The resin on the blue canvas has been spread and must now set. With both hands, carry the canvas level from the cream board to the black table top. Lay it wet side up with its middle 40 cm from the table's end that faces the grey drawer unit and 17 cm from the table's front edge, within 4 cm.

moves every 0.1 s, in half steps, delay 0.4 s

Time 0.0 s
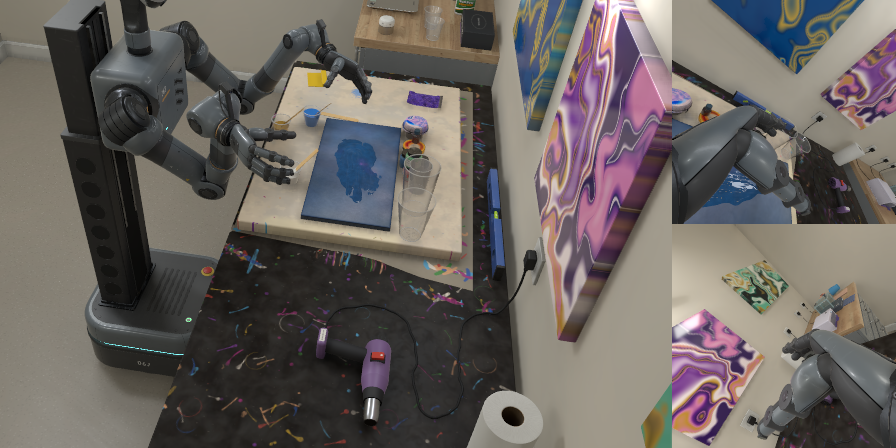C542 R492715548600510498498501400096t517487622i529606624m506607625r482607621e438790614 L530742665500526404402481494096t517513622i529394623m506393625r482393621e448794728

hold
Lm500502500
Lm500519499r501511502
Lm500544486r504542495
Li500501500m500556464r505563468
Lm500543457r504553450
Lm500519468r501525456
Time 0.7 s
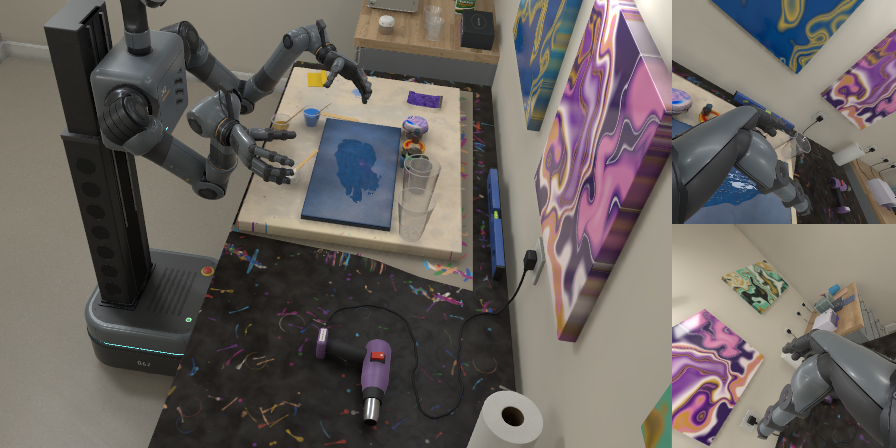C542 R492715548600510498498501400096t517487622i529606624m506607625r482607621e438790614 L530742665500526404402481494096t517513622i529394623m506394625r482393621e448794728

Lm500505486
Lm500501494r500501493
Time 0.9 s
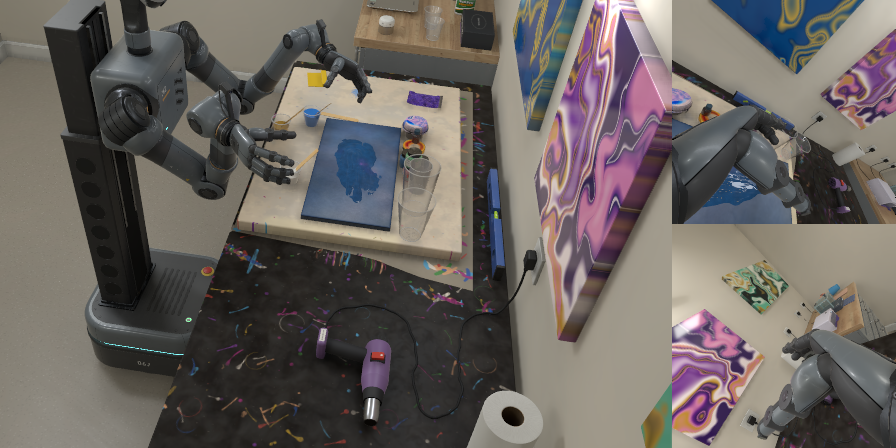C542 R492715548600510498498501400096t517487622i529606624m506607625r482607621e438790614 L530742665500526404402481494086t517513622i529394624m506426618r485421621e448794728

Li500501501m500500495r500499495
R507506508502500505500t500506502i499494501m500494500r501494500e496504494 L504504511504500500500t500494502i499510502
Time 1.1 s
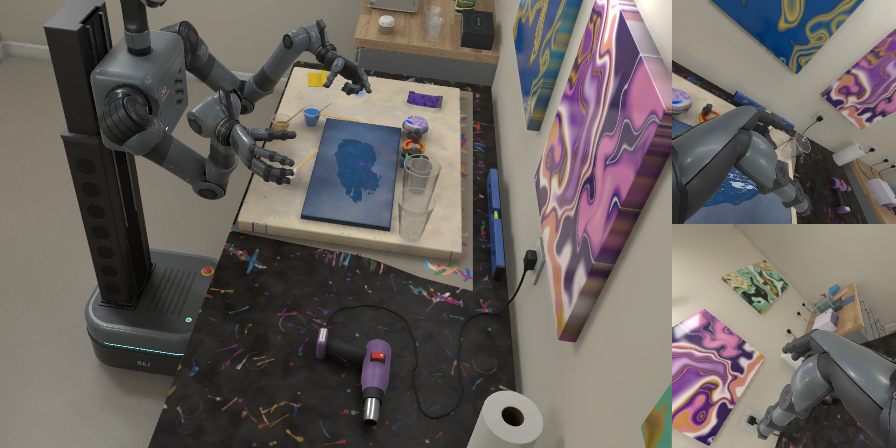C542 R492715548600510498498501400096t517487622i529606624m506607625r482607621e438790614 L530742665500526404402481494072t517513622i529395624m506454587r487459584e448794728

R516518521503498513500t500511502i499489501m500488500r501488500e493510483 L509510527510502498500t500489502m500500498r500499497
R530532538505496521500t500511501i499493501m500488500r501489500e487518469 L516518548517502497500t500489501i499507500
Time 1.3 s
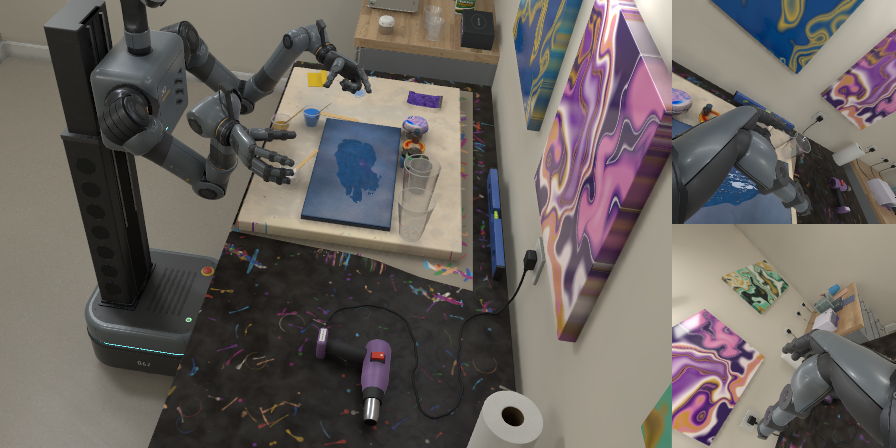C542 R492715548600510498498501400096t517487622i529606624m506607625r482607621e438790614 L530742665500526404402481494071t517513622i529395624m506456579r487460571e448794728

R546546552510496530500t500505500i500495500m500495500r500496500e488518452 L523528565521504497500t500494500i500503499
R553554560511496537500t500502500i500497500m500497500r500498500e491512442 L525532575526504497500i500500499
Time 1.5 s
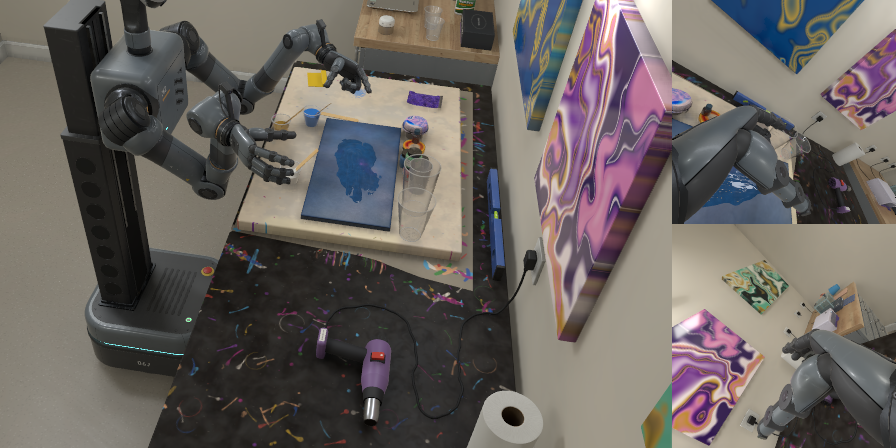C542 R492715548599510498498501400096t517487622i529606624m506607625r482607621e438790614 L530742665500527404402481494071t517513622i529395624m506456576r487460569e448794728

R554558563510496538500t500508501i499493501m500497500e497502438 L528532579529504496500t500491501i499511501m500500499r500500498
R552556562511494537500t500501500i500499500m500499500e505494440 L526532578529504496500t500499500i500501500m500500501r500500499
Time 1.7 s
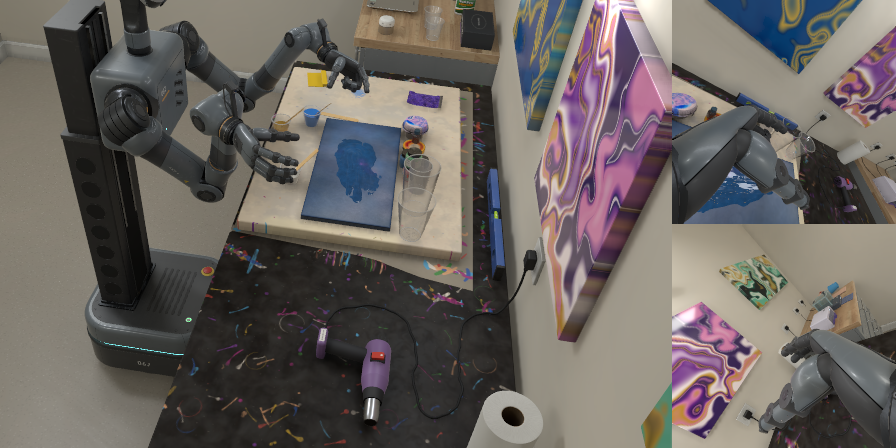C542 R494718551599516499499502400086t517495624i528597625m506599625r483598621e437791612 L531744669500531405402482494059t517505624i528404626m506456575r487459567e448793730

R553558560511494537500t500508500i500496500m500498500r500499500e516486463 L526532578528504498500m500500501r500501500
R554558561512494538500t500497499i500502499m500501500e525478499 L526532578529504496500r500500501
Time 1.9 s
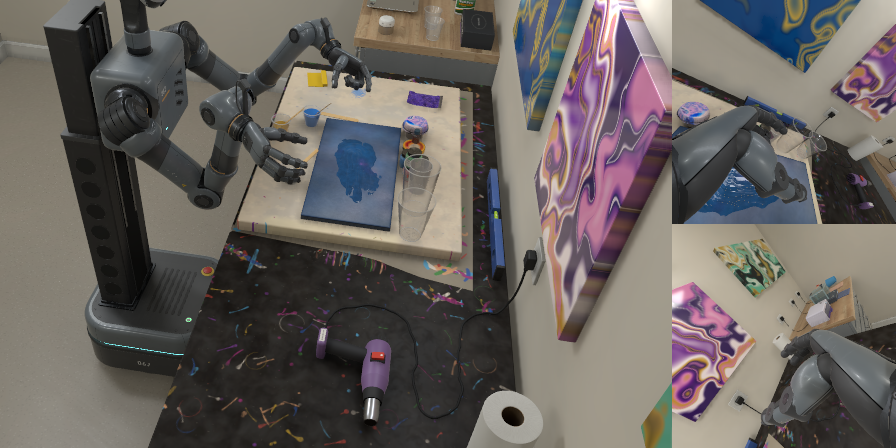C542 R500723558596527501500506400081t517498624i528596625m506595625r483596621e435793607 L534748676499539408402484494054t517502624i528406625m506456575r487460567e448791734

R556558562512494538500 L528534579529504496500i500498500
R555556564511494537500 L528534579529502496500m500500499
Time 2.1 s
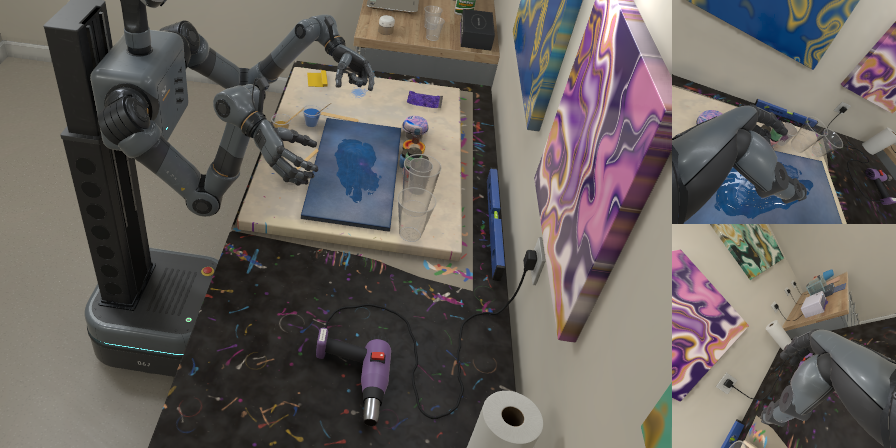C542 R506732566590543504500511401073t517503624i528592625m506593625r483595621e435794598 L537752687498551414401486494047t517497624i527411625m506456575r487460566e449787741

R554556563511494537500 L525534575529502496500
R554560558511496537500e528470547 L524538572529504496500
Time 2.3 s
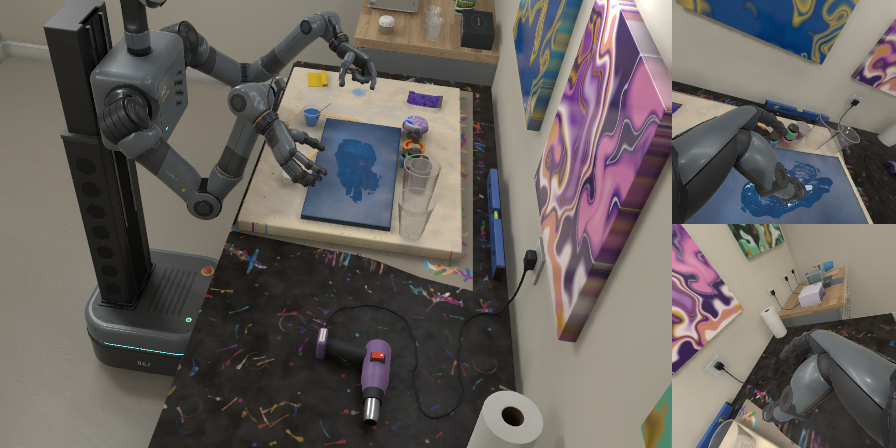C542 R510737571585552507499513401072t517504624i528591625m506593625r483594621e436793596 L539755694497558419401487494051t517499624i528408625m506456575r487460566e449786743

R553564556511496537500e523468565 L523542570528504498500
R548570556511494537500e519468565 L523548565529504496500
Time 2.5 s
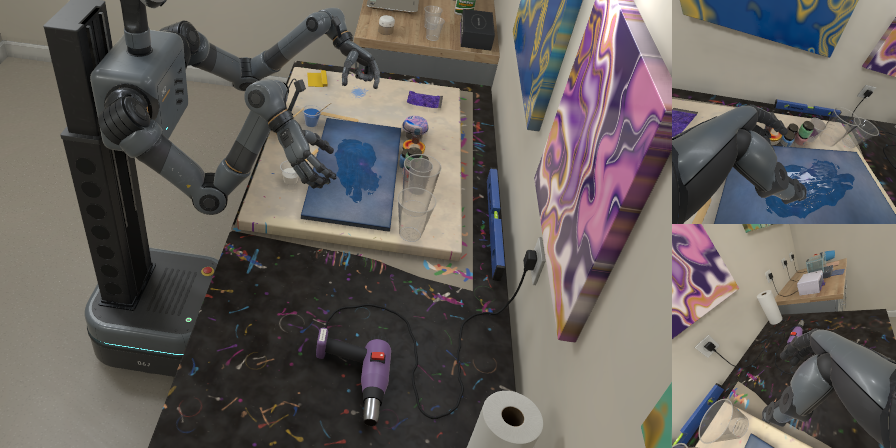C542 R516744578577563511499518402076t517501624i528593625m506594625r483594621e439790599 L542759703497566425401489494052t517500624i528407625m506456576r487460567e449783747

R545576554511494537500e515468555 L521558560529504496500
R540580545512496535500e514470538 L517568551529504496500
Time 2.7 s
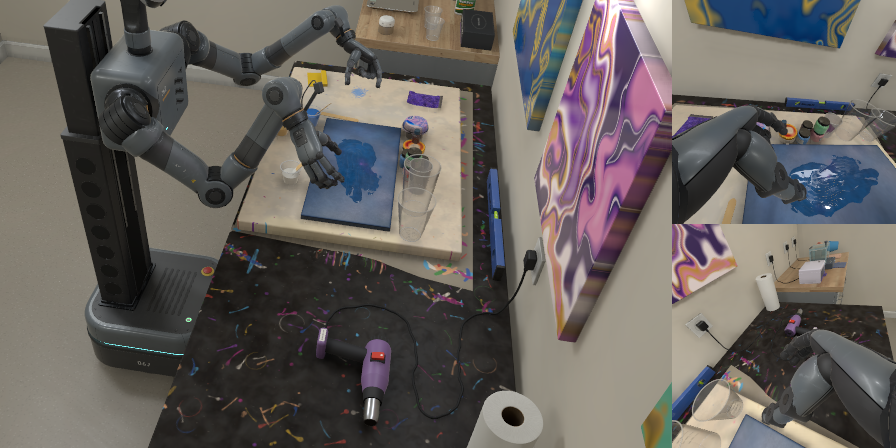C542 R522751585567573515498521402077t517500623i528593624m506594625r483594621e442787602 L545763711497574433401491494053t517500624i528407625m506456575r487460567e449780750

R534586535512496535500e514472525 L515572541529502496500
R528594525512496535500 L512580530529502496500
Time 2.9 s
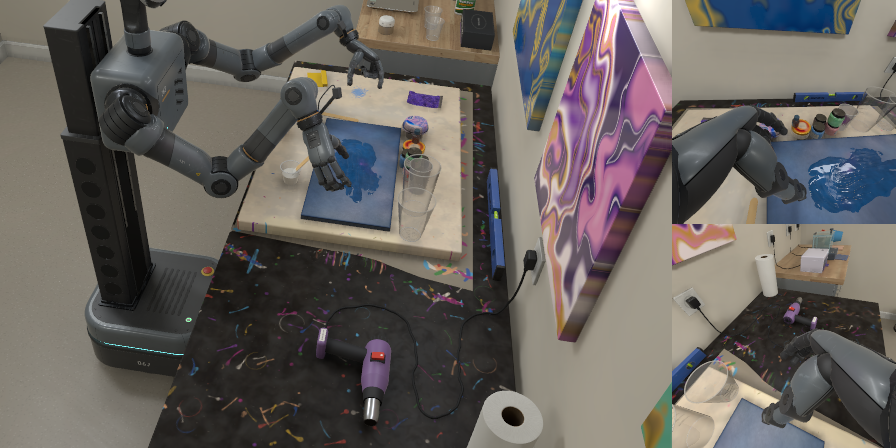C542 R527758591556581518496524403077t517500623i528593624m506594625r483594621e445784609 L547768719496581441400492495053t517500624i528407625m506456575r487460567e449778753

R524596519512496535500 L508582520527504496500
R516590513509496531500e513484487 L504580511524504496500
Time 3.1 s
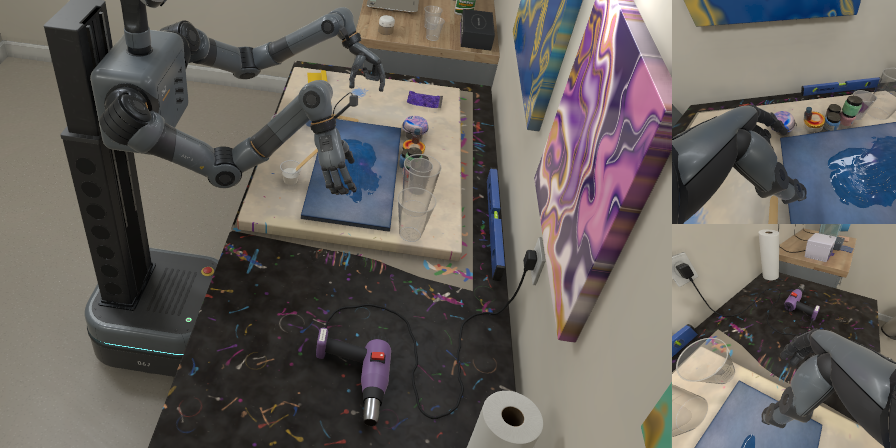C542 R531766597544587522494527404077t517500623i528593624m506594625r483594621e447780615 L549775726496586450400493496053t517500624i528407625m506456575r487460567e448777754

R508576506508496524500e510494476 L503568504519502498500
R502558501504498513500e503506472 L500554500512500499500
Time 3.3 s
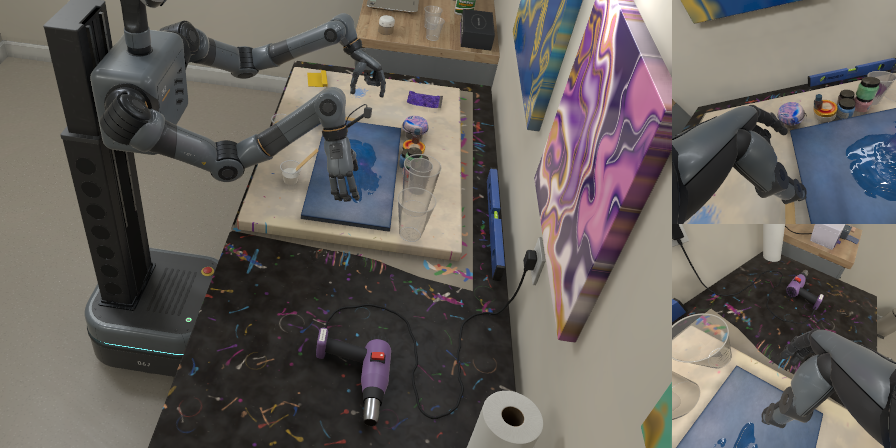C542 R534776600531591527492530405077t517500623i528593624m506594625r483594621e448777618 L551783730497591460400495496053t517500624i528407625m506456575r487460567e447777756

R501542498e496514478 L498538499
R498526499e494514486 L498522499
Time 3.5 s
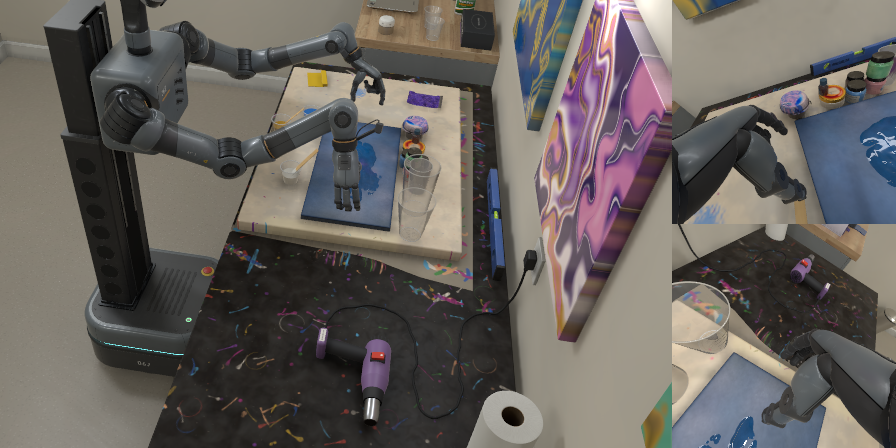C542 R536787602519593531489533406077t517500623i528593624m506594625r483594621e450775618 L551793733497595469400497498053t517500624i528407625m506456575r487460567e445779756

L500510500
R500500500 L500502500
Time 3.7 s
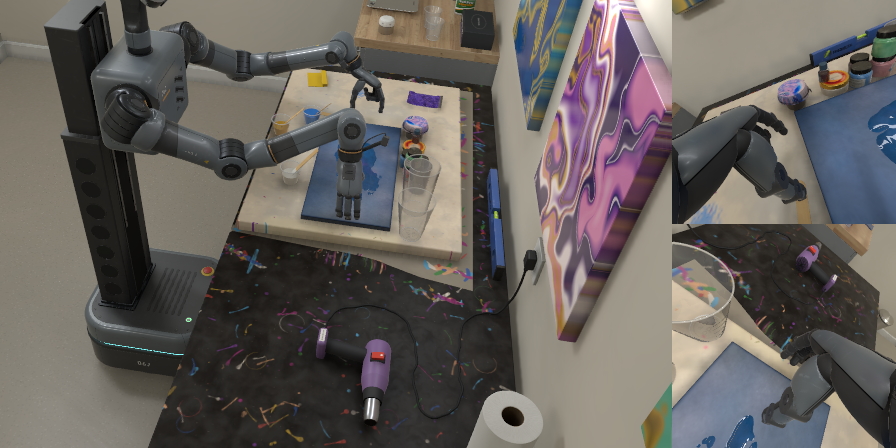C542 R537795603511594533487534407077t517500623i528593624m506594625r483594621e451774616 L552800733498597475400497498053t517500624i528407625m506456575r487460567e444780756

hold
hold
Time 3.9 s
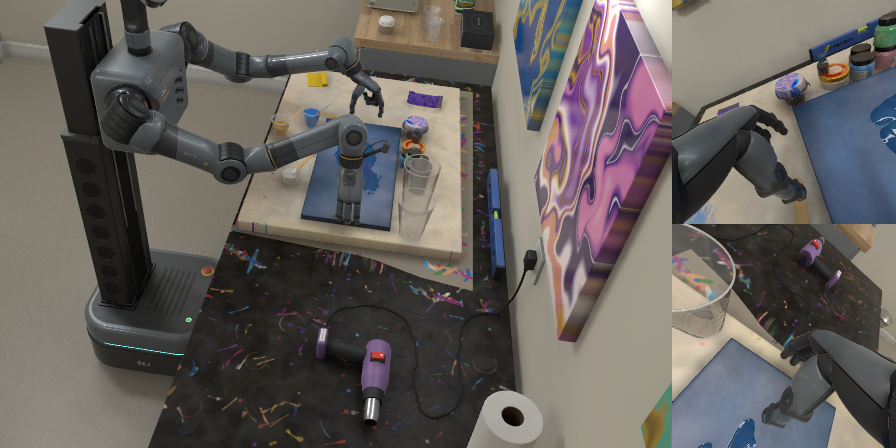C542 R537799603510594533487534407077t517500623i528593624m506594625r483594621e451775613 L552803733498597476400497498053t517500624i528407625m506456575r487460567e443782755

R499500502 L498500499
R498506504502500501500 L497506496
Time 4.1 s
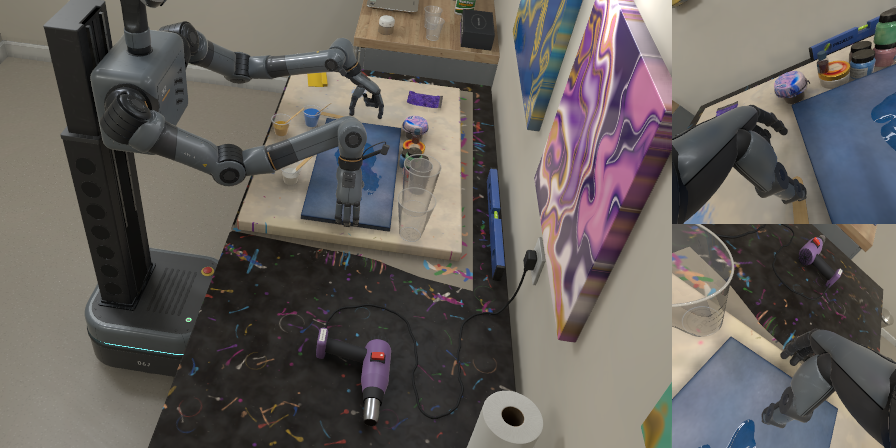C542 R536800603510594533487534407077t517500623i528593624m506594625r483594621e450776612 L552804733498597476400497498053t517500624i528407625m506456575r487460567e443782755

R497510505e497506492 L497508496
R500510504e497508487 L498510495501502498500
R498508504e496506489 L498510495
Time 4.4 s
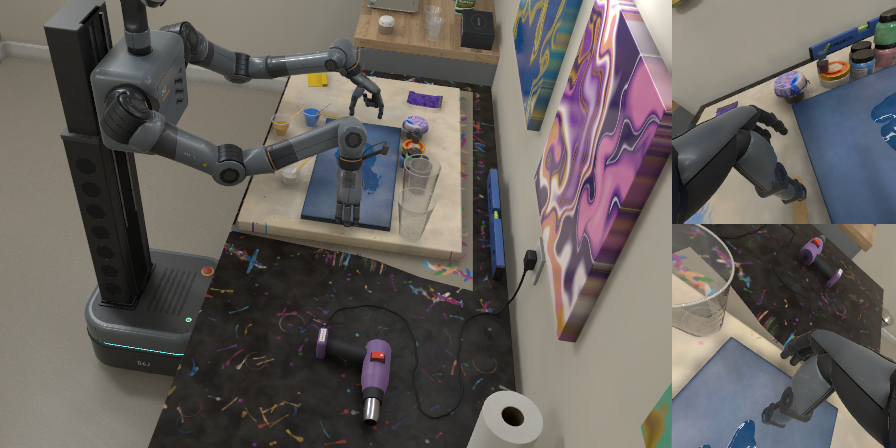C542 R537800603510594533487534407077t517500623i528593624m506594625r483594621e450776612 L552804733498597476400497498053t517500624i528407625m506456575r487460567e443782755

R498508504e497506492 L496510496
R498510504e497506492 L496508498
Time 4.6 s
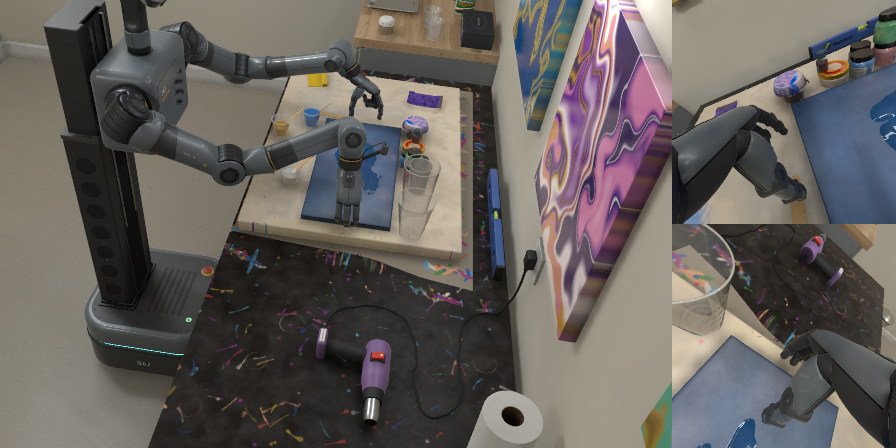C542 R536800603510594533487535407077t517500623i528593624m506594625r483594621e450776613 L551805733498597476400497498053t517500624i528407625m506456575r487460567e442782755

R499512502e497506492 L498510499
R500510500e496504489 L500510500
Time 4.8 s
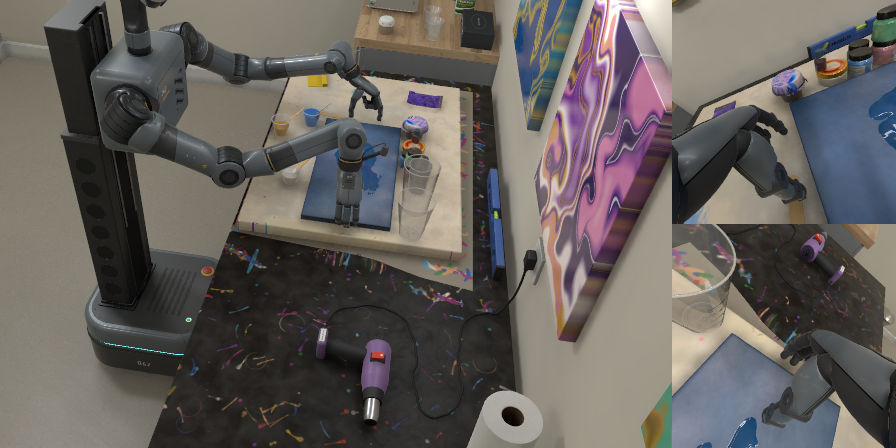C542 R536802604510594533487535407077t517500623i528593624m506594625r483594621e450777611 L551806732498597476400498499053t517500624i528407625m506456575r487460567e442783755

R500510500e496504489 L500512500
R500510500e498504490 L500512500
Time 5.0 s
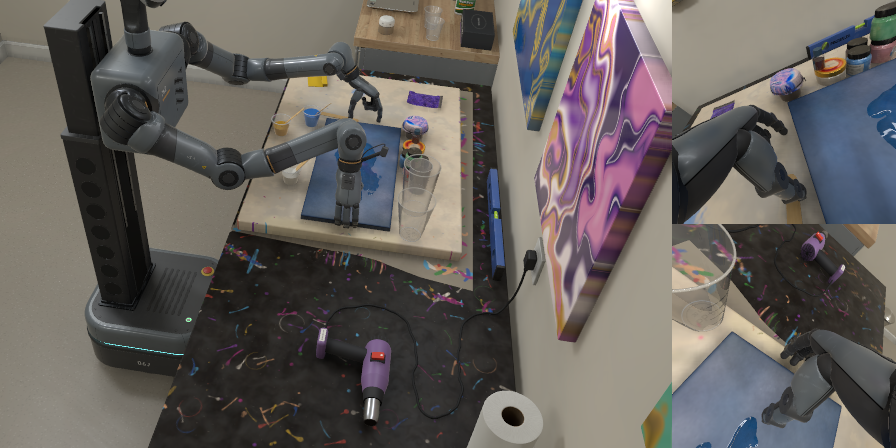C542 R536803604510594533487535407077t517500623i528593624m506594625r483594621e450777610 L551807732498597476400498499053t517500624i528407625m506456575r487460567e441783755

R500512500e498506490 L498512499
R500514500e496506489 L498514499
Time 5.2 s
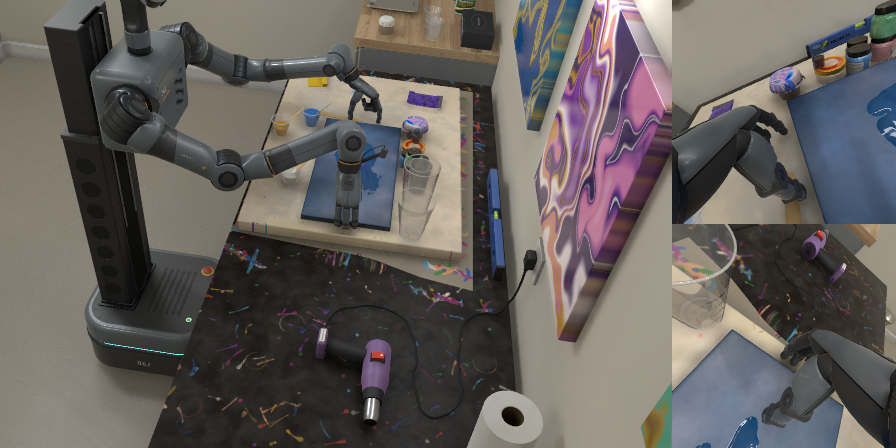C542 R536804605510594534487535407077t517500623i528593624m506594625r483594621e449778609 L551808732498597476400498499053t517500624i528407625m506456575r487460567e441784755

R500518500e496506489 L501520498
R501520503e496508491 L501524498
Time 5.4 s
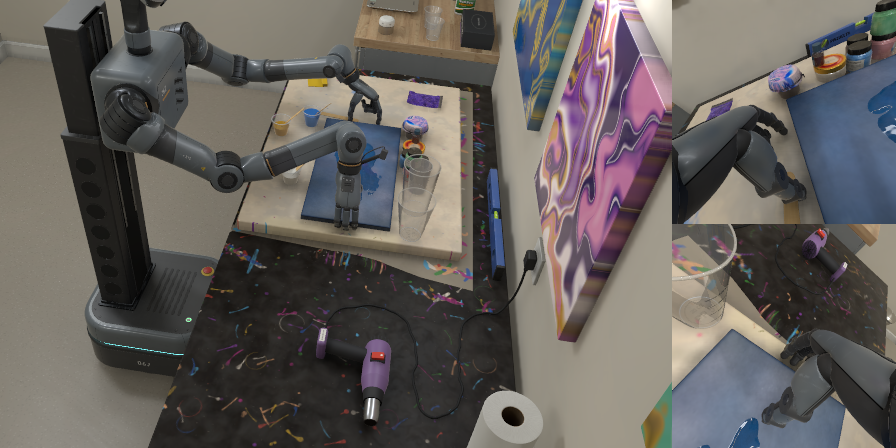C542 R536805605510594533487535407077t517500623i528593624m506594625r483594621e449778608 L551809732499597476400498499053t517501623i528407625m506456575r487460567e441784755

R504504500500500500500m500503501 L504504500t499500500
R502502501502500501500i500502500 L501504498
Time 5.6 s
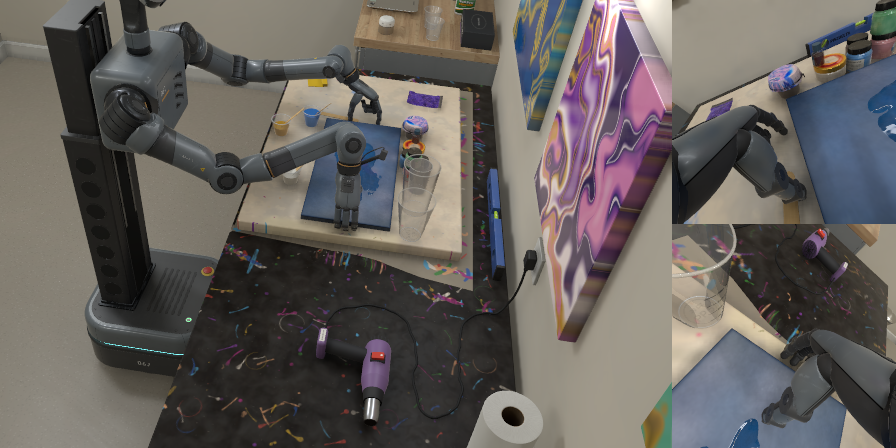C542 R536805604510594533487534407077t517500623i528593624m506593624r483594621e449779607 L551809732499597476400498499052t517500623i528407625m506456575r487460567e441784754

Rm500504501
Rm500504501
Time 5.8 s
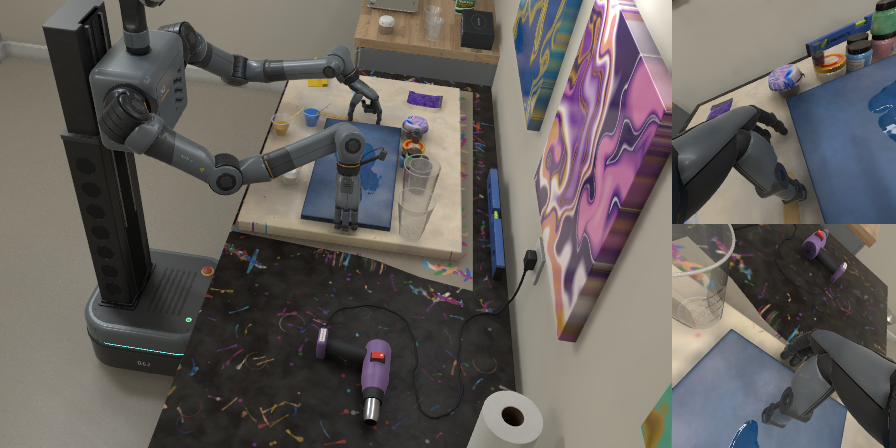C542 R536806604511594532488533407076t517500623i528593624m506592624r483594621e449779606 L551810732499597476400498499053t517501623i528407625m506456575r487460567e441784754

L498504499
hold
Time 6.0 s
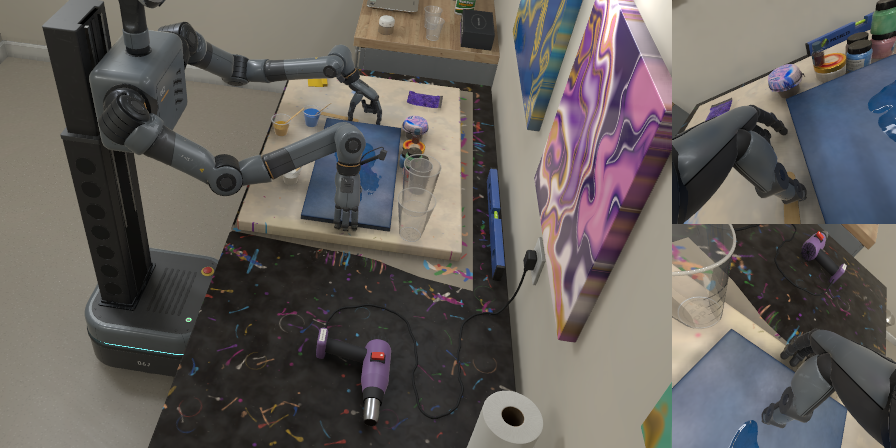C542 R536806604510594532488533406076t517500623i528593624m506592624r483594621e449779605 L551809732498597476400498499053t517501623i528407625m506456575r487460567e441784754

Ri500499500m500504500
R501504507504502502500 L497504492
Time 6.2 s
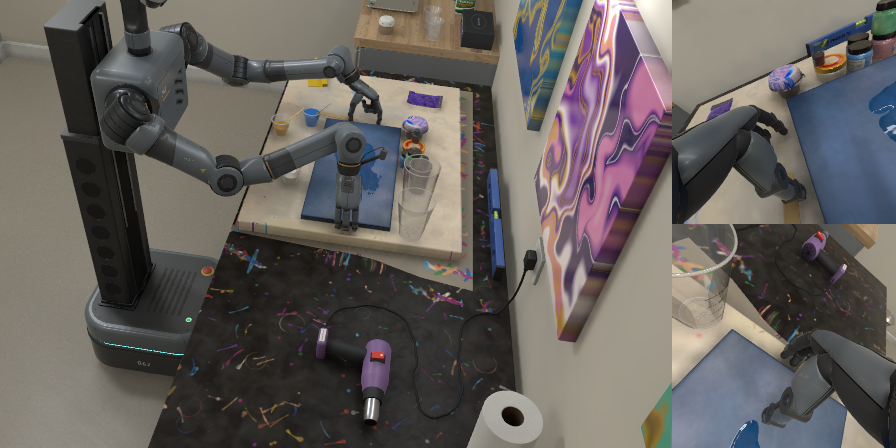C542 R536805604510594532488533406077t517500623i528594624m506593625r483594621e449779605 L551809732499597476400498499053t517500623i528407625m506456575r487460567e441784754

R502504519 L496502482t501500500i500501500
R503504526 L495502475
R503504526e501496503 L496502476
R504504524e502496496 L498502477
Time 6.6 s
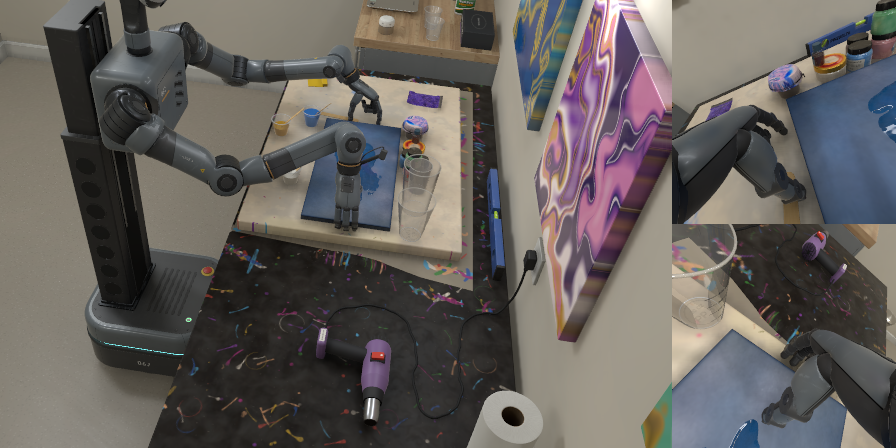C542 R536805604510594532488533406077t517500623i528594624m506593625r483594621e449779605 L551809732499597476400498499053t517501623i528407625m506456575r487460567e441784754

R504506524m500499501e501496498 L498502477
R504504524i499494501m500496501r500495501e501498503 L498500477t505500501
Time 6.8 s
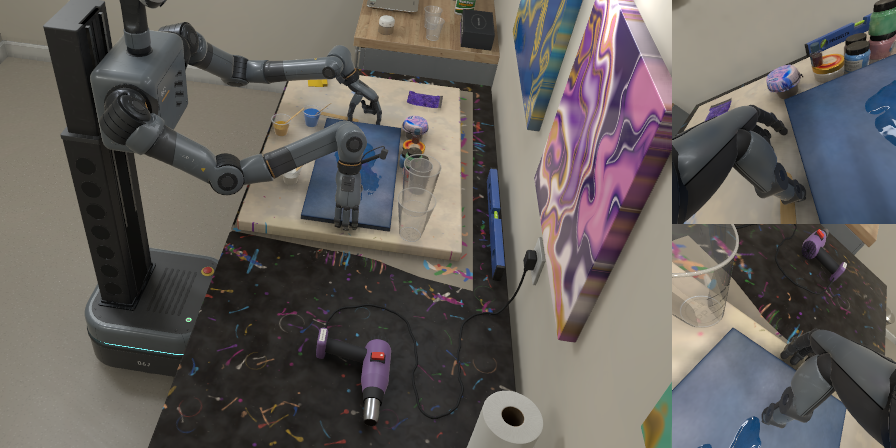C542 R536805606510594533487534407078t517500623i528594624m506596624r483594621e449778606 L550809730498597476400498499053t516501623i528407625m506456575r487460567e441785754

R503502521i499491502m500493502r501492501 L498498477t507501501
R504492520505498498500i499489503m500490502r501489501e499498524 L498492477t508501501
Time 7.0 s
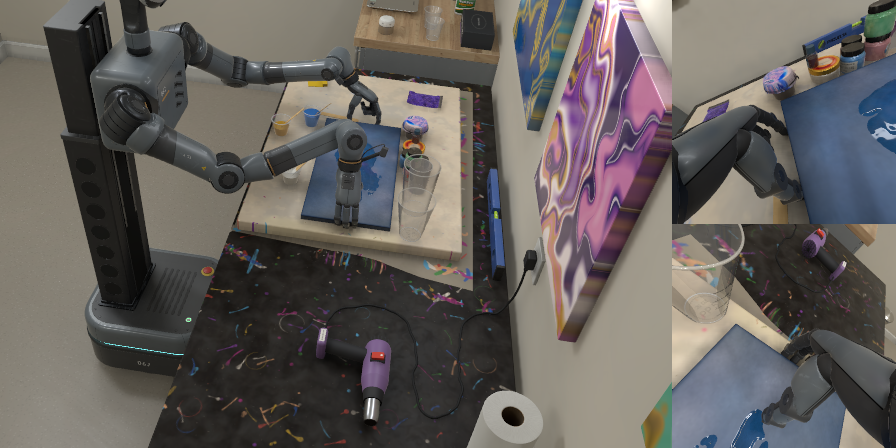C542 R536805608510594532486533407081t517500623i528596624m506598624r483596621e450778606 L550809728498597476400498499052t514500623i528407625m506456575r487460567e441785754

R501484521i499487503m500488502r501487501e497496550 L496482478t510501501
R497478523i498484503m500486501r501486501e496492561 L492472480
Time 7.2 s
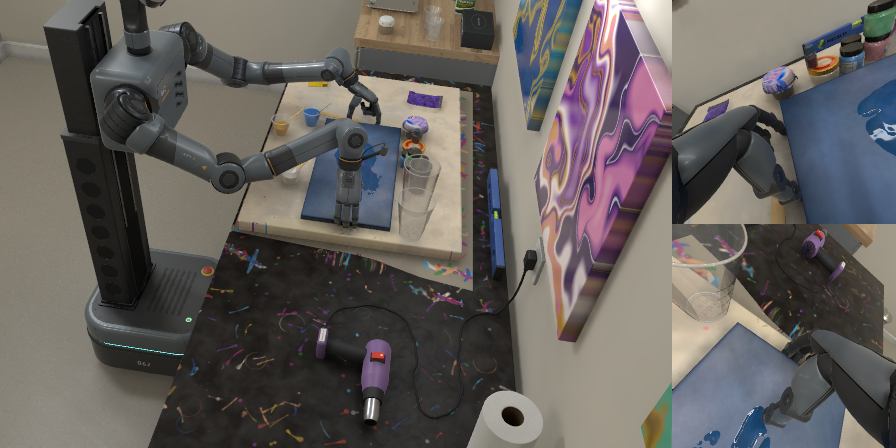C542 R537805609510594531486532406084t517500623i529600623m506601624r483600620e450777606 L550809728498597477400498498052t512500623i528407625m506456575r487460567e441785753

R492476525i498483503m500484501r501484502e495490558 L489468481t512502501
R491478522i498482502m500483500r502483502e496490547 L489472481t513502500
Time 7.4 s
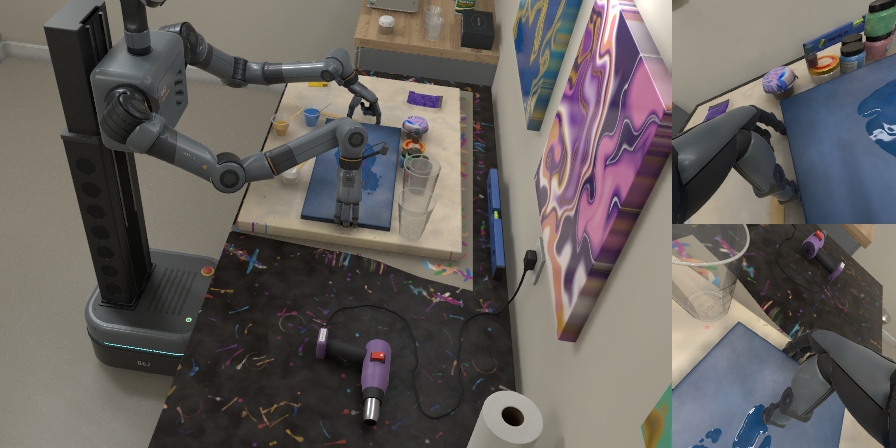C542 R537805609509595531486532406086t517500623i529602623m506603624r482602620e450777605 L550809728498597477400498497051t512499623i528407625m506456575r487460567e441785753

R494484521i498481502m500482500r502483502e496492534 L491480478t514503500i500501501
R497490523i498481502m500482500r502483501e499492524 L492488476t515503500
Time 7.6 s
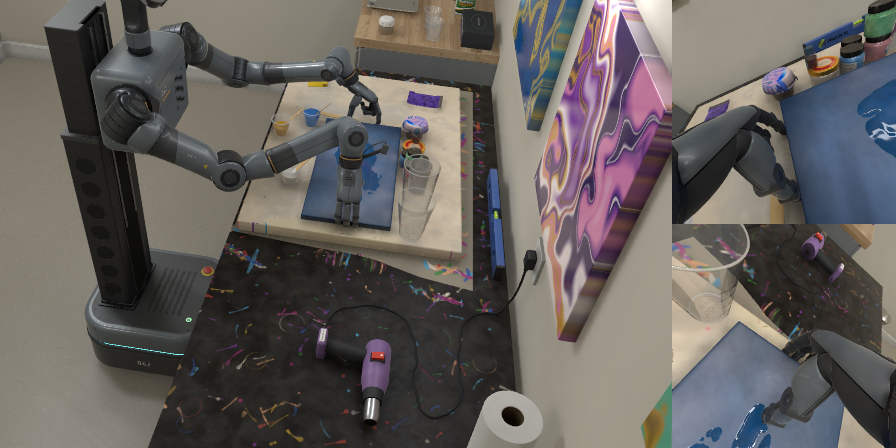C542 R537803609510595531486532406086t517500623i529602623m506603624r482602620e450777609 L550808727498597478400497497051t512499624i528407625m506456575r487460567e441785754

R499496524i498481501r502483501
Ri498481501m500482499 Lt511501500i500501500
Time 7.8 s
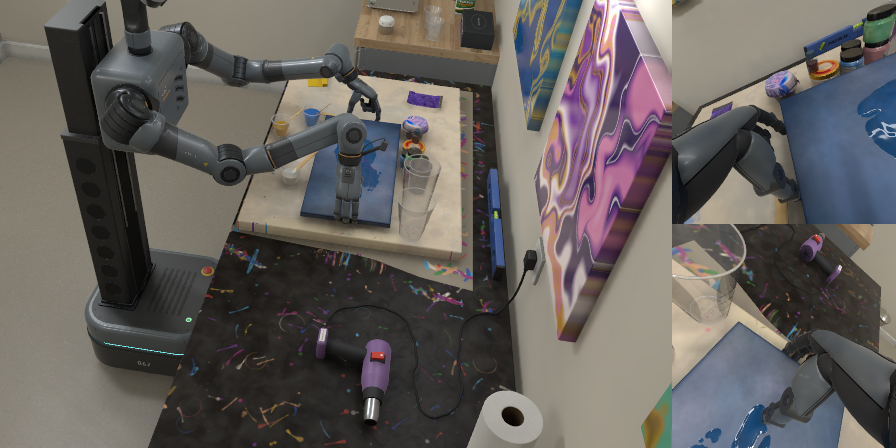C542 R536800609510594531487532406085t517500623i529601624m506602625r483601620e450776615 L549805728498597478400498497051t512499624i528407625m506456575r487460567e441784754

Ri498481501m500482499r502483500 Lt506493501i499508500m500500499r500500498
Ri498481501m500482499r502483500 Lt506484501i499516500m500500497r500500497
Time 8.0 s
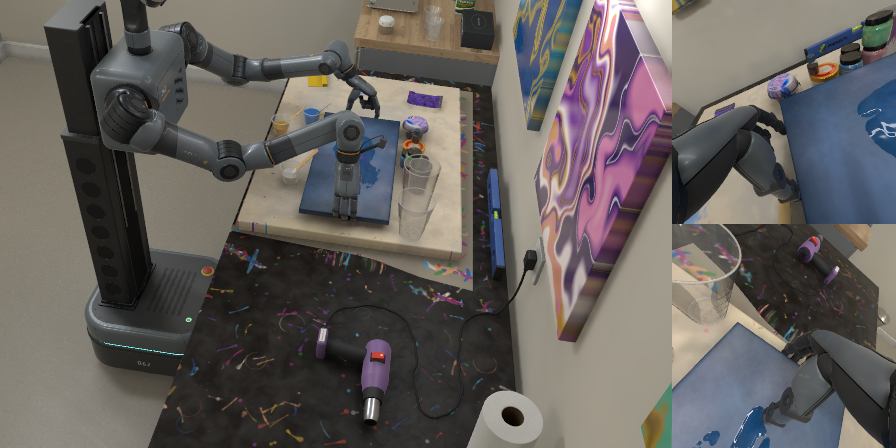C542 R535799609510594531486532406082t517500623i528598624m506599624r483598621e449776617 L548803728499597478400498497051t512499624i528407625m506456575r487460567e440784755

R501498516 L497496465t506481501i499521500
R498498499i498482501m500483499 L494494450t506488501i499516501m500500497r500500497
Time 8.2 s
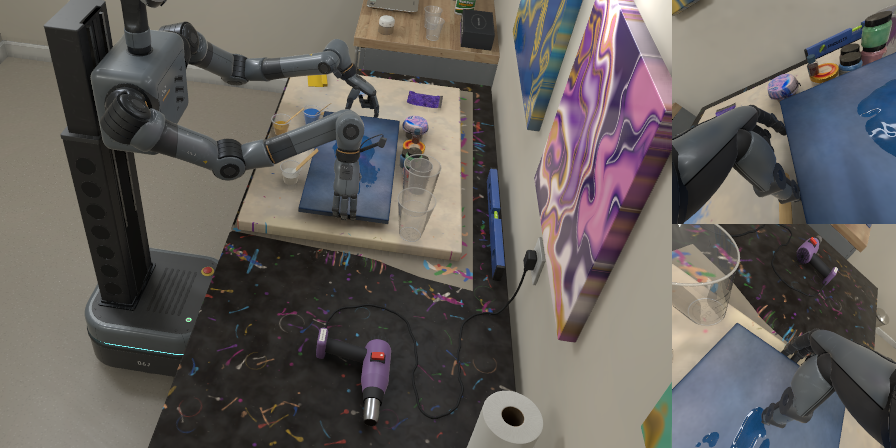C542 R535798609510595531486532406082t517499623i528597624m506598625r483597621e449776618 L548803728499598478400498497051t512499624i528407626m506456575r487460567e440784755

R497496479e500502500 L489492432t505499500i500508500m500500497r500500497
R493494461e500502496 L487492415t504506500i500502500m500500497
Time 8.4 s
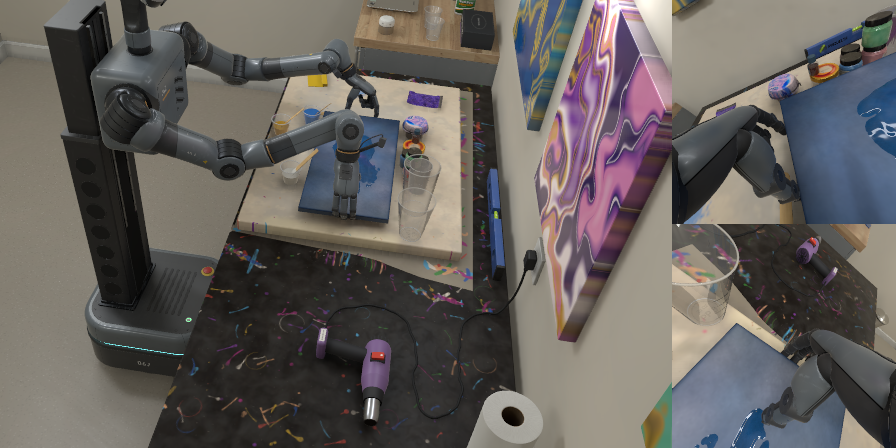C542 R534798609510595531486532406080t517499623i528596624m506596624r483595621e449776618 L548803728499598478400498497051t512499623i528407625m506456574r487460566e440784755

R490492444e501504485 L485490396494508499500t504508500i500501500m500500497r500500497
R488492425 L482486379t504509500i500499500m500500497
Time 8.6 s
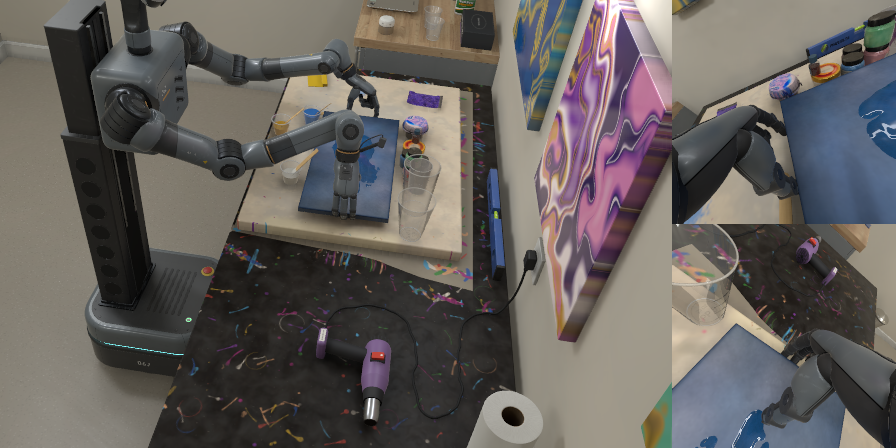C542 R534798608510595531486532406079t517499623i528594625m506595624r483594621e449776618 L548803728499598478400498496040t512489624i527411625m506456572r487460564e440784755

R487490415503498499500i499485500m500486499 L479486368493510501500t504510500i500498500r500499499
R486490412i499486500r501488501 L480486367t504510500i500497500m500500501r500499501
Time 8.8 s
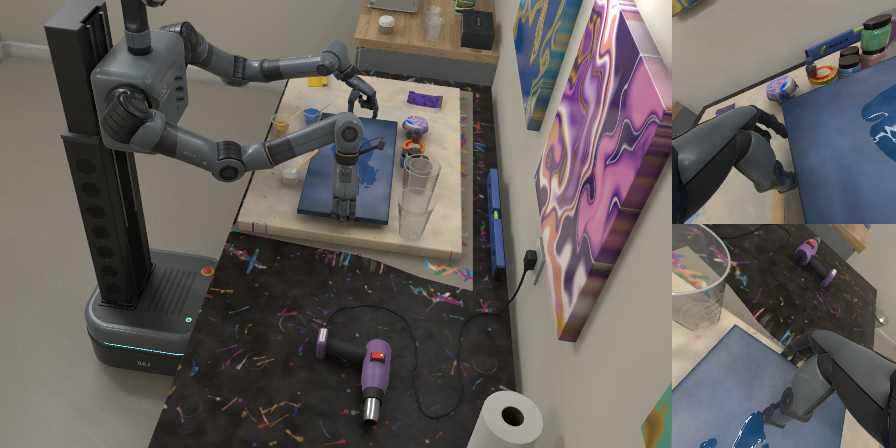C542 R534798604510595531486532406077t517499623i528593625m506594624r483593621e449776617 L547802724499598478400498495034t513485624i527413626m506456571r487460562e441785754

R488492413m500487499r501489501 L477488368493508501500i500498500m500500502r500500502
R487494415i499487500m500488499 L477490368t504508500i500498500m500500503r500500503
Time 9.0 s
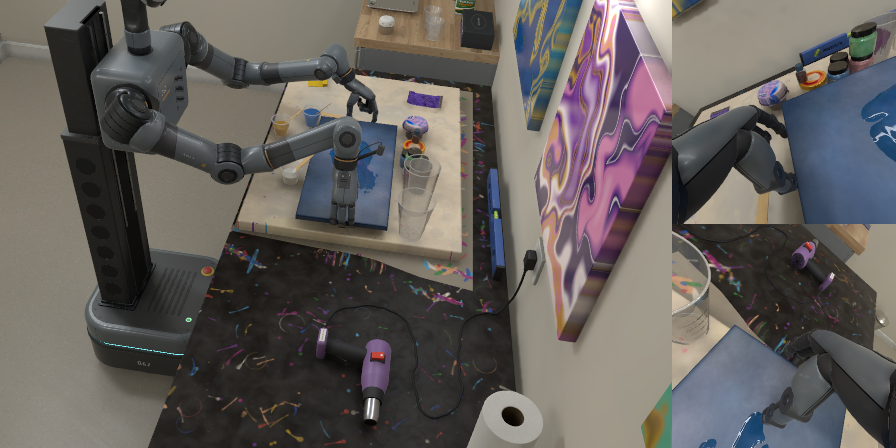C542 R532797593510595531486532406076t517499623i528592625m506593625r483592621e449778612 L546801714499597477400498494036t513487624i527413626m506456568r487460560e442787750

R487496415i499488501r501490500e499498448 L479492368494508499500t505508500m500500503
R488500413i499488501m500489499r501491500 L477492368494508499500i500498500m500500503r500500502
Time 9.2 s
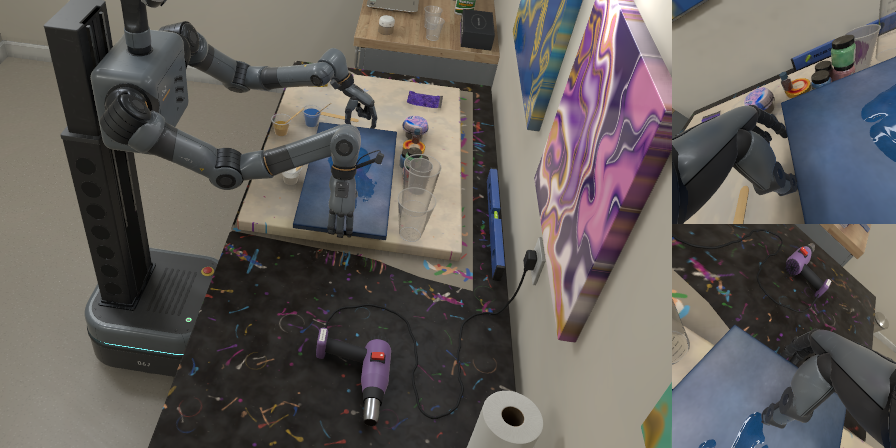C542 R531796585510595531486532406076t517499623i528592625m506592625r483592621e449778609 L545800705499597477400498495038t512489624i527412626m506456567r487459560e444787748

R488502413i499488501 L477494368491508500500
R488500413504500497500i499488501r501491500 L476494369m500500502r500501502
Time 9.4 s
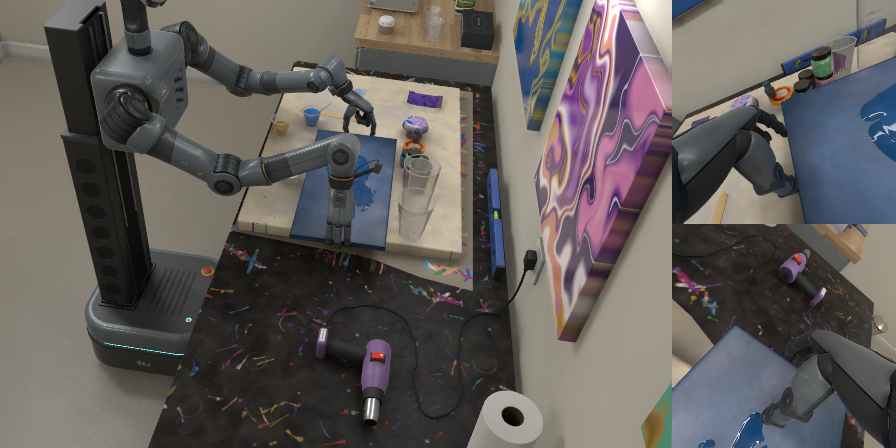C542 R529795573509595530486531406076t517499623i528591625m506592625r483591621e449778604 L543800694498597476400497495041t512491624i527411626m506456568r487459561e446788743

R489500414i499488501r501491500 L476494369t506507500
R488502416503498499500m500489500r501492500 L475494371
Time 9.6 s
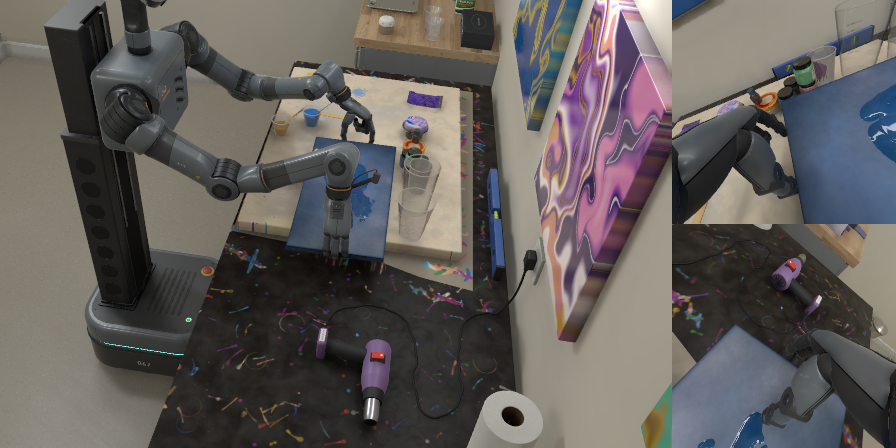C542 R527794559509595530486531406076t517499623i528592625m506592625r483592621e449778594 L541799679499597476400497495043t511492624i527410626m506456570r487459563e450790735

R489502414i499488501 L476494369494508499500
R488500411503500499500i499488501 L474494368492508498500e521490432
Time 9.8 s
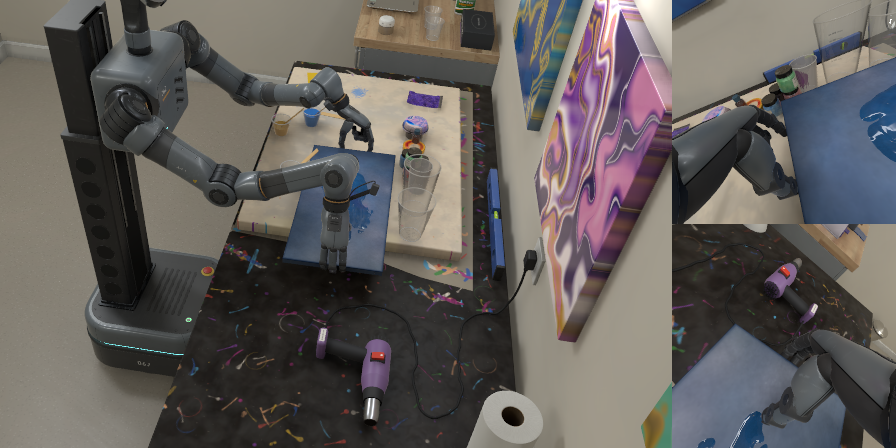C542 R526795551509595531486532406077t517499623i528593625m506593624r483592621e449777591 L540799671498597475400497495043t511493624i528410626m506456572r487459563e451790732

R485500414r501492500 L469494370e516488432
R480502416 L463494372494506499500e515484434
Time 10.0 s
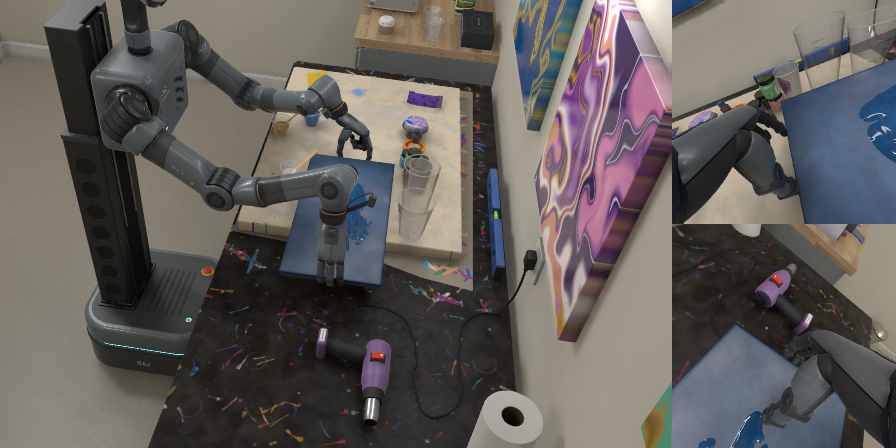C542 R524795539510595530486531406077t517499623i528593625m506593624r483593621e449776586 L539799659498597474400497495043t511493624i528410626m506456573r487460565e453790726

R473502419504498497500m500488499 L457492376e523472449
R466504420 L450492377491508500500m500500501e533458465
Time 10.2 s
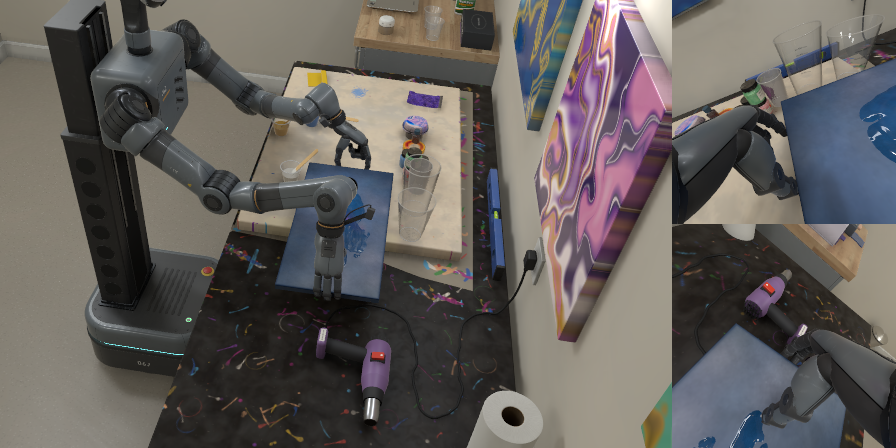C542 R522795528509595530487531406078t517499623i528594625m506594625r483593621e449773580 L537799648498596474400497495044t511493624i528410626m506456573r487460565e455789719

R459504426503500499500 L440494383e535452471
R450502430 L431494387e533450470
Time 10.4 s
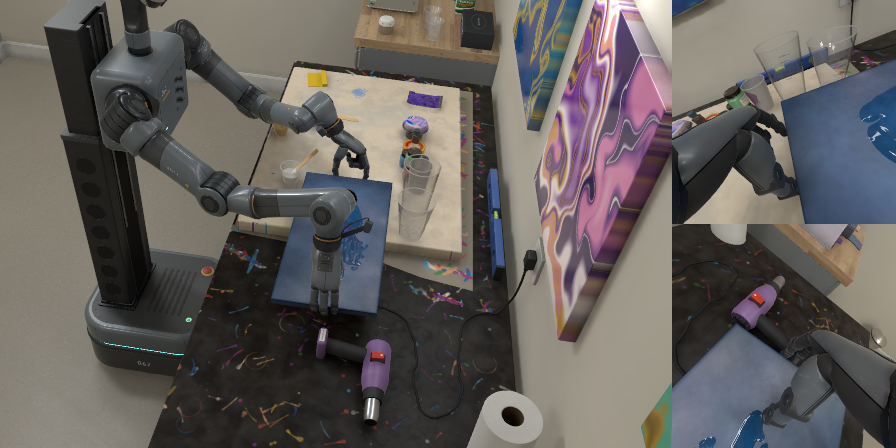C542 R520795516509595529486530406078t517499623i528594625m506594625r483593621e448769574 L535799636498596473400497496044t511493624i528410626m506456573r487460565e457788712

R442504433503500499500r501491501 L422492392e528454462
R435504438m500487499 L416492400493506501500e510472453
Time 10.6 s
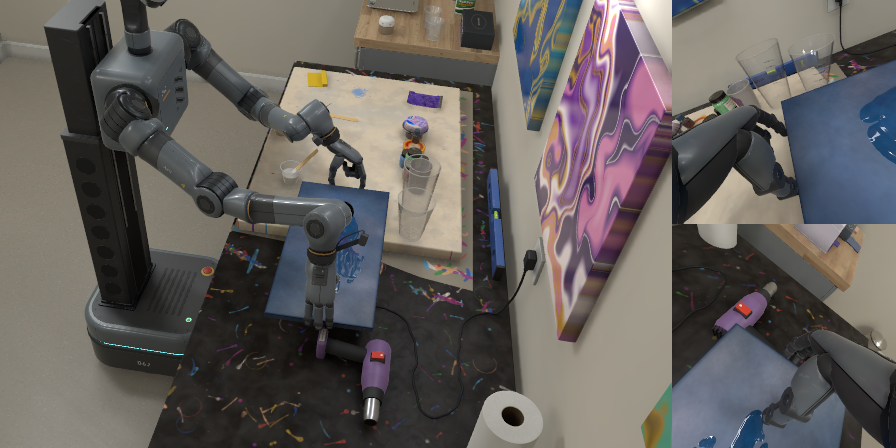C542 R516795503509595529487530405079t517499623i528594625m506595625r483594621e446764566 L531799623498596472400497495044t511493624i528410626m506456573r487460565e462783706

R430504443i499486500 L410492403491506500500
R428504448503500499500m500486499 L407492409
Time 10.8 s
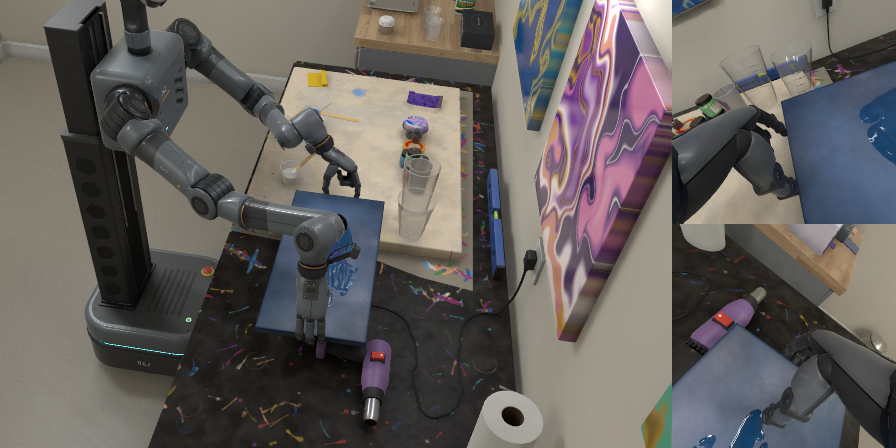C542 R512795495509595528487529405079t517499623i528595625m506595625r483594621e445763563 L527800615498596471400496496044t511493624i528409626m506456573r487460565e463780705

R422508450 L403494411
R422510450i499485501 L403496413493508501500
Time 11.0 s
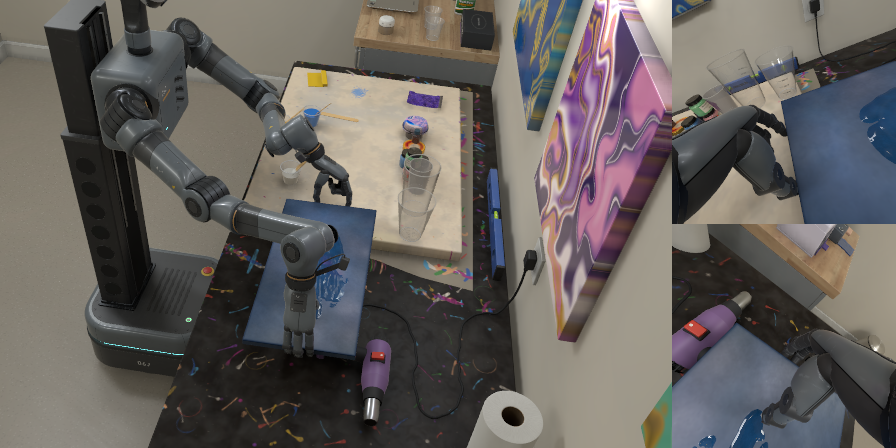C542 R505794486509596528486529405079t517499623i528595625m506595625r483594621e443762559 L521800606498596471400497496044t511493624i528409626m506456574r487460565e466776702

R434524458504498497500 L412512420e484492452
R451546473 L429534436e498480468
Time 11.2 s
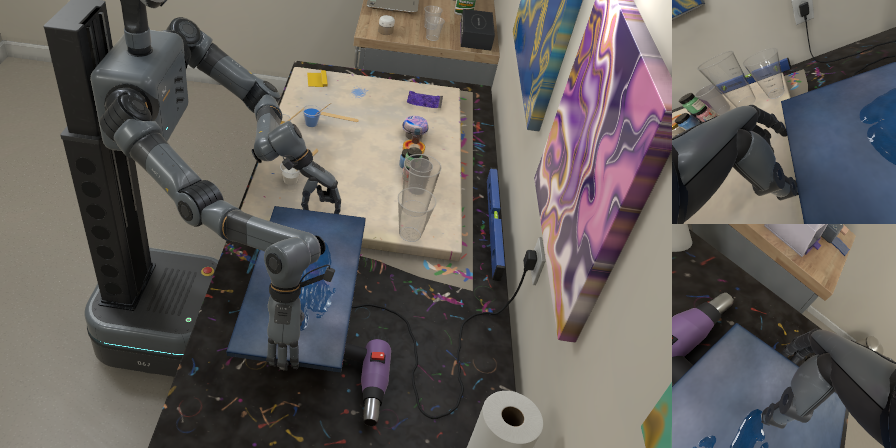C542 R497794478509596528486529405079t517499623i528595625m506595624r483595621e439762555 L513800597498595470400497495044t510493624i528409626m506456574r487460565e466775696

R471564490504500500500 L452550453e506478483
R493570505m500485499 L471556468e502492492
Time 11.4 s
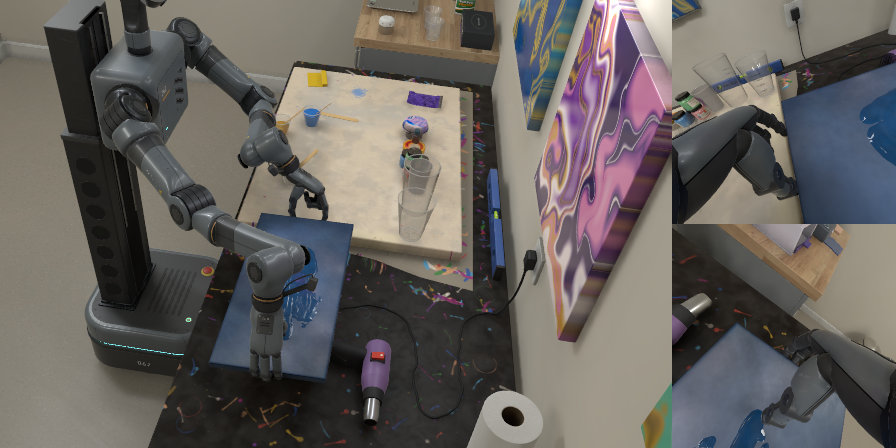C542 R488795471509596527486528405079t517499623i528595624m506595624r483595621e435763551 L504800590498595470400497495044t510493624i528409626m506456574r487460565e464775690

R504566515i498484501 L484552479e495506497
R506558519 L487544482
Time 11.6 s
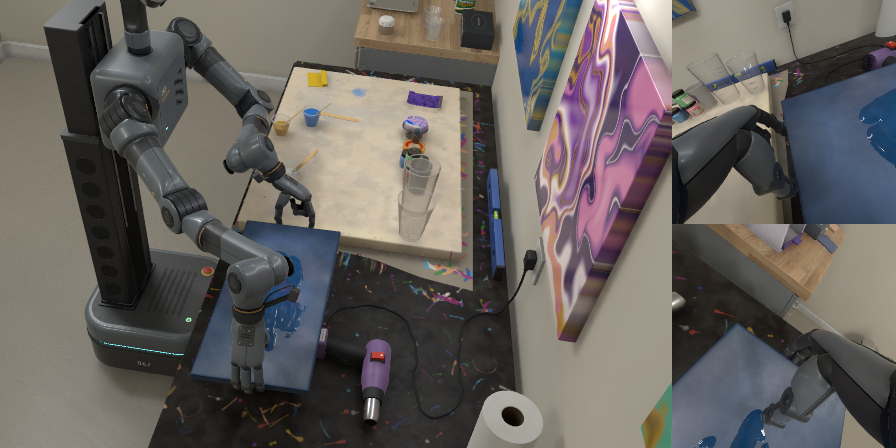C542 R480796464509596527487528405079t517499623i528595624m506595624r483594621e431763548 L496801583498595469400497496044t510493624i528409626m506456574r487460565e462775685

R506546519m500485499 L487532482
R509538518 L487520480
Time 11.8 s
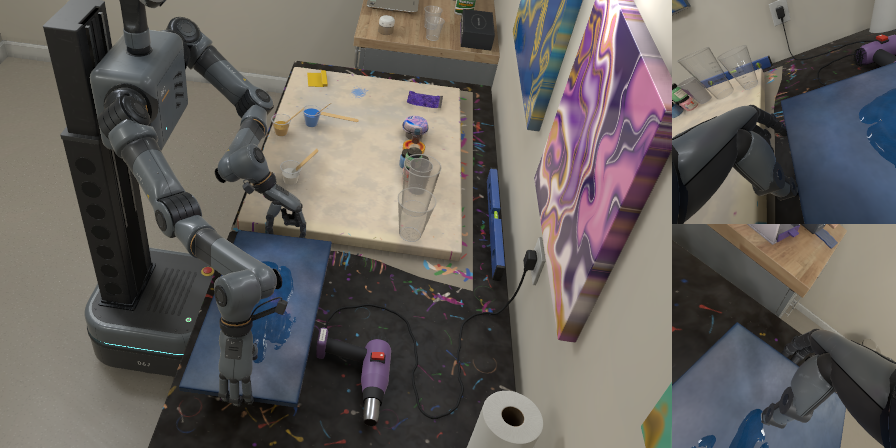C542 R476802460509596526487527405079t517499623i528595624m506595624r483595621e428764547 L491807579498595469400497496044t510493624i528409626m506456574r487460565e463773684

R509530518i498484501m500485499 L487510480
R509522518 L487508482
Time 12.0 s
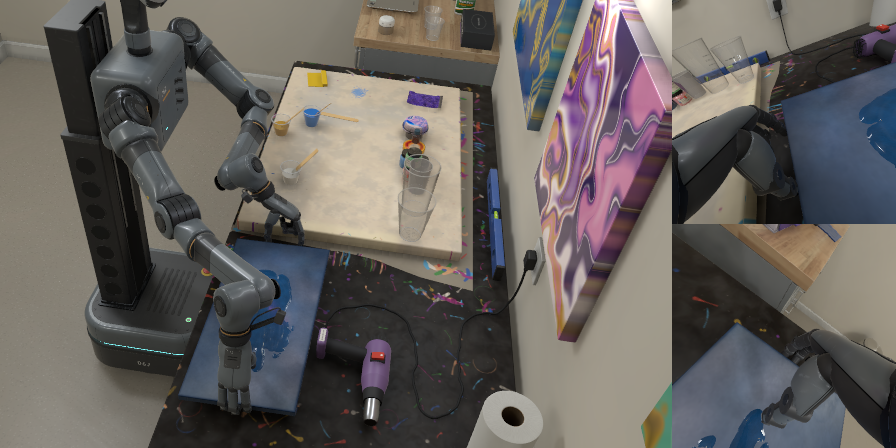C542 R475810460509596526487527405079t517499623i528595624m506595624r483594621e428767548 L491815579498595469400497496044t510493624i528409626m506456574r487460565e462774684

R508518520 L487510482494506499500
Ri498483502
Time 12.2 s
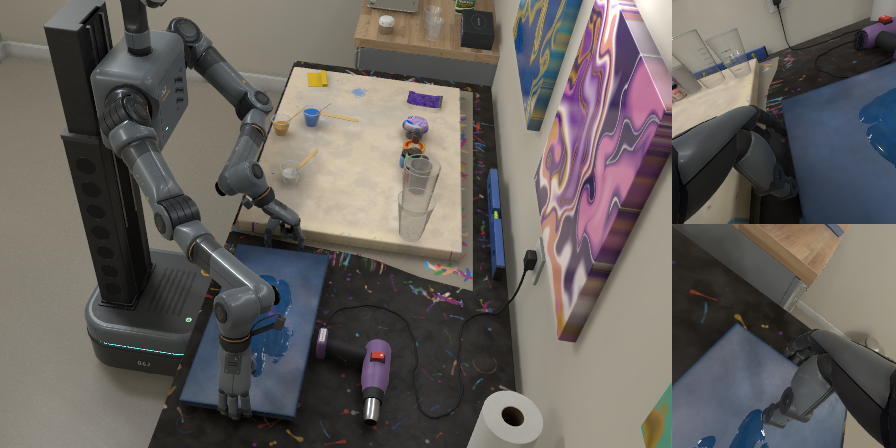C542 R475813460509596526487527405079t517499623i528595624m506595624r483594621e427767548 L491818579498595469400496496044t510493624i528409626m506456574r487460565e461775684

Rm500484500
hold
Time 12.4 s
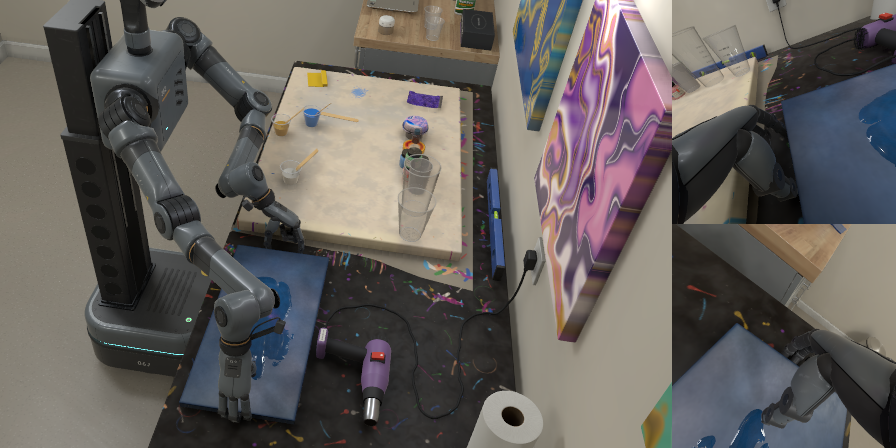C542 R475815460509596526487527405079t517499623i528595624m506595624r483594621e427767548 L491819579498595468400496496045t510494624i528409626m506456574r487460565e461775684

R511510519i498482501
R511512519 L487512480
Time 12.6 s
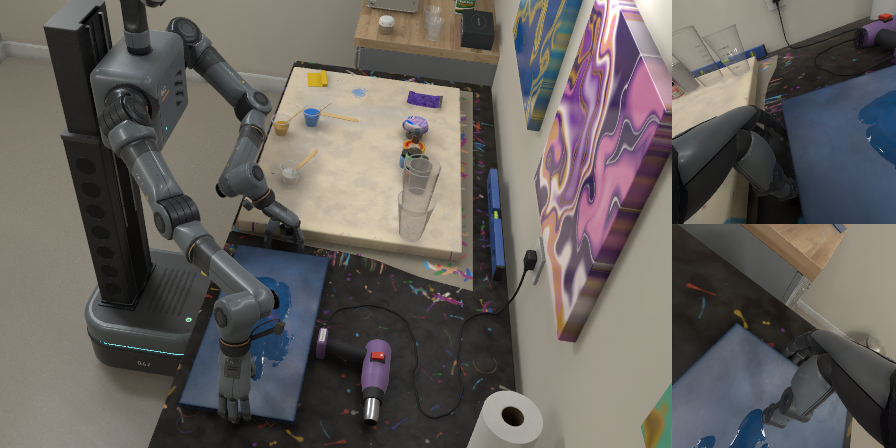C542 R475816460509596526487527405079t517499623i528595624m506595624r483594621e427768548 L491819579497595468400496496045t510494624i528408626m506456574r487460565e461776684

R511516519r501491500 L487516480e502492492
R511520519m500483499 L487520480e505488494
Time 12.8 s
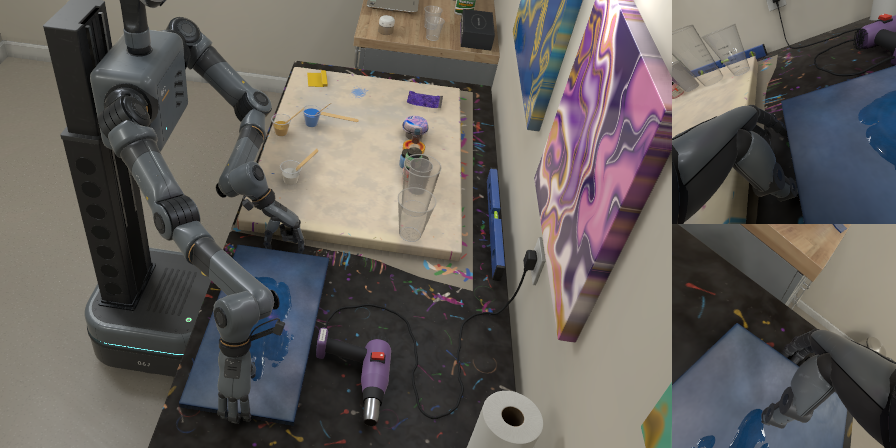C542 R475816460509596526487527405079t517499623i528595625m506595624r483594621e427768548 L491819579497595468400496496045t510494624i528408626m506456574r487460565e461776684

R501502498500500500500i498481501 L501502498500500500500e498502499
Ri498481500r501491500
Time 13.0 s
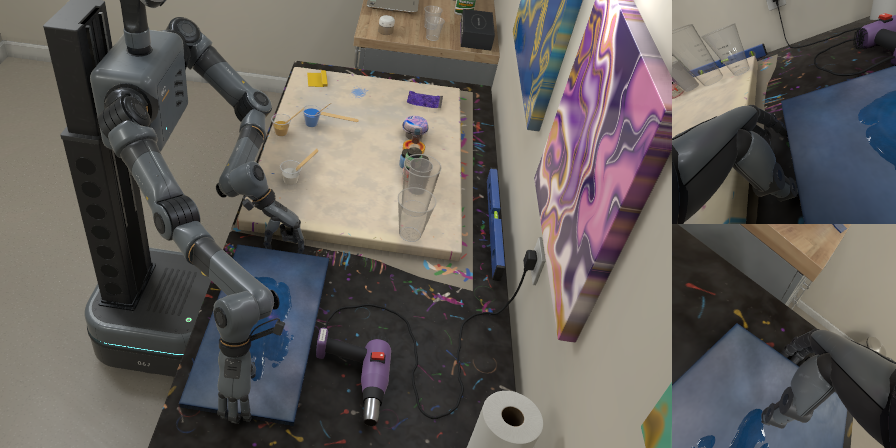C542 R475816460509596526487527405079t517499623i528595625m506595625r483594621e427768548 L491819579497595468400495496045t510494624i528408626m506456574r487460565e461776684

Ri499486500
Ri499491499m500493498r500503500 Li500498499
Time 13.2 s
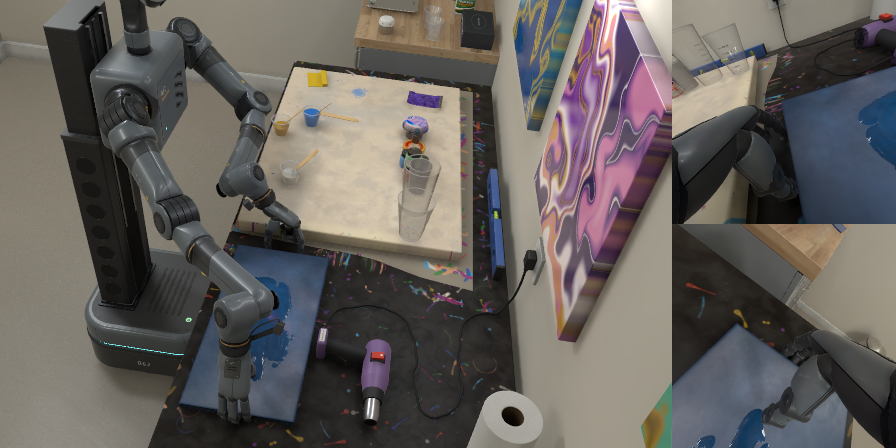C542 R475816460509596525487526404079t517499623i528595625m506595625r483594621e427768548 L491819579497595468400495496045t510494623i528409626m506456574r487460565e462774684

Ri499493500m500495499r500505500
Ri499494500m500497499r499506500
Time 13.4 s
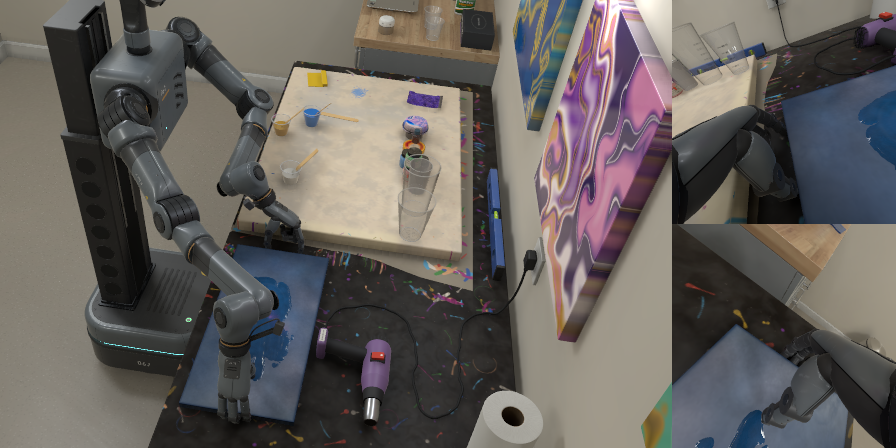C542 R474816458509597524487525404071t517499623i527587626m506587625r484588621e427768548 L491819580496595469400494495047t510497623i528409626m506456574r487460565e462775684

Ri500495500m500498500r500505500
Ri500496500m500498500
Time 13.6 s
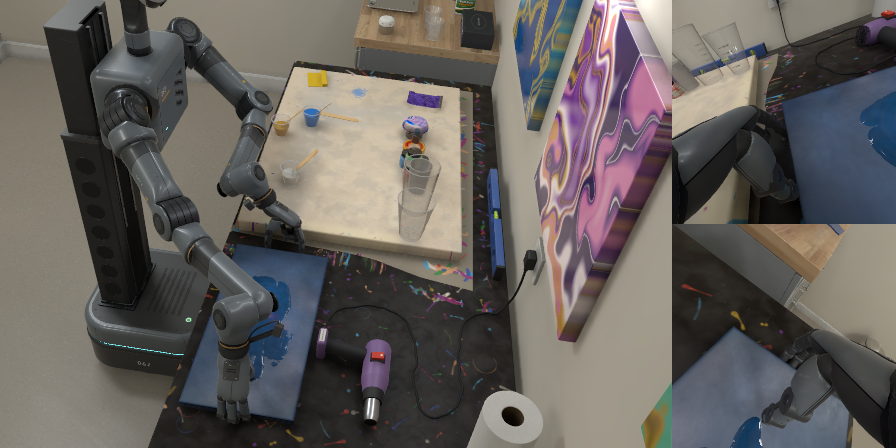C542 R474816458509597524487525404070t517499623i527586626m506586625r484586621e427767547 L491819580497595469400495496048t510497623i528410626m506456574r487460565e462775685

R504500506i500497500m500499500r500502500 L497500496r500500501
R503498499t500494500i500503501m500505500r499507500 L500496509t506503500i500498500
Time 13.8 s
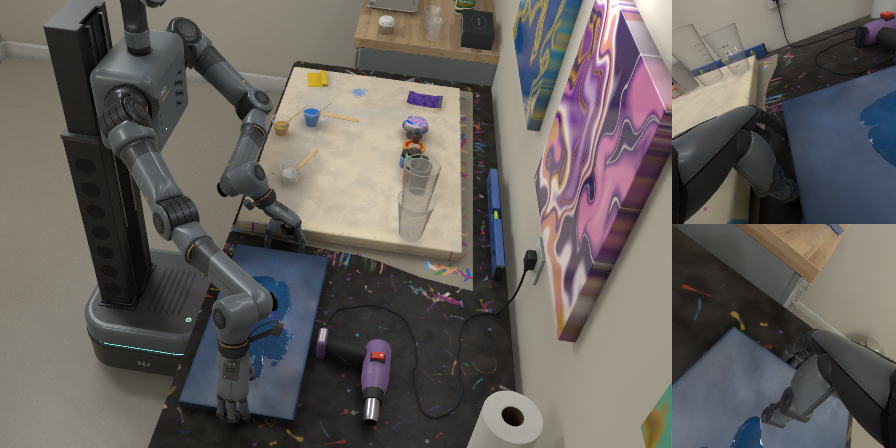C542 R474816458509597525487525404071t517500623i527587625m506587624r484590621e427767548 L491820580496595468400495496048t510498623i528409625m506456574r487460565e462775685

R502496492t500489499i501510501m500513501r499509500 L503490521t506504500i500497500m500500501r500500501
R500490482t500489498i501513499m500517500r499511500 L504484527t504505500i500497500r500500501
R496486476i501512498 L507482530
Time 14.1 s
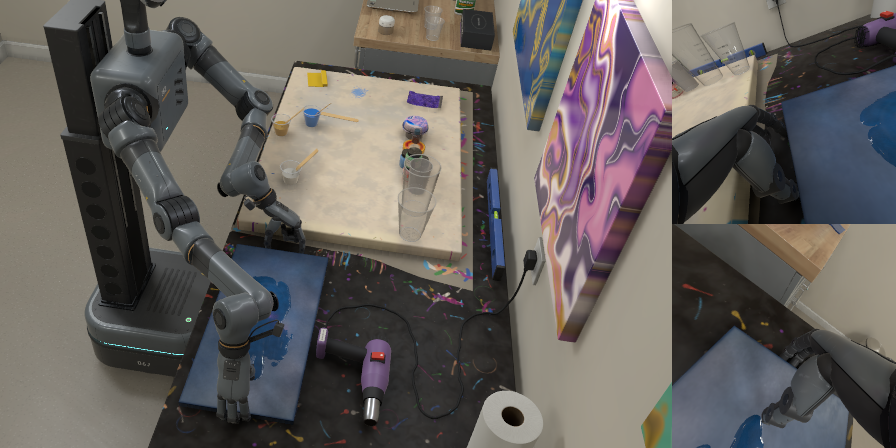C542 R475816459509596525487526404073t517500623i527589625m506589625r483593621e427767548 L491820580496595468400495496049t510498623i528409625m506456574r487460565e462775685

R496478482t500497499i501507498m500511499r500504500 L510476530
R500462491m500505499r500502500 L511466532i500499500r500499501
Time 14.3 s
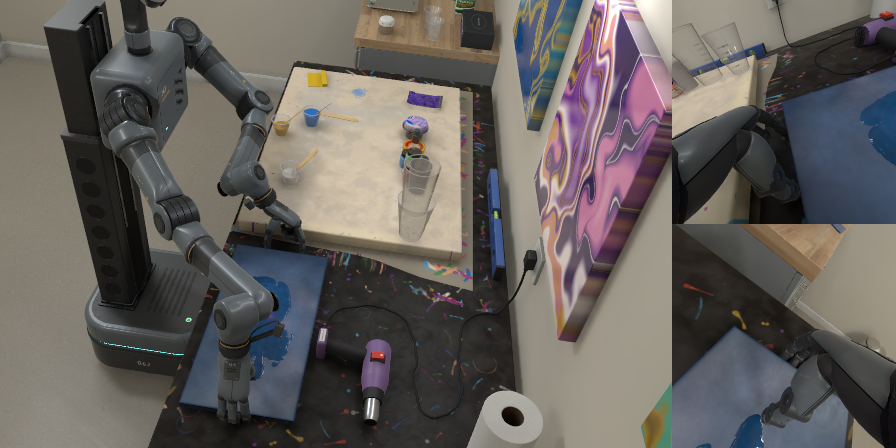C542 R475816458509596525487526404075t517498623i527590625m506590625r483595621e427767547 L491819580496595468400495497050t513499624i528408625m506456574r487460566e462775686

R500440496498500495500i500502499m500501499 L500444522498498495500
R488424492497500487500m500498500 L492426521497500487500e519480516
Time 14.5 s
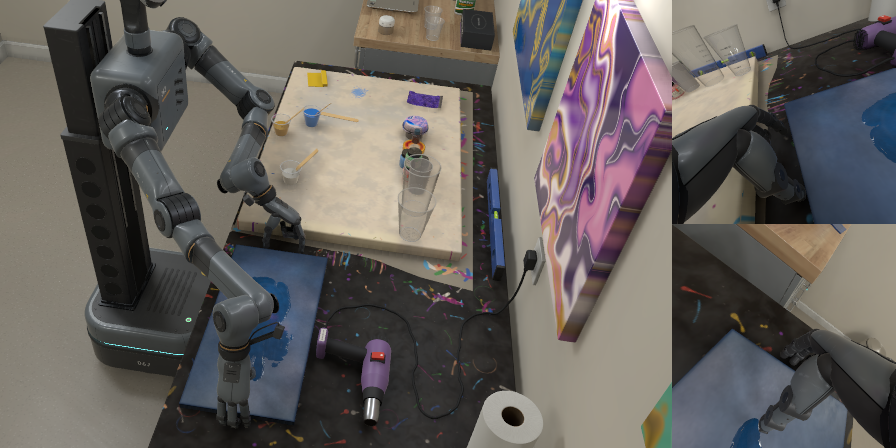C542 R475815456509596526487527404092t517490623i528599626m506600625r482602621e428762546 L491818581496594467400495498054t516501623i528406625m506456574r487460566e463775688

R469420487498500481500i500501500 L482418527497500483500
R464422487497500479500 L477422542497500479500
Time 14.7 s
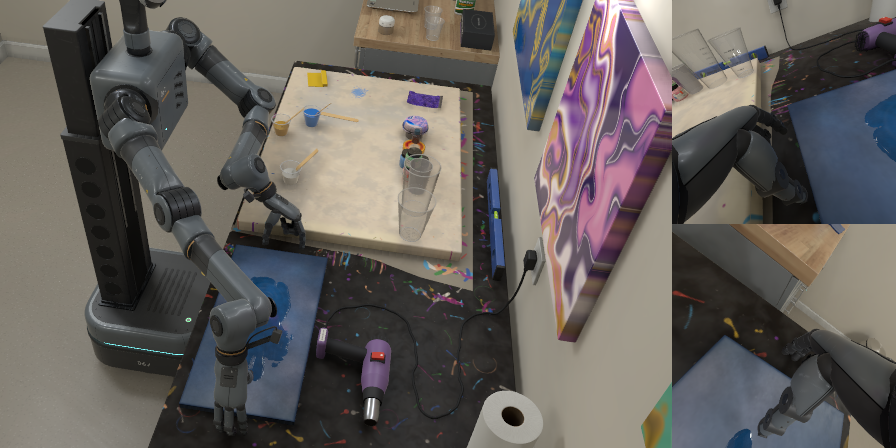C542 R473814453509596526487527405096t517488622i529604624m506607625r482606621e429756544 L491815584497595468400495497056t517503624i528405625m506456575r487460566e464775690

R465436489496500480500 L476438548497500479500
R470456492497500483500 L480460544497500483500
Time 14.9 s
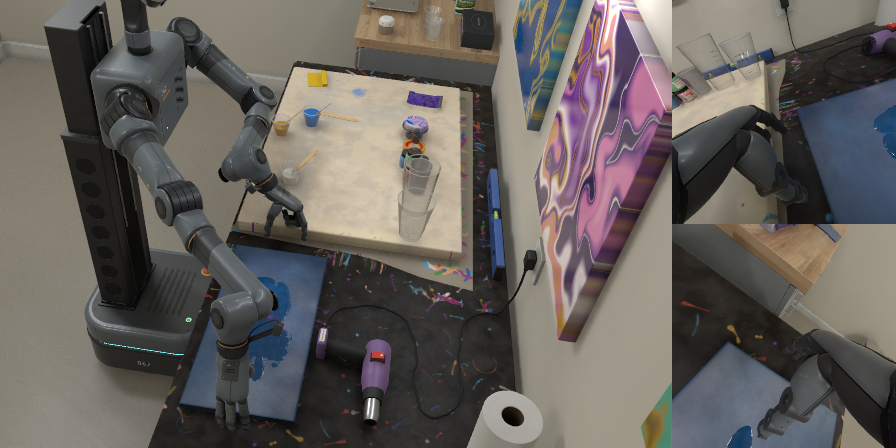C542 R475805453511596525488526404096t517487622i529605623m506609624r482607621e428757544 L492808588500594467400498496057t517504624i528405625m506456575r487459567e466773693

R485480495498500490500 L490482524
R498496499 L498496508
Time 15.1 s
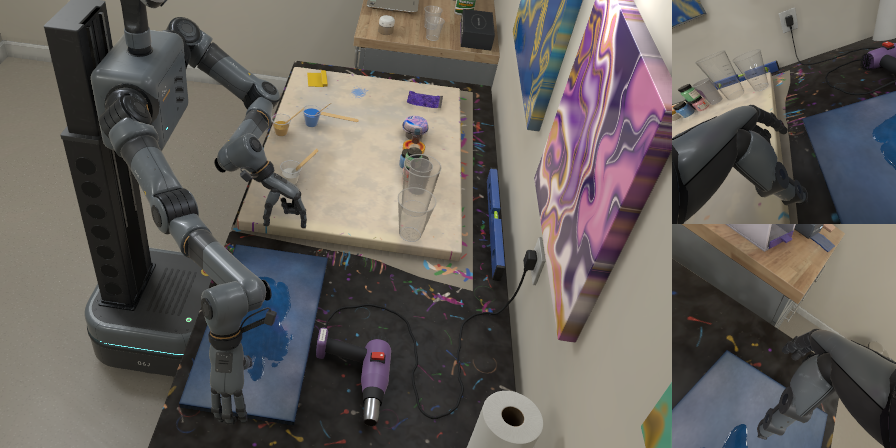C542 R473799452517595525490527404096t517487622i529606623m506608624r482607621e427759543 L490801590504594466400503496057t517504624i528404625m506456575r487459567e467772695

hold
R502500501500500500500
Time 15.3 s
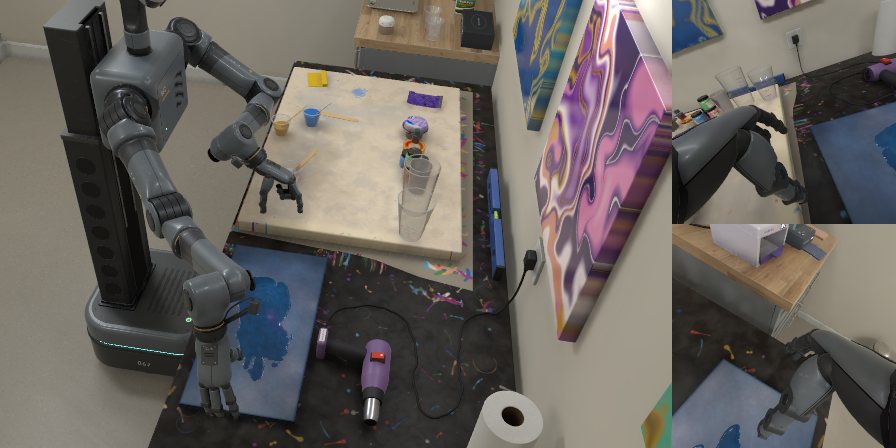C542 R469792451524594523491526404096t517487622i529606623m506607624r482607621e424762543 L488793595512593465401511496057t517504624i528404625m506456575r487459567e468772698

L500500500501500498500
hold
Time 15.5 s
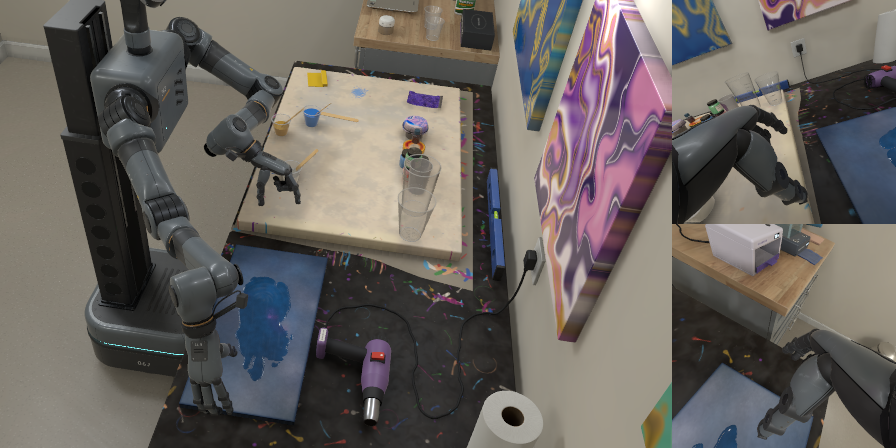C542 R467789450528593523493526404096t517487622i529606623m506607624r482607621e422763543 L486791598516592464401515496057t517504624i528404625m506456575r487459567e469772701

hold
hold
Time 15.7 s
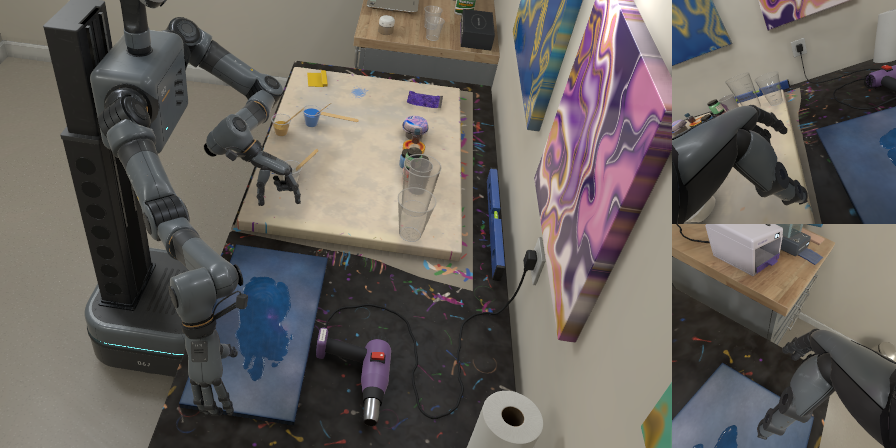C542 R467789450528593523492526404096t517487622i529606623m506607624r482607621e422763543 L487791598515592465401515496057t517504624i528404625m506456575r487459567e469772701

hold
hold
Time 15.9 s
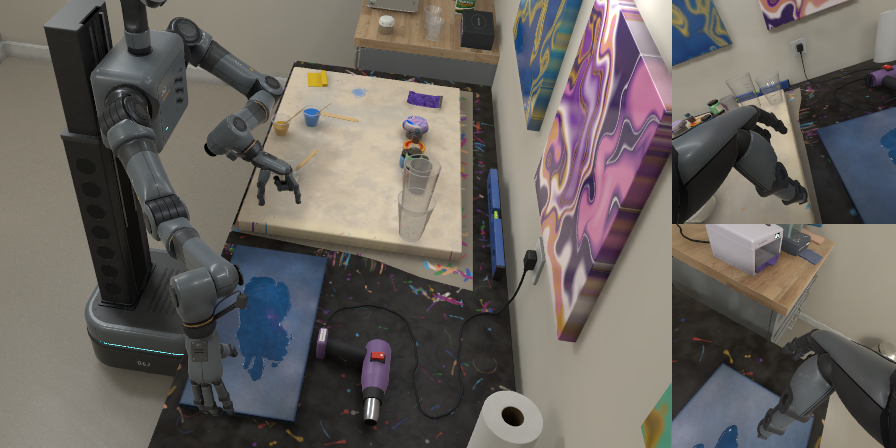C542 R467789450528593523492526404096t517487622i529606623m506607624r482607621e422763543 L487791598516592465401515496057t517504624i528404625m506456575r487459567e469772701

hold
hold
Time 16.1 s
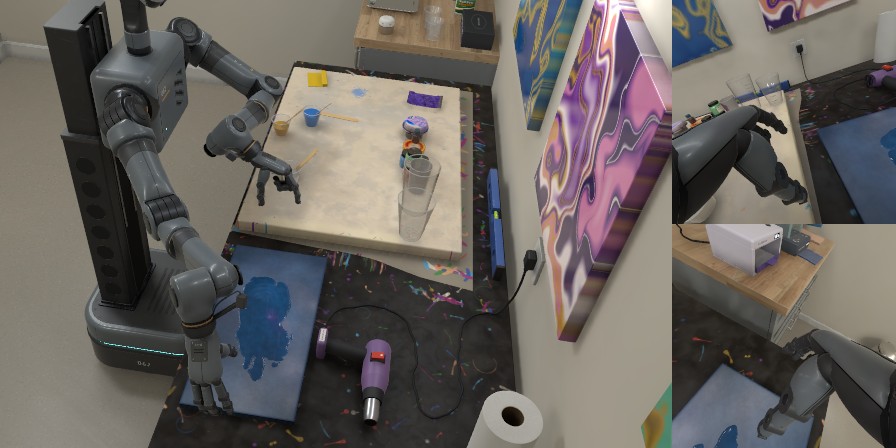C542 R467789450528593523492526404096t517487622i529606623m506607624r482607621e422763543 L487791598516592465401516496057t517504624i528404625m506456575r487459567e469772701

hold
hold
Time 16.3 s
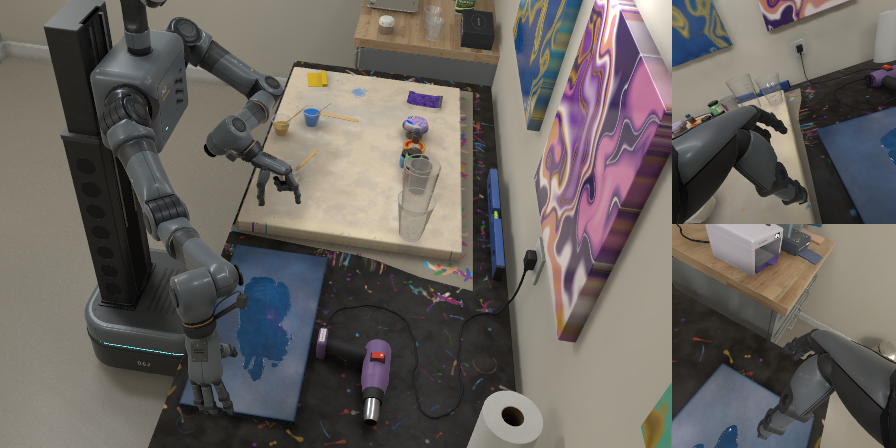C542 R467789450528593523492526404096t517487622i529606623m506607624r482607621e422763543 L487791598516592465401516496057t517504624i528404625m506456575r487459567e469772701

hold
hold
hold
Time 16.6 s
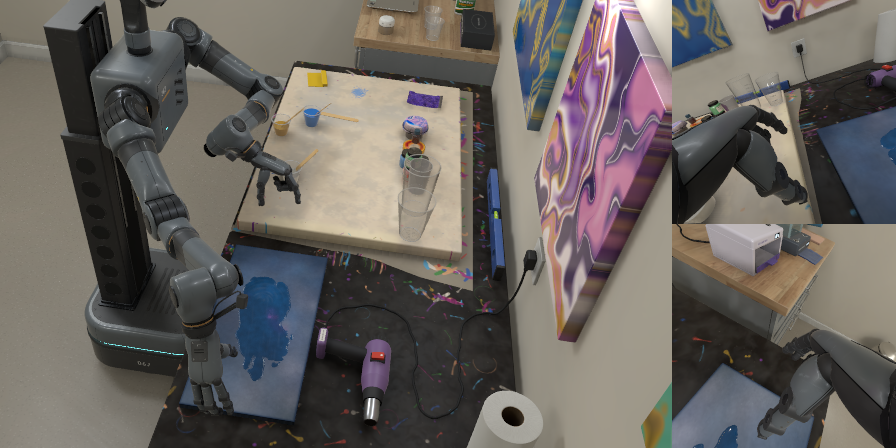C542 R467789450528593523492526404096t517487622i529606623m506607624r482607621e422763543 L487791598516592465401516496057t517504624i528404625m506456575r487459567e469772701

hold
hold
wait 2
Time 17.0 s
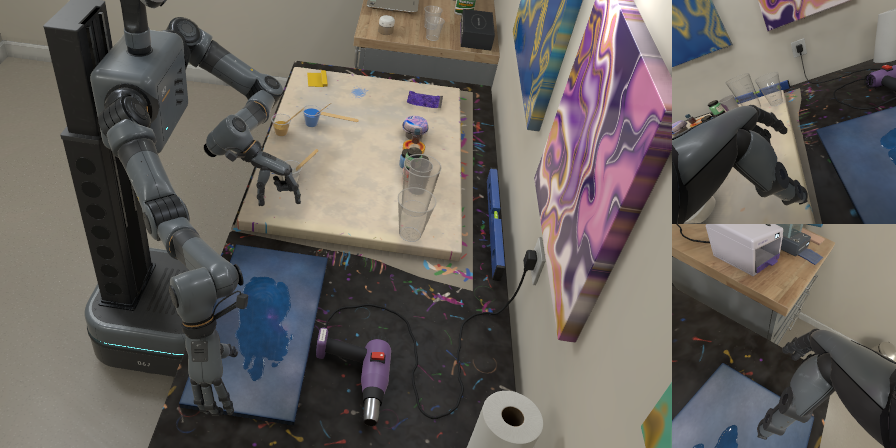C542 R467789450528593523493526404096t517487622i529606623m506607624r482607621e422763543 L487791598516592465401516496057t517504624i528404625m506456575r487459567e469772701

hold
hold
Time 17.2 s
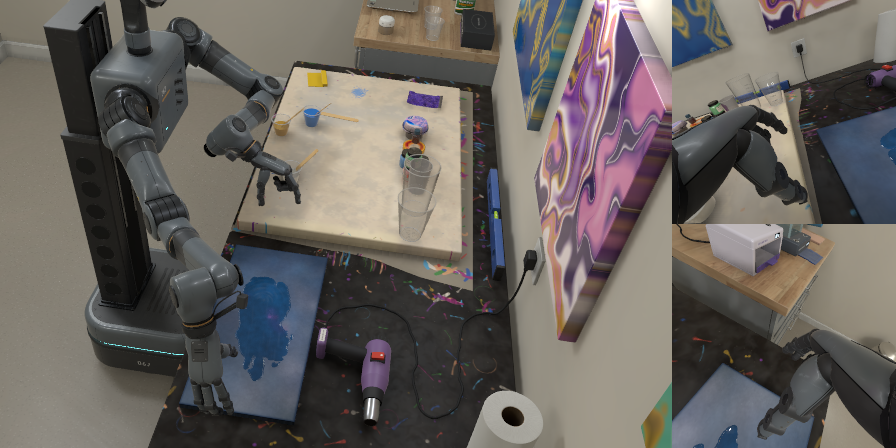C542 R467789450528593523493526404096t517487622i529606623m506607624r482607621e422763543 L487791598516592465401516496057t517504624i528404625m506456575r487459567e469772701

hold
hold
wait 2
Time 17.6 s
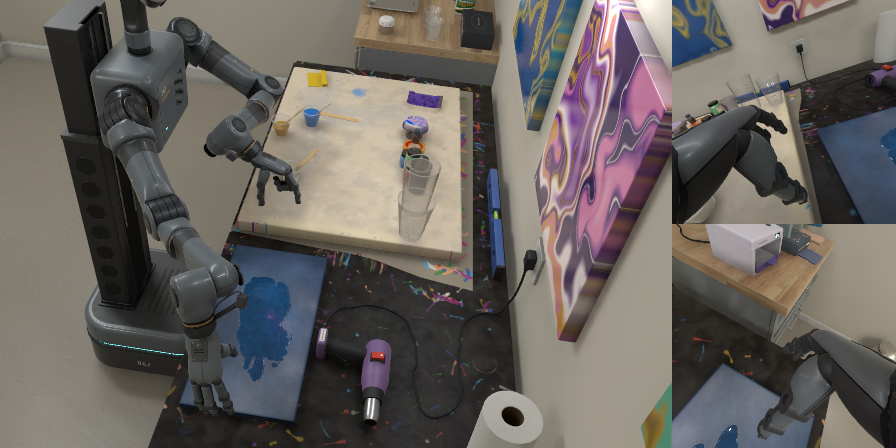C542 R467789450528593523493526404096t517487622i529606623m506607624r482607621e422763543 L487791598516592465401516496057t517504624i528404625m506456575r487459567e469772701

hold
hold
hold
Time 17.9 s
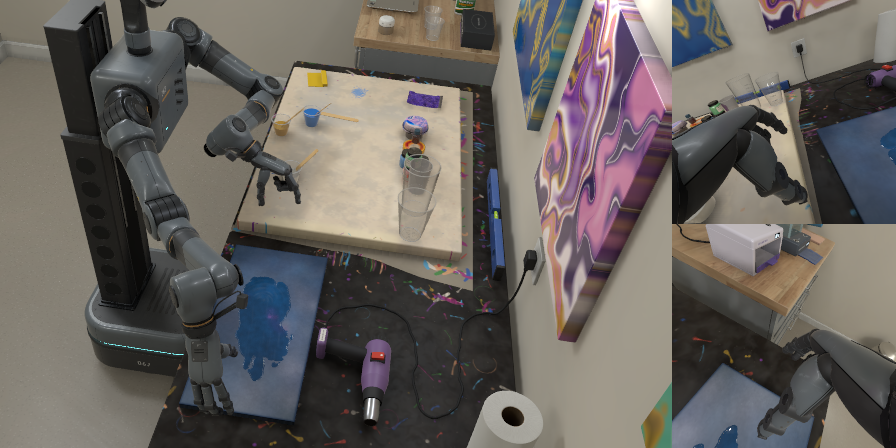C542 R467789450528593523493526404096t517487622i529606623m506607624r482607621e422763543 L487791598516592465401516496057t517504624i528404625m506456575r487459567e469772701

hold
hold
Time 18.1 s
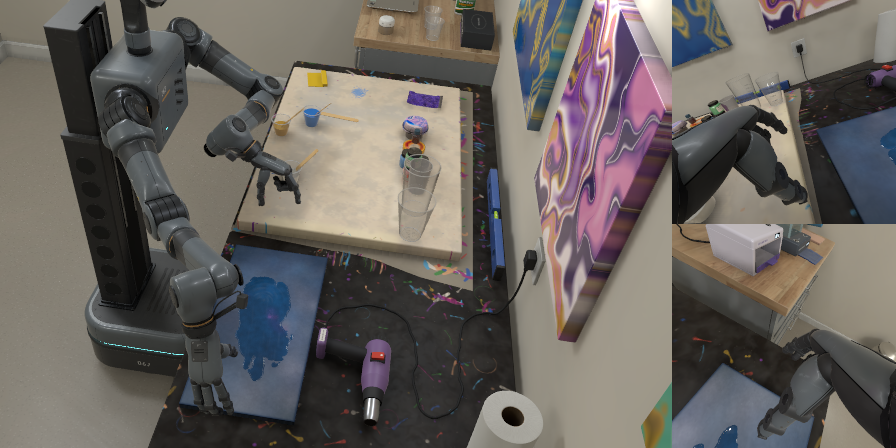C542 R467789450528593523492526404096t517487622i529606623m506607624r482607621e422763543 L487791598516592465401516496057t517504624i528404625m506456575r487459567e469772701

done
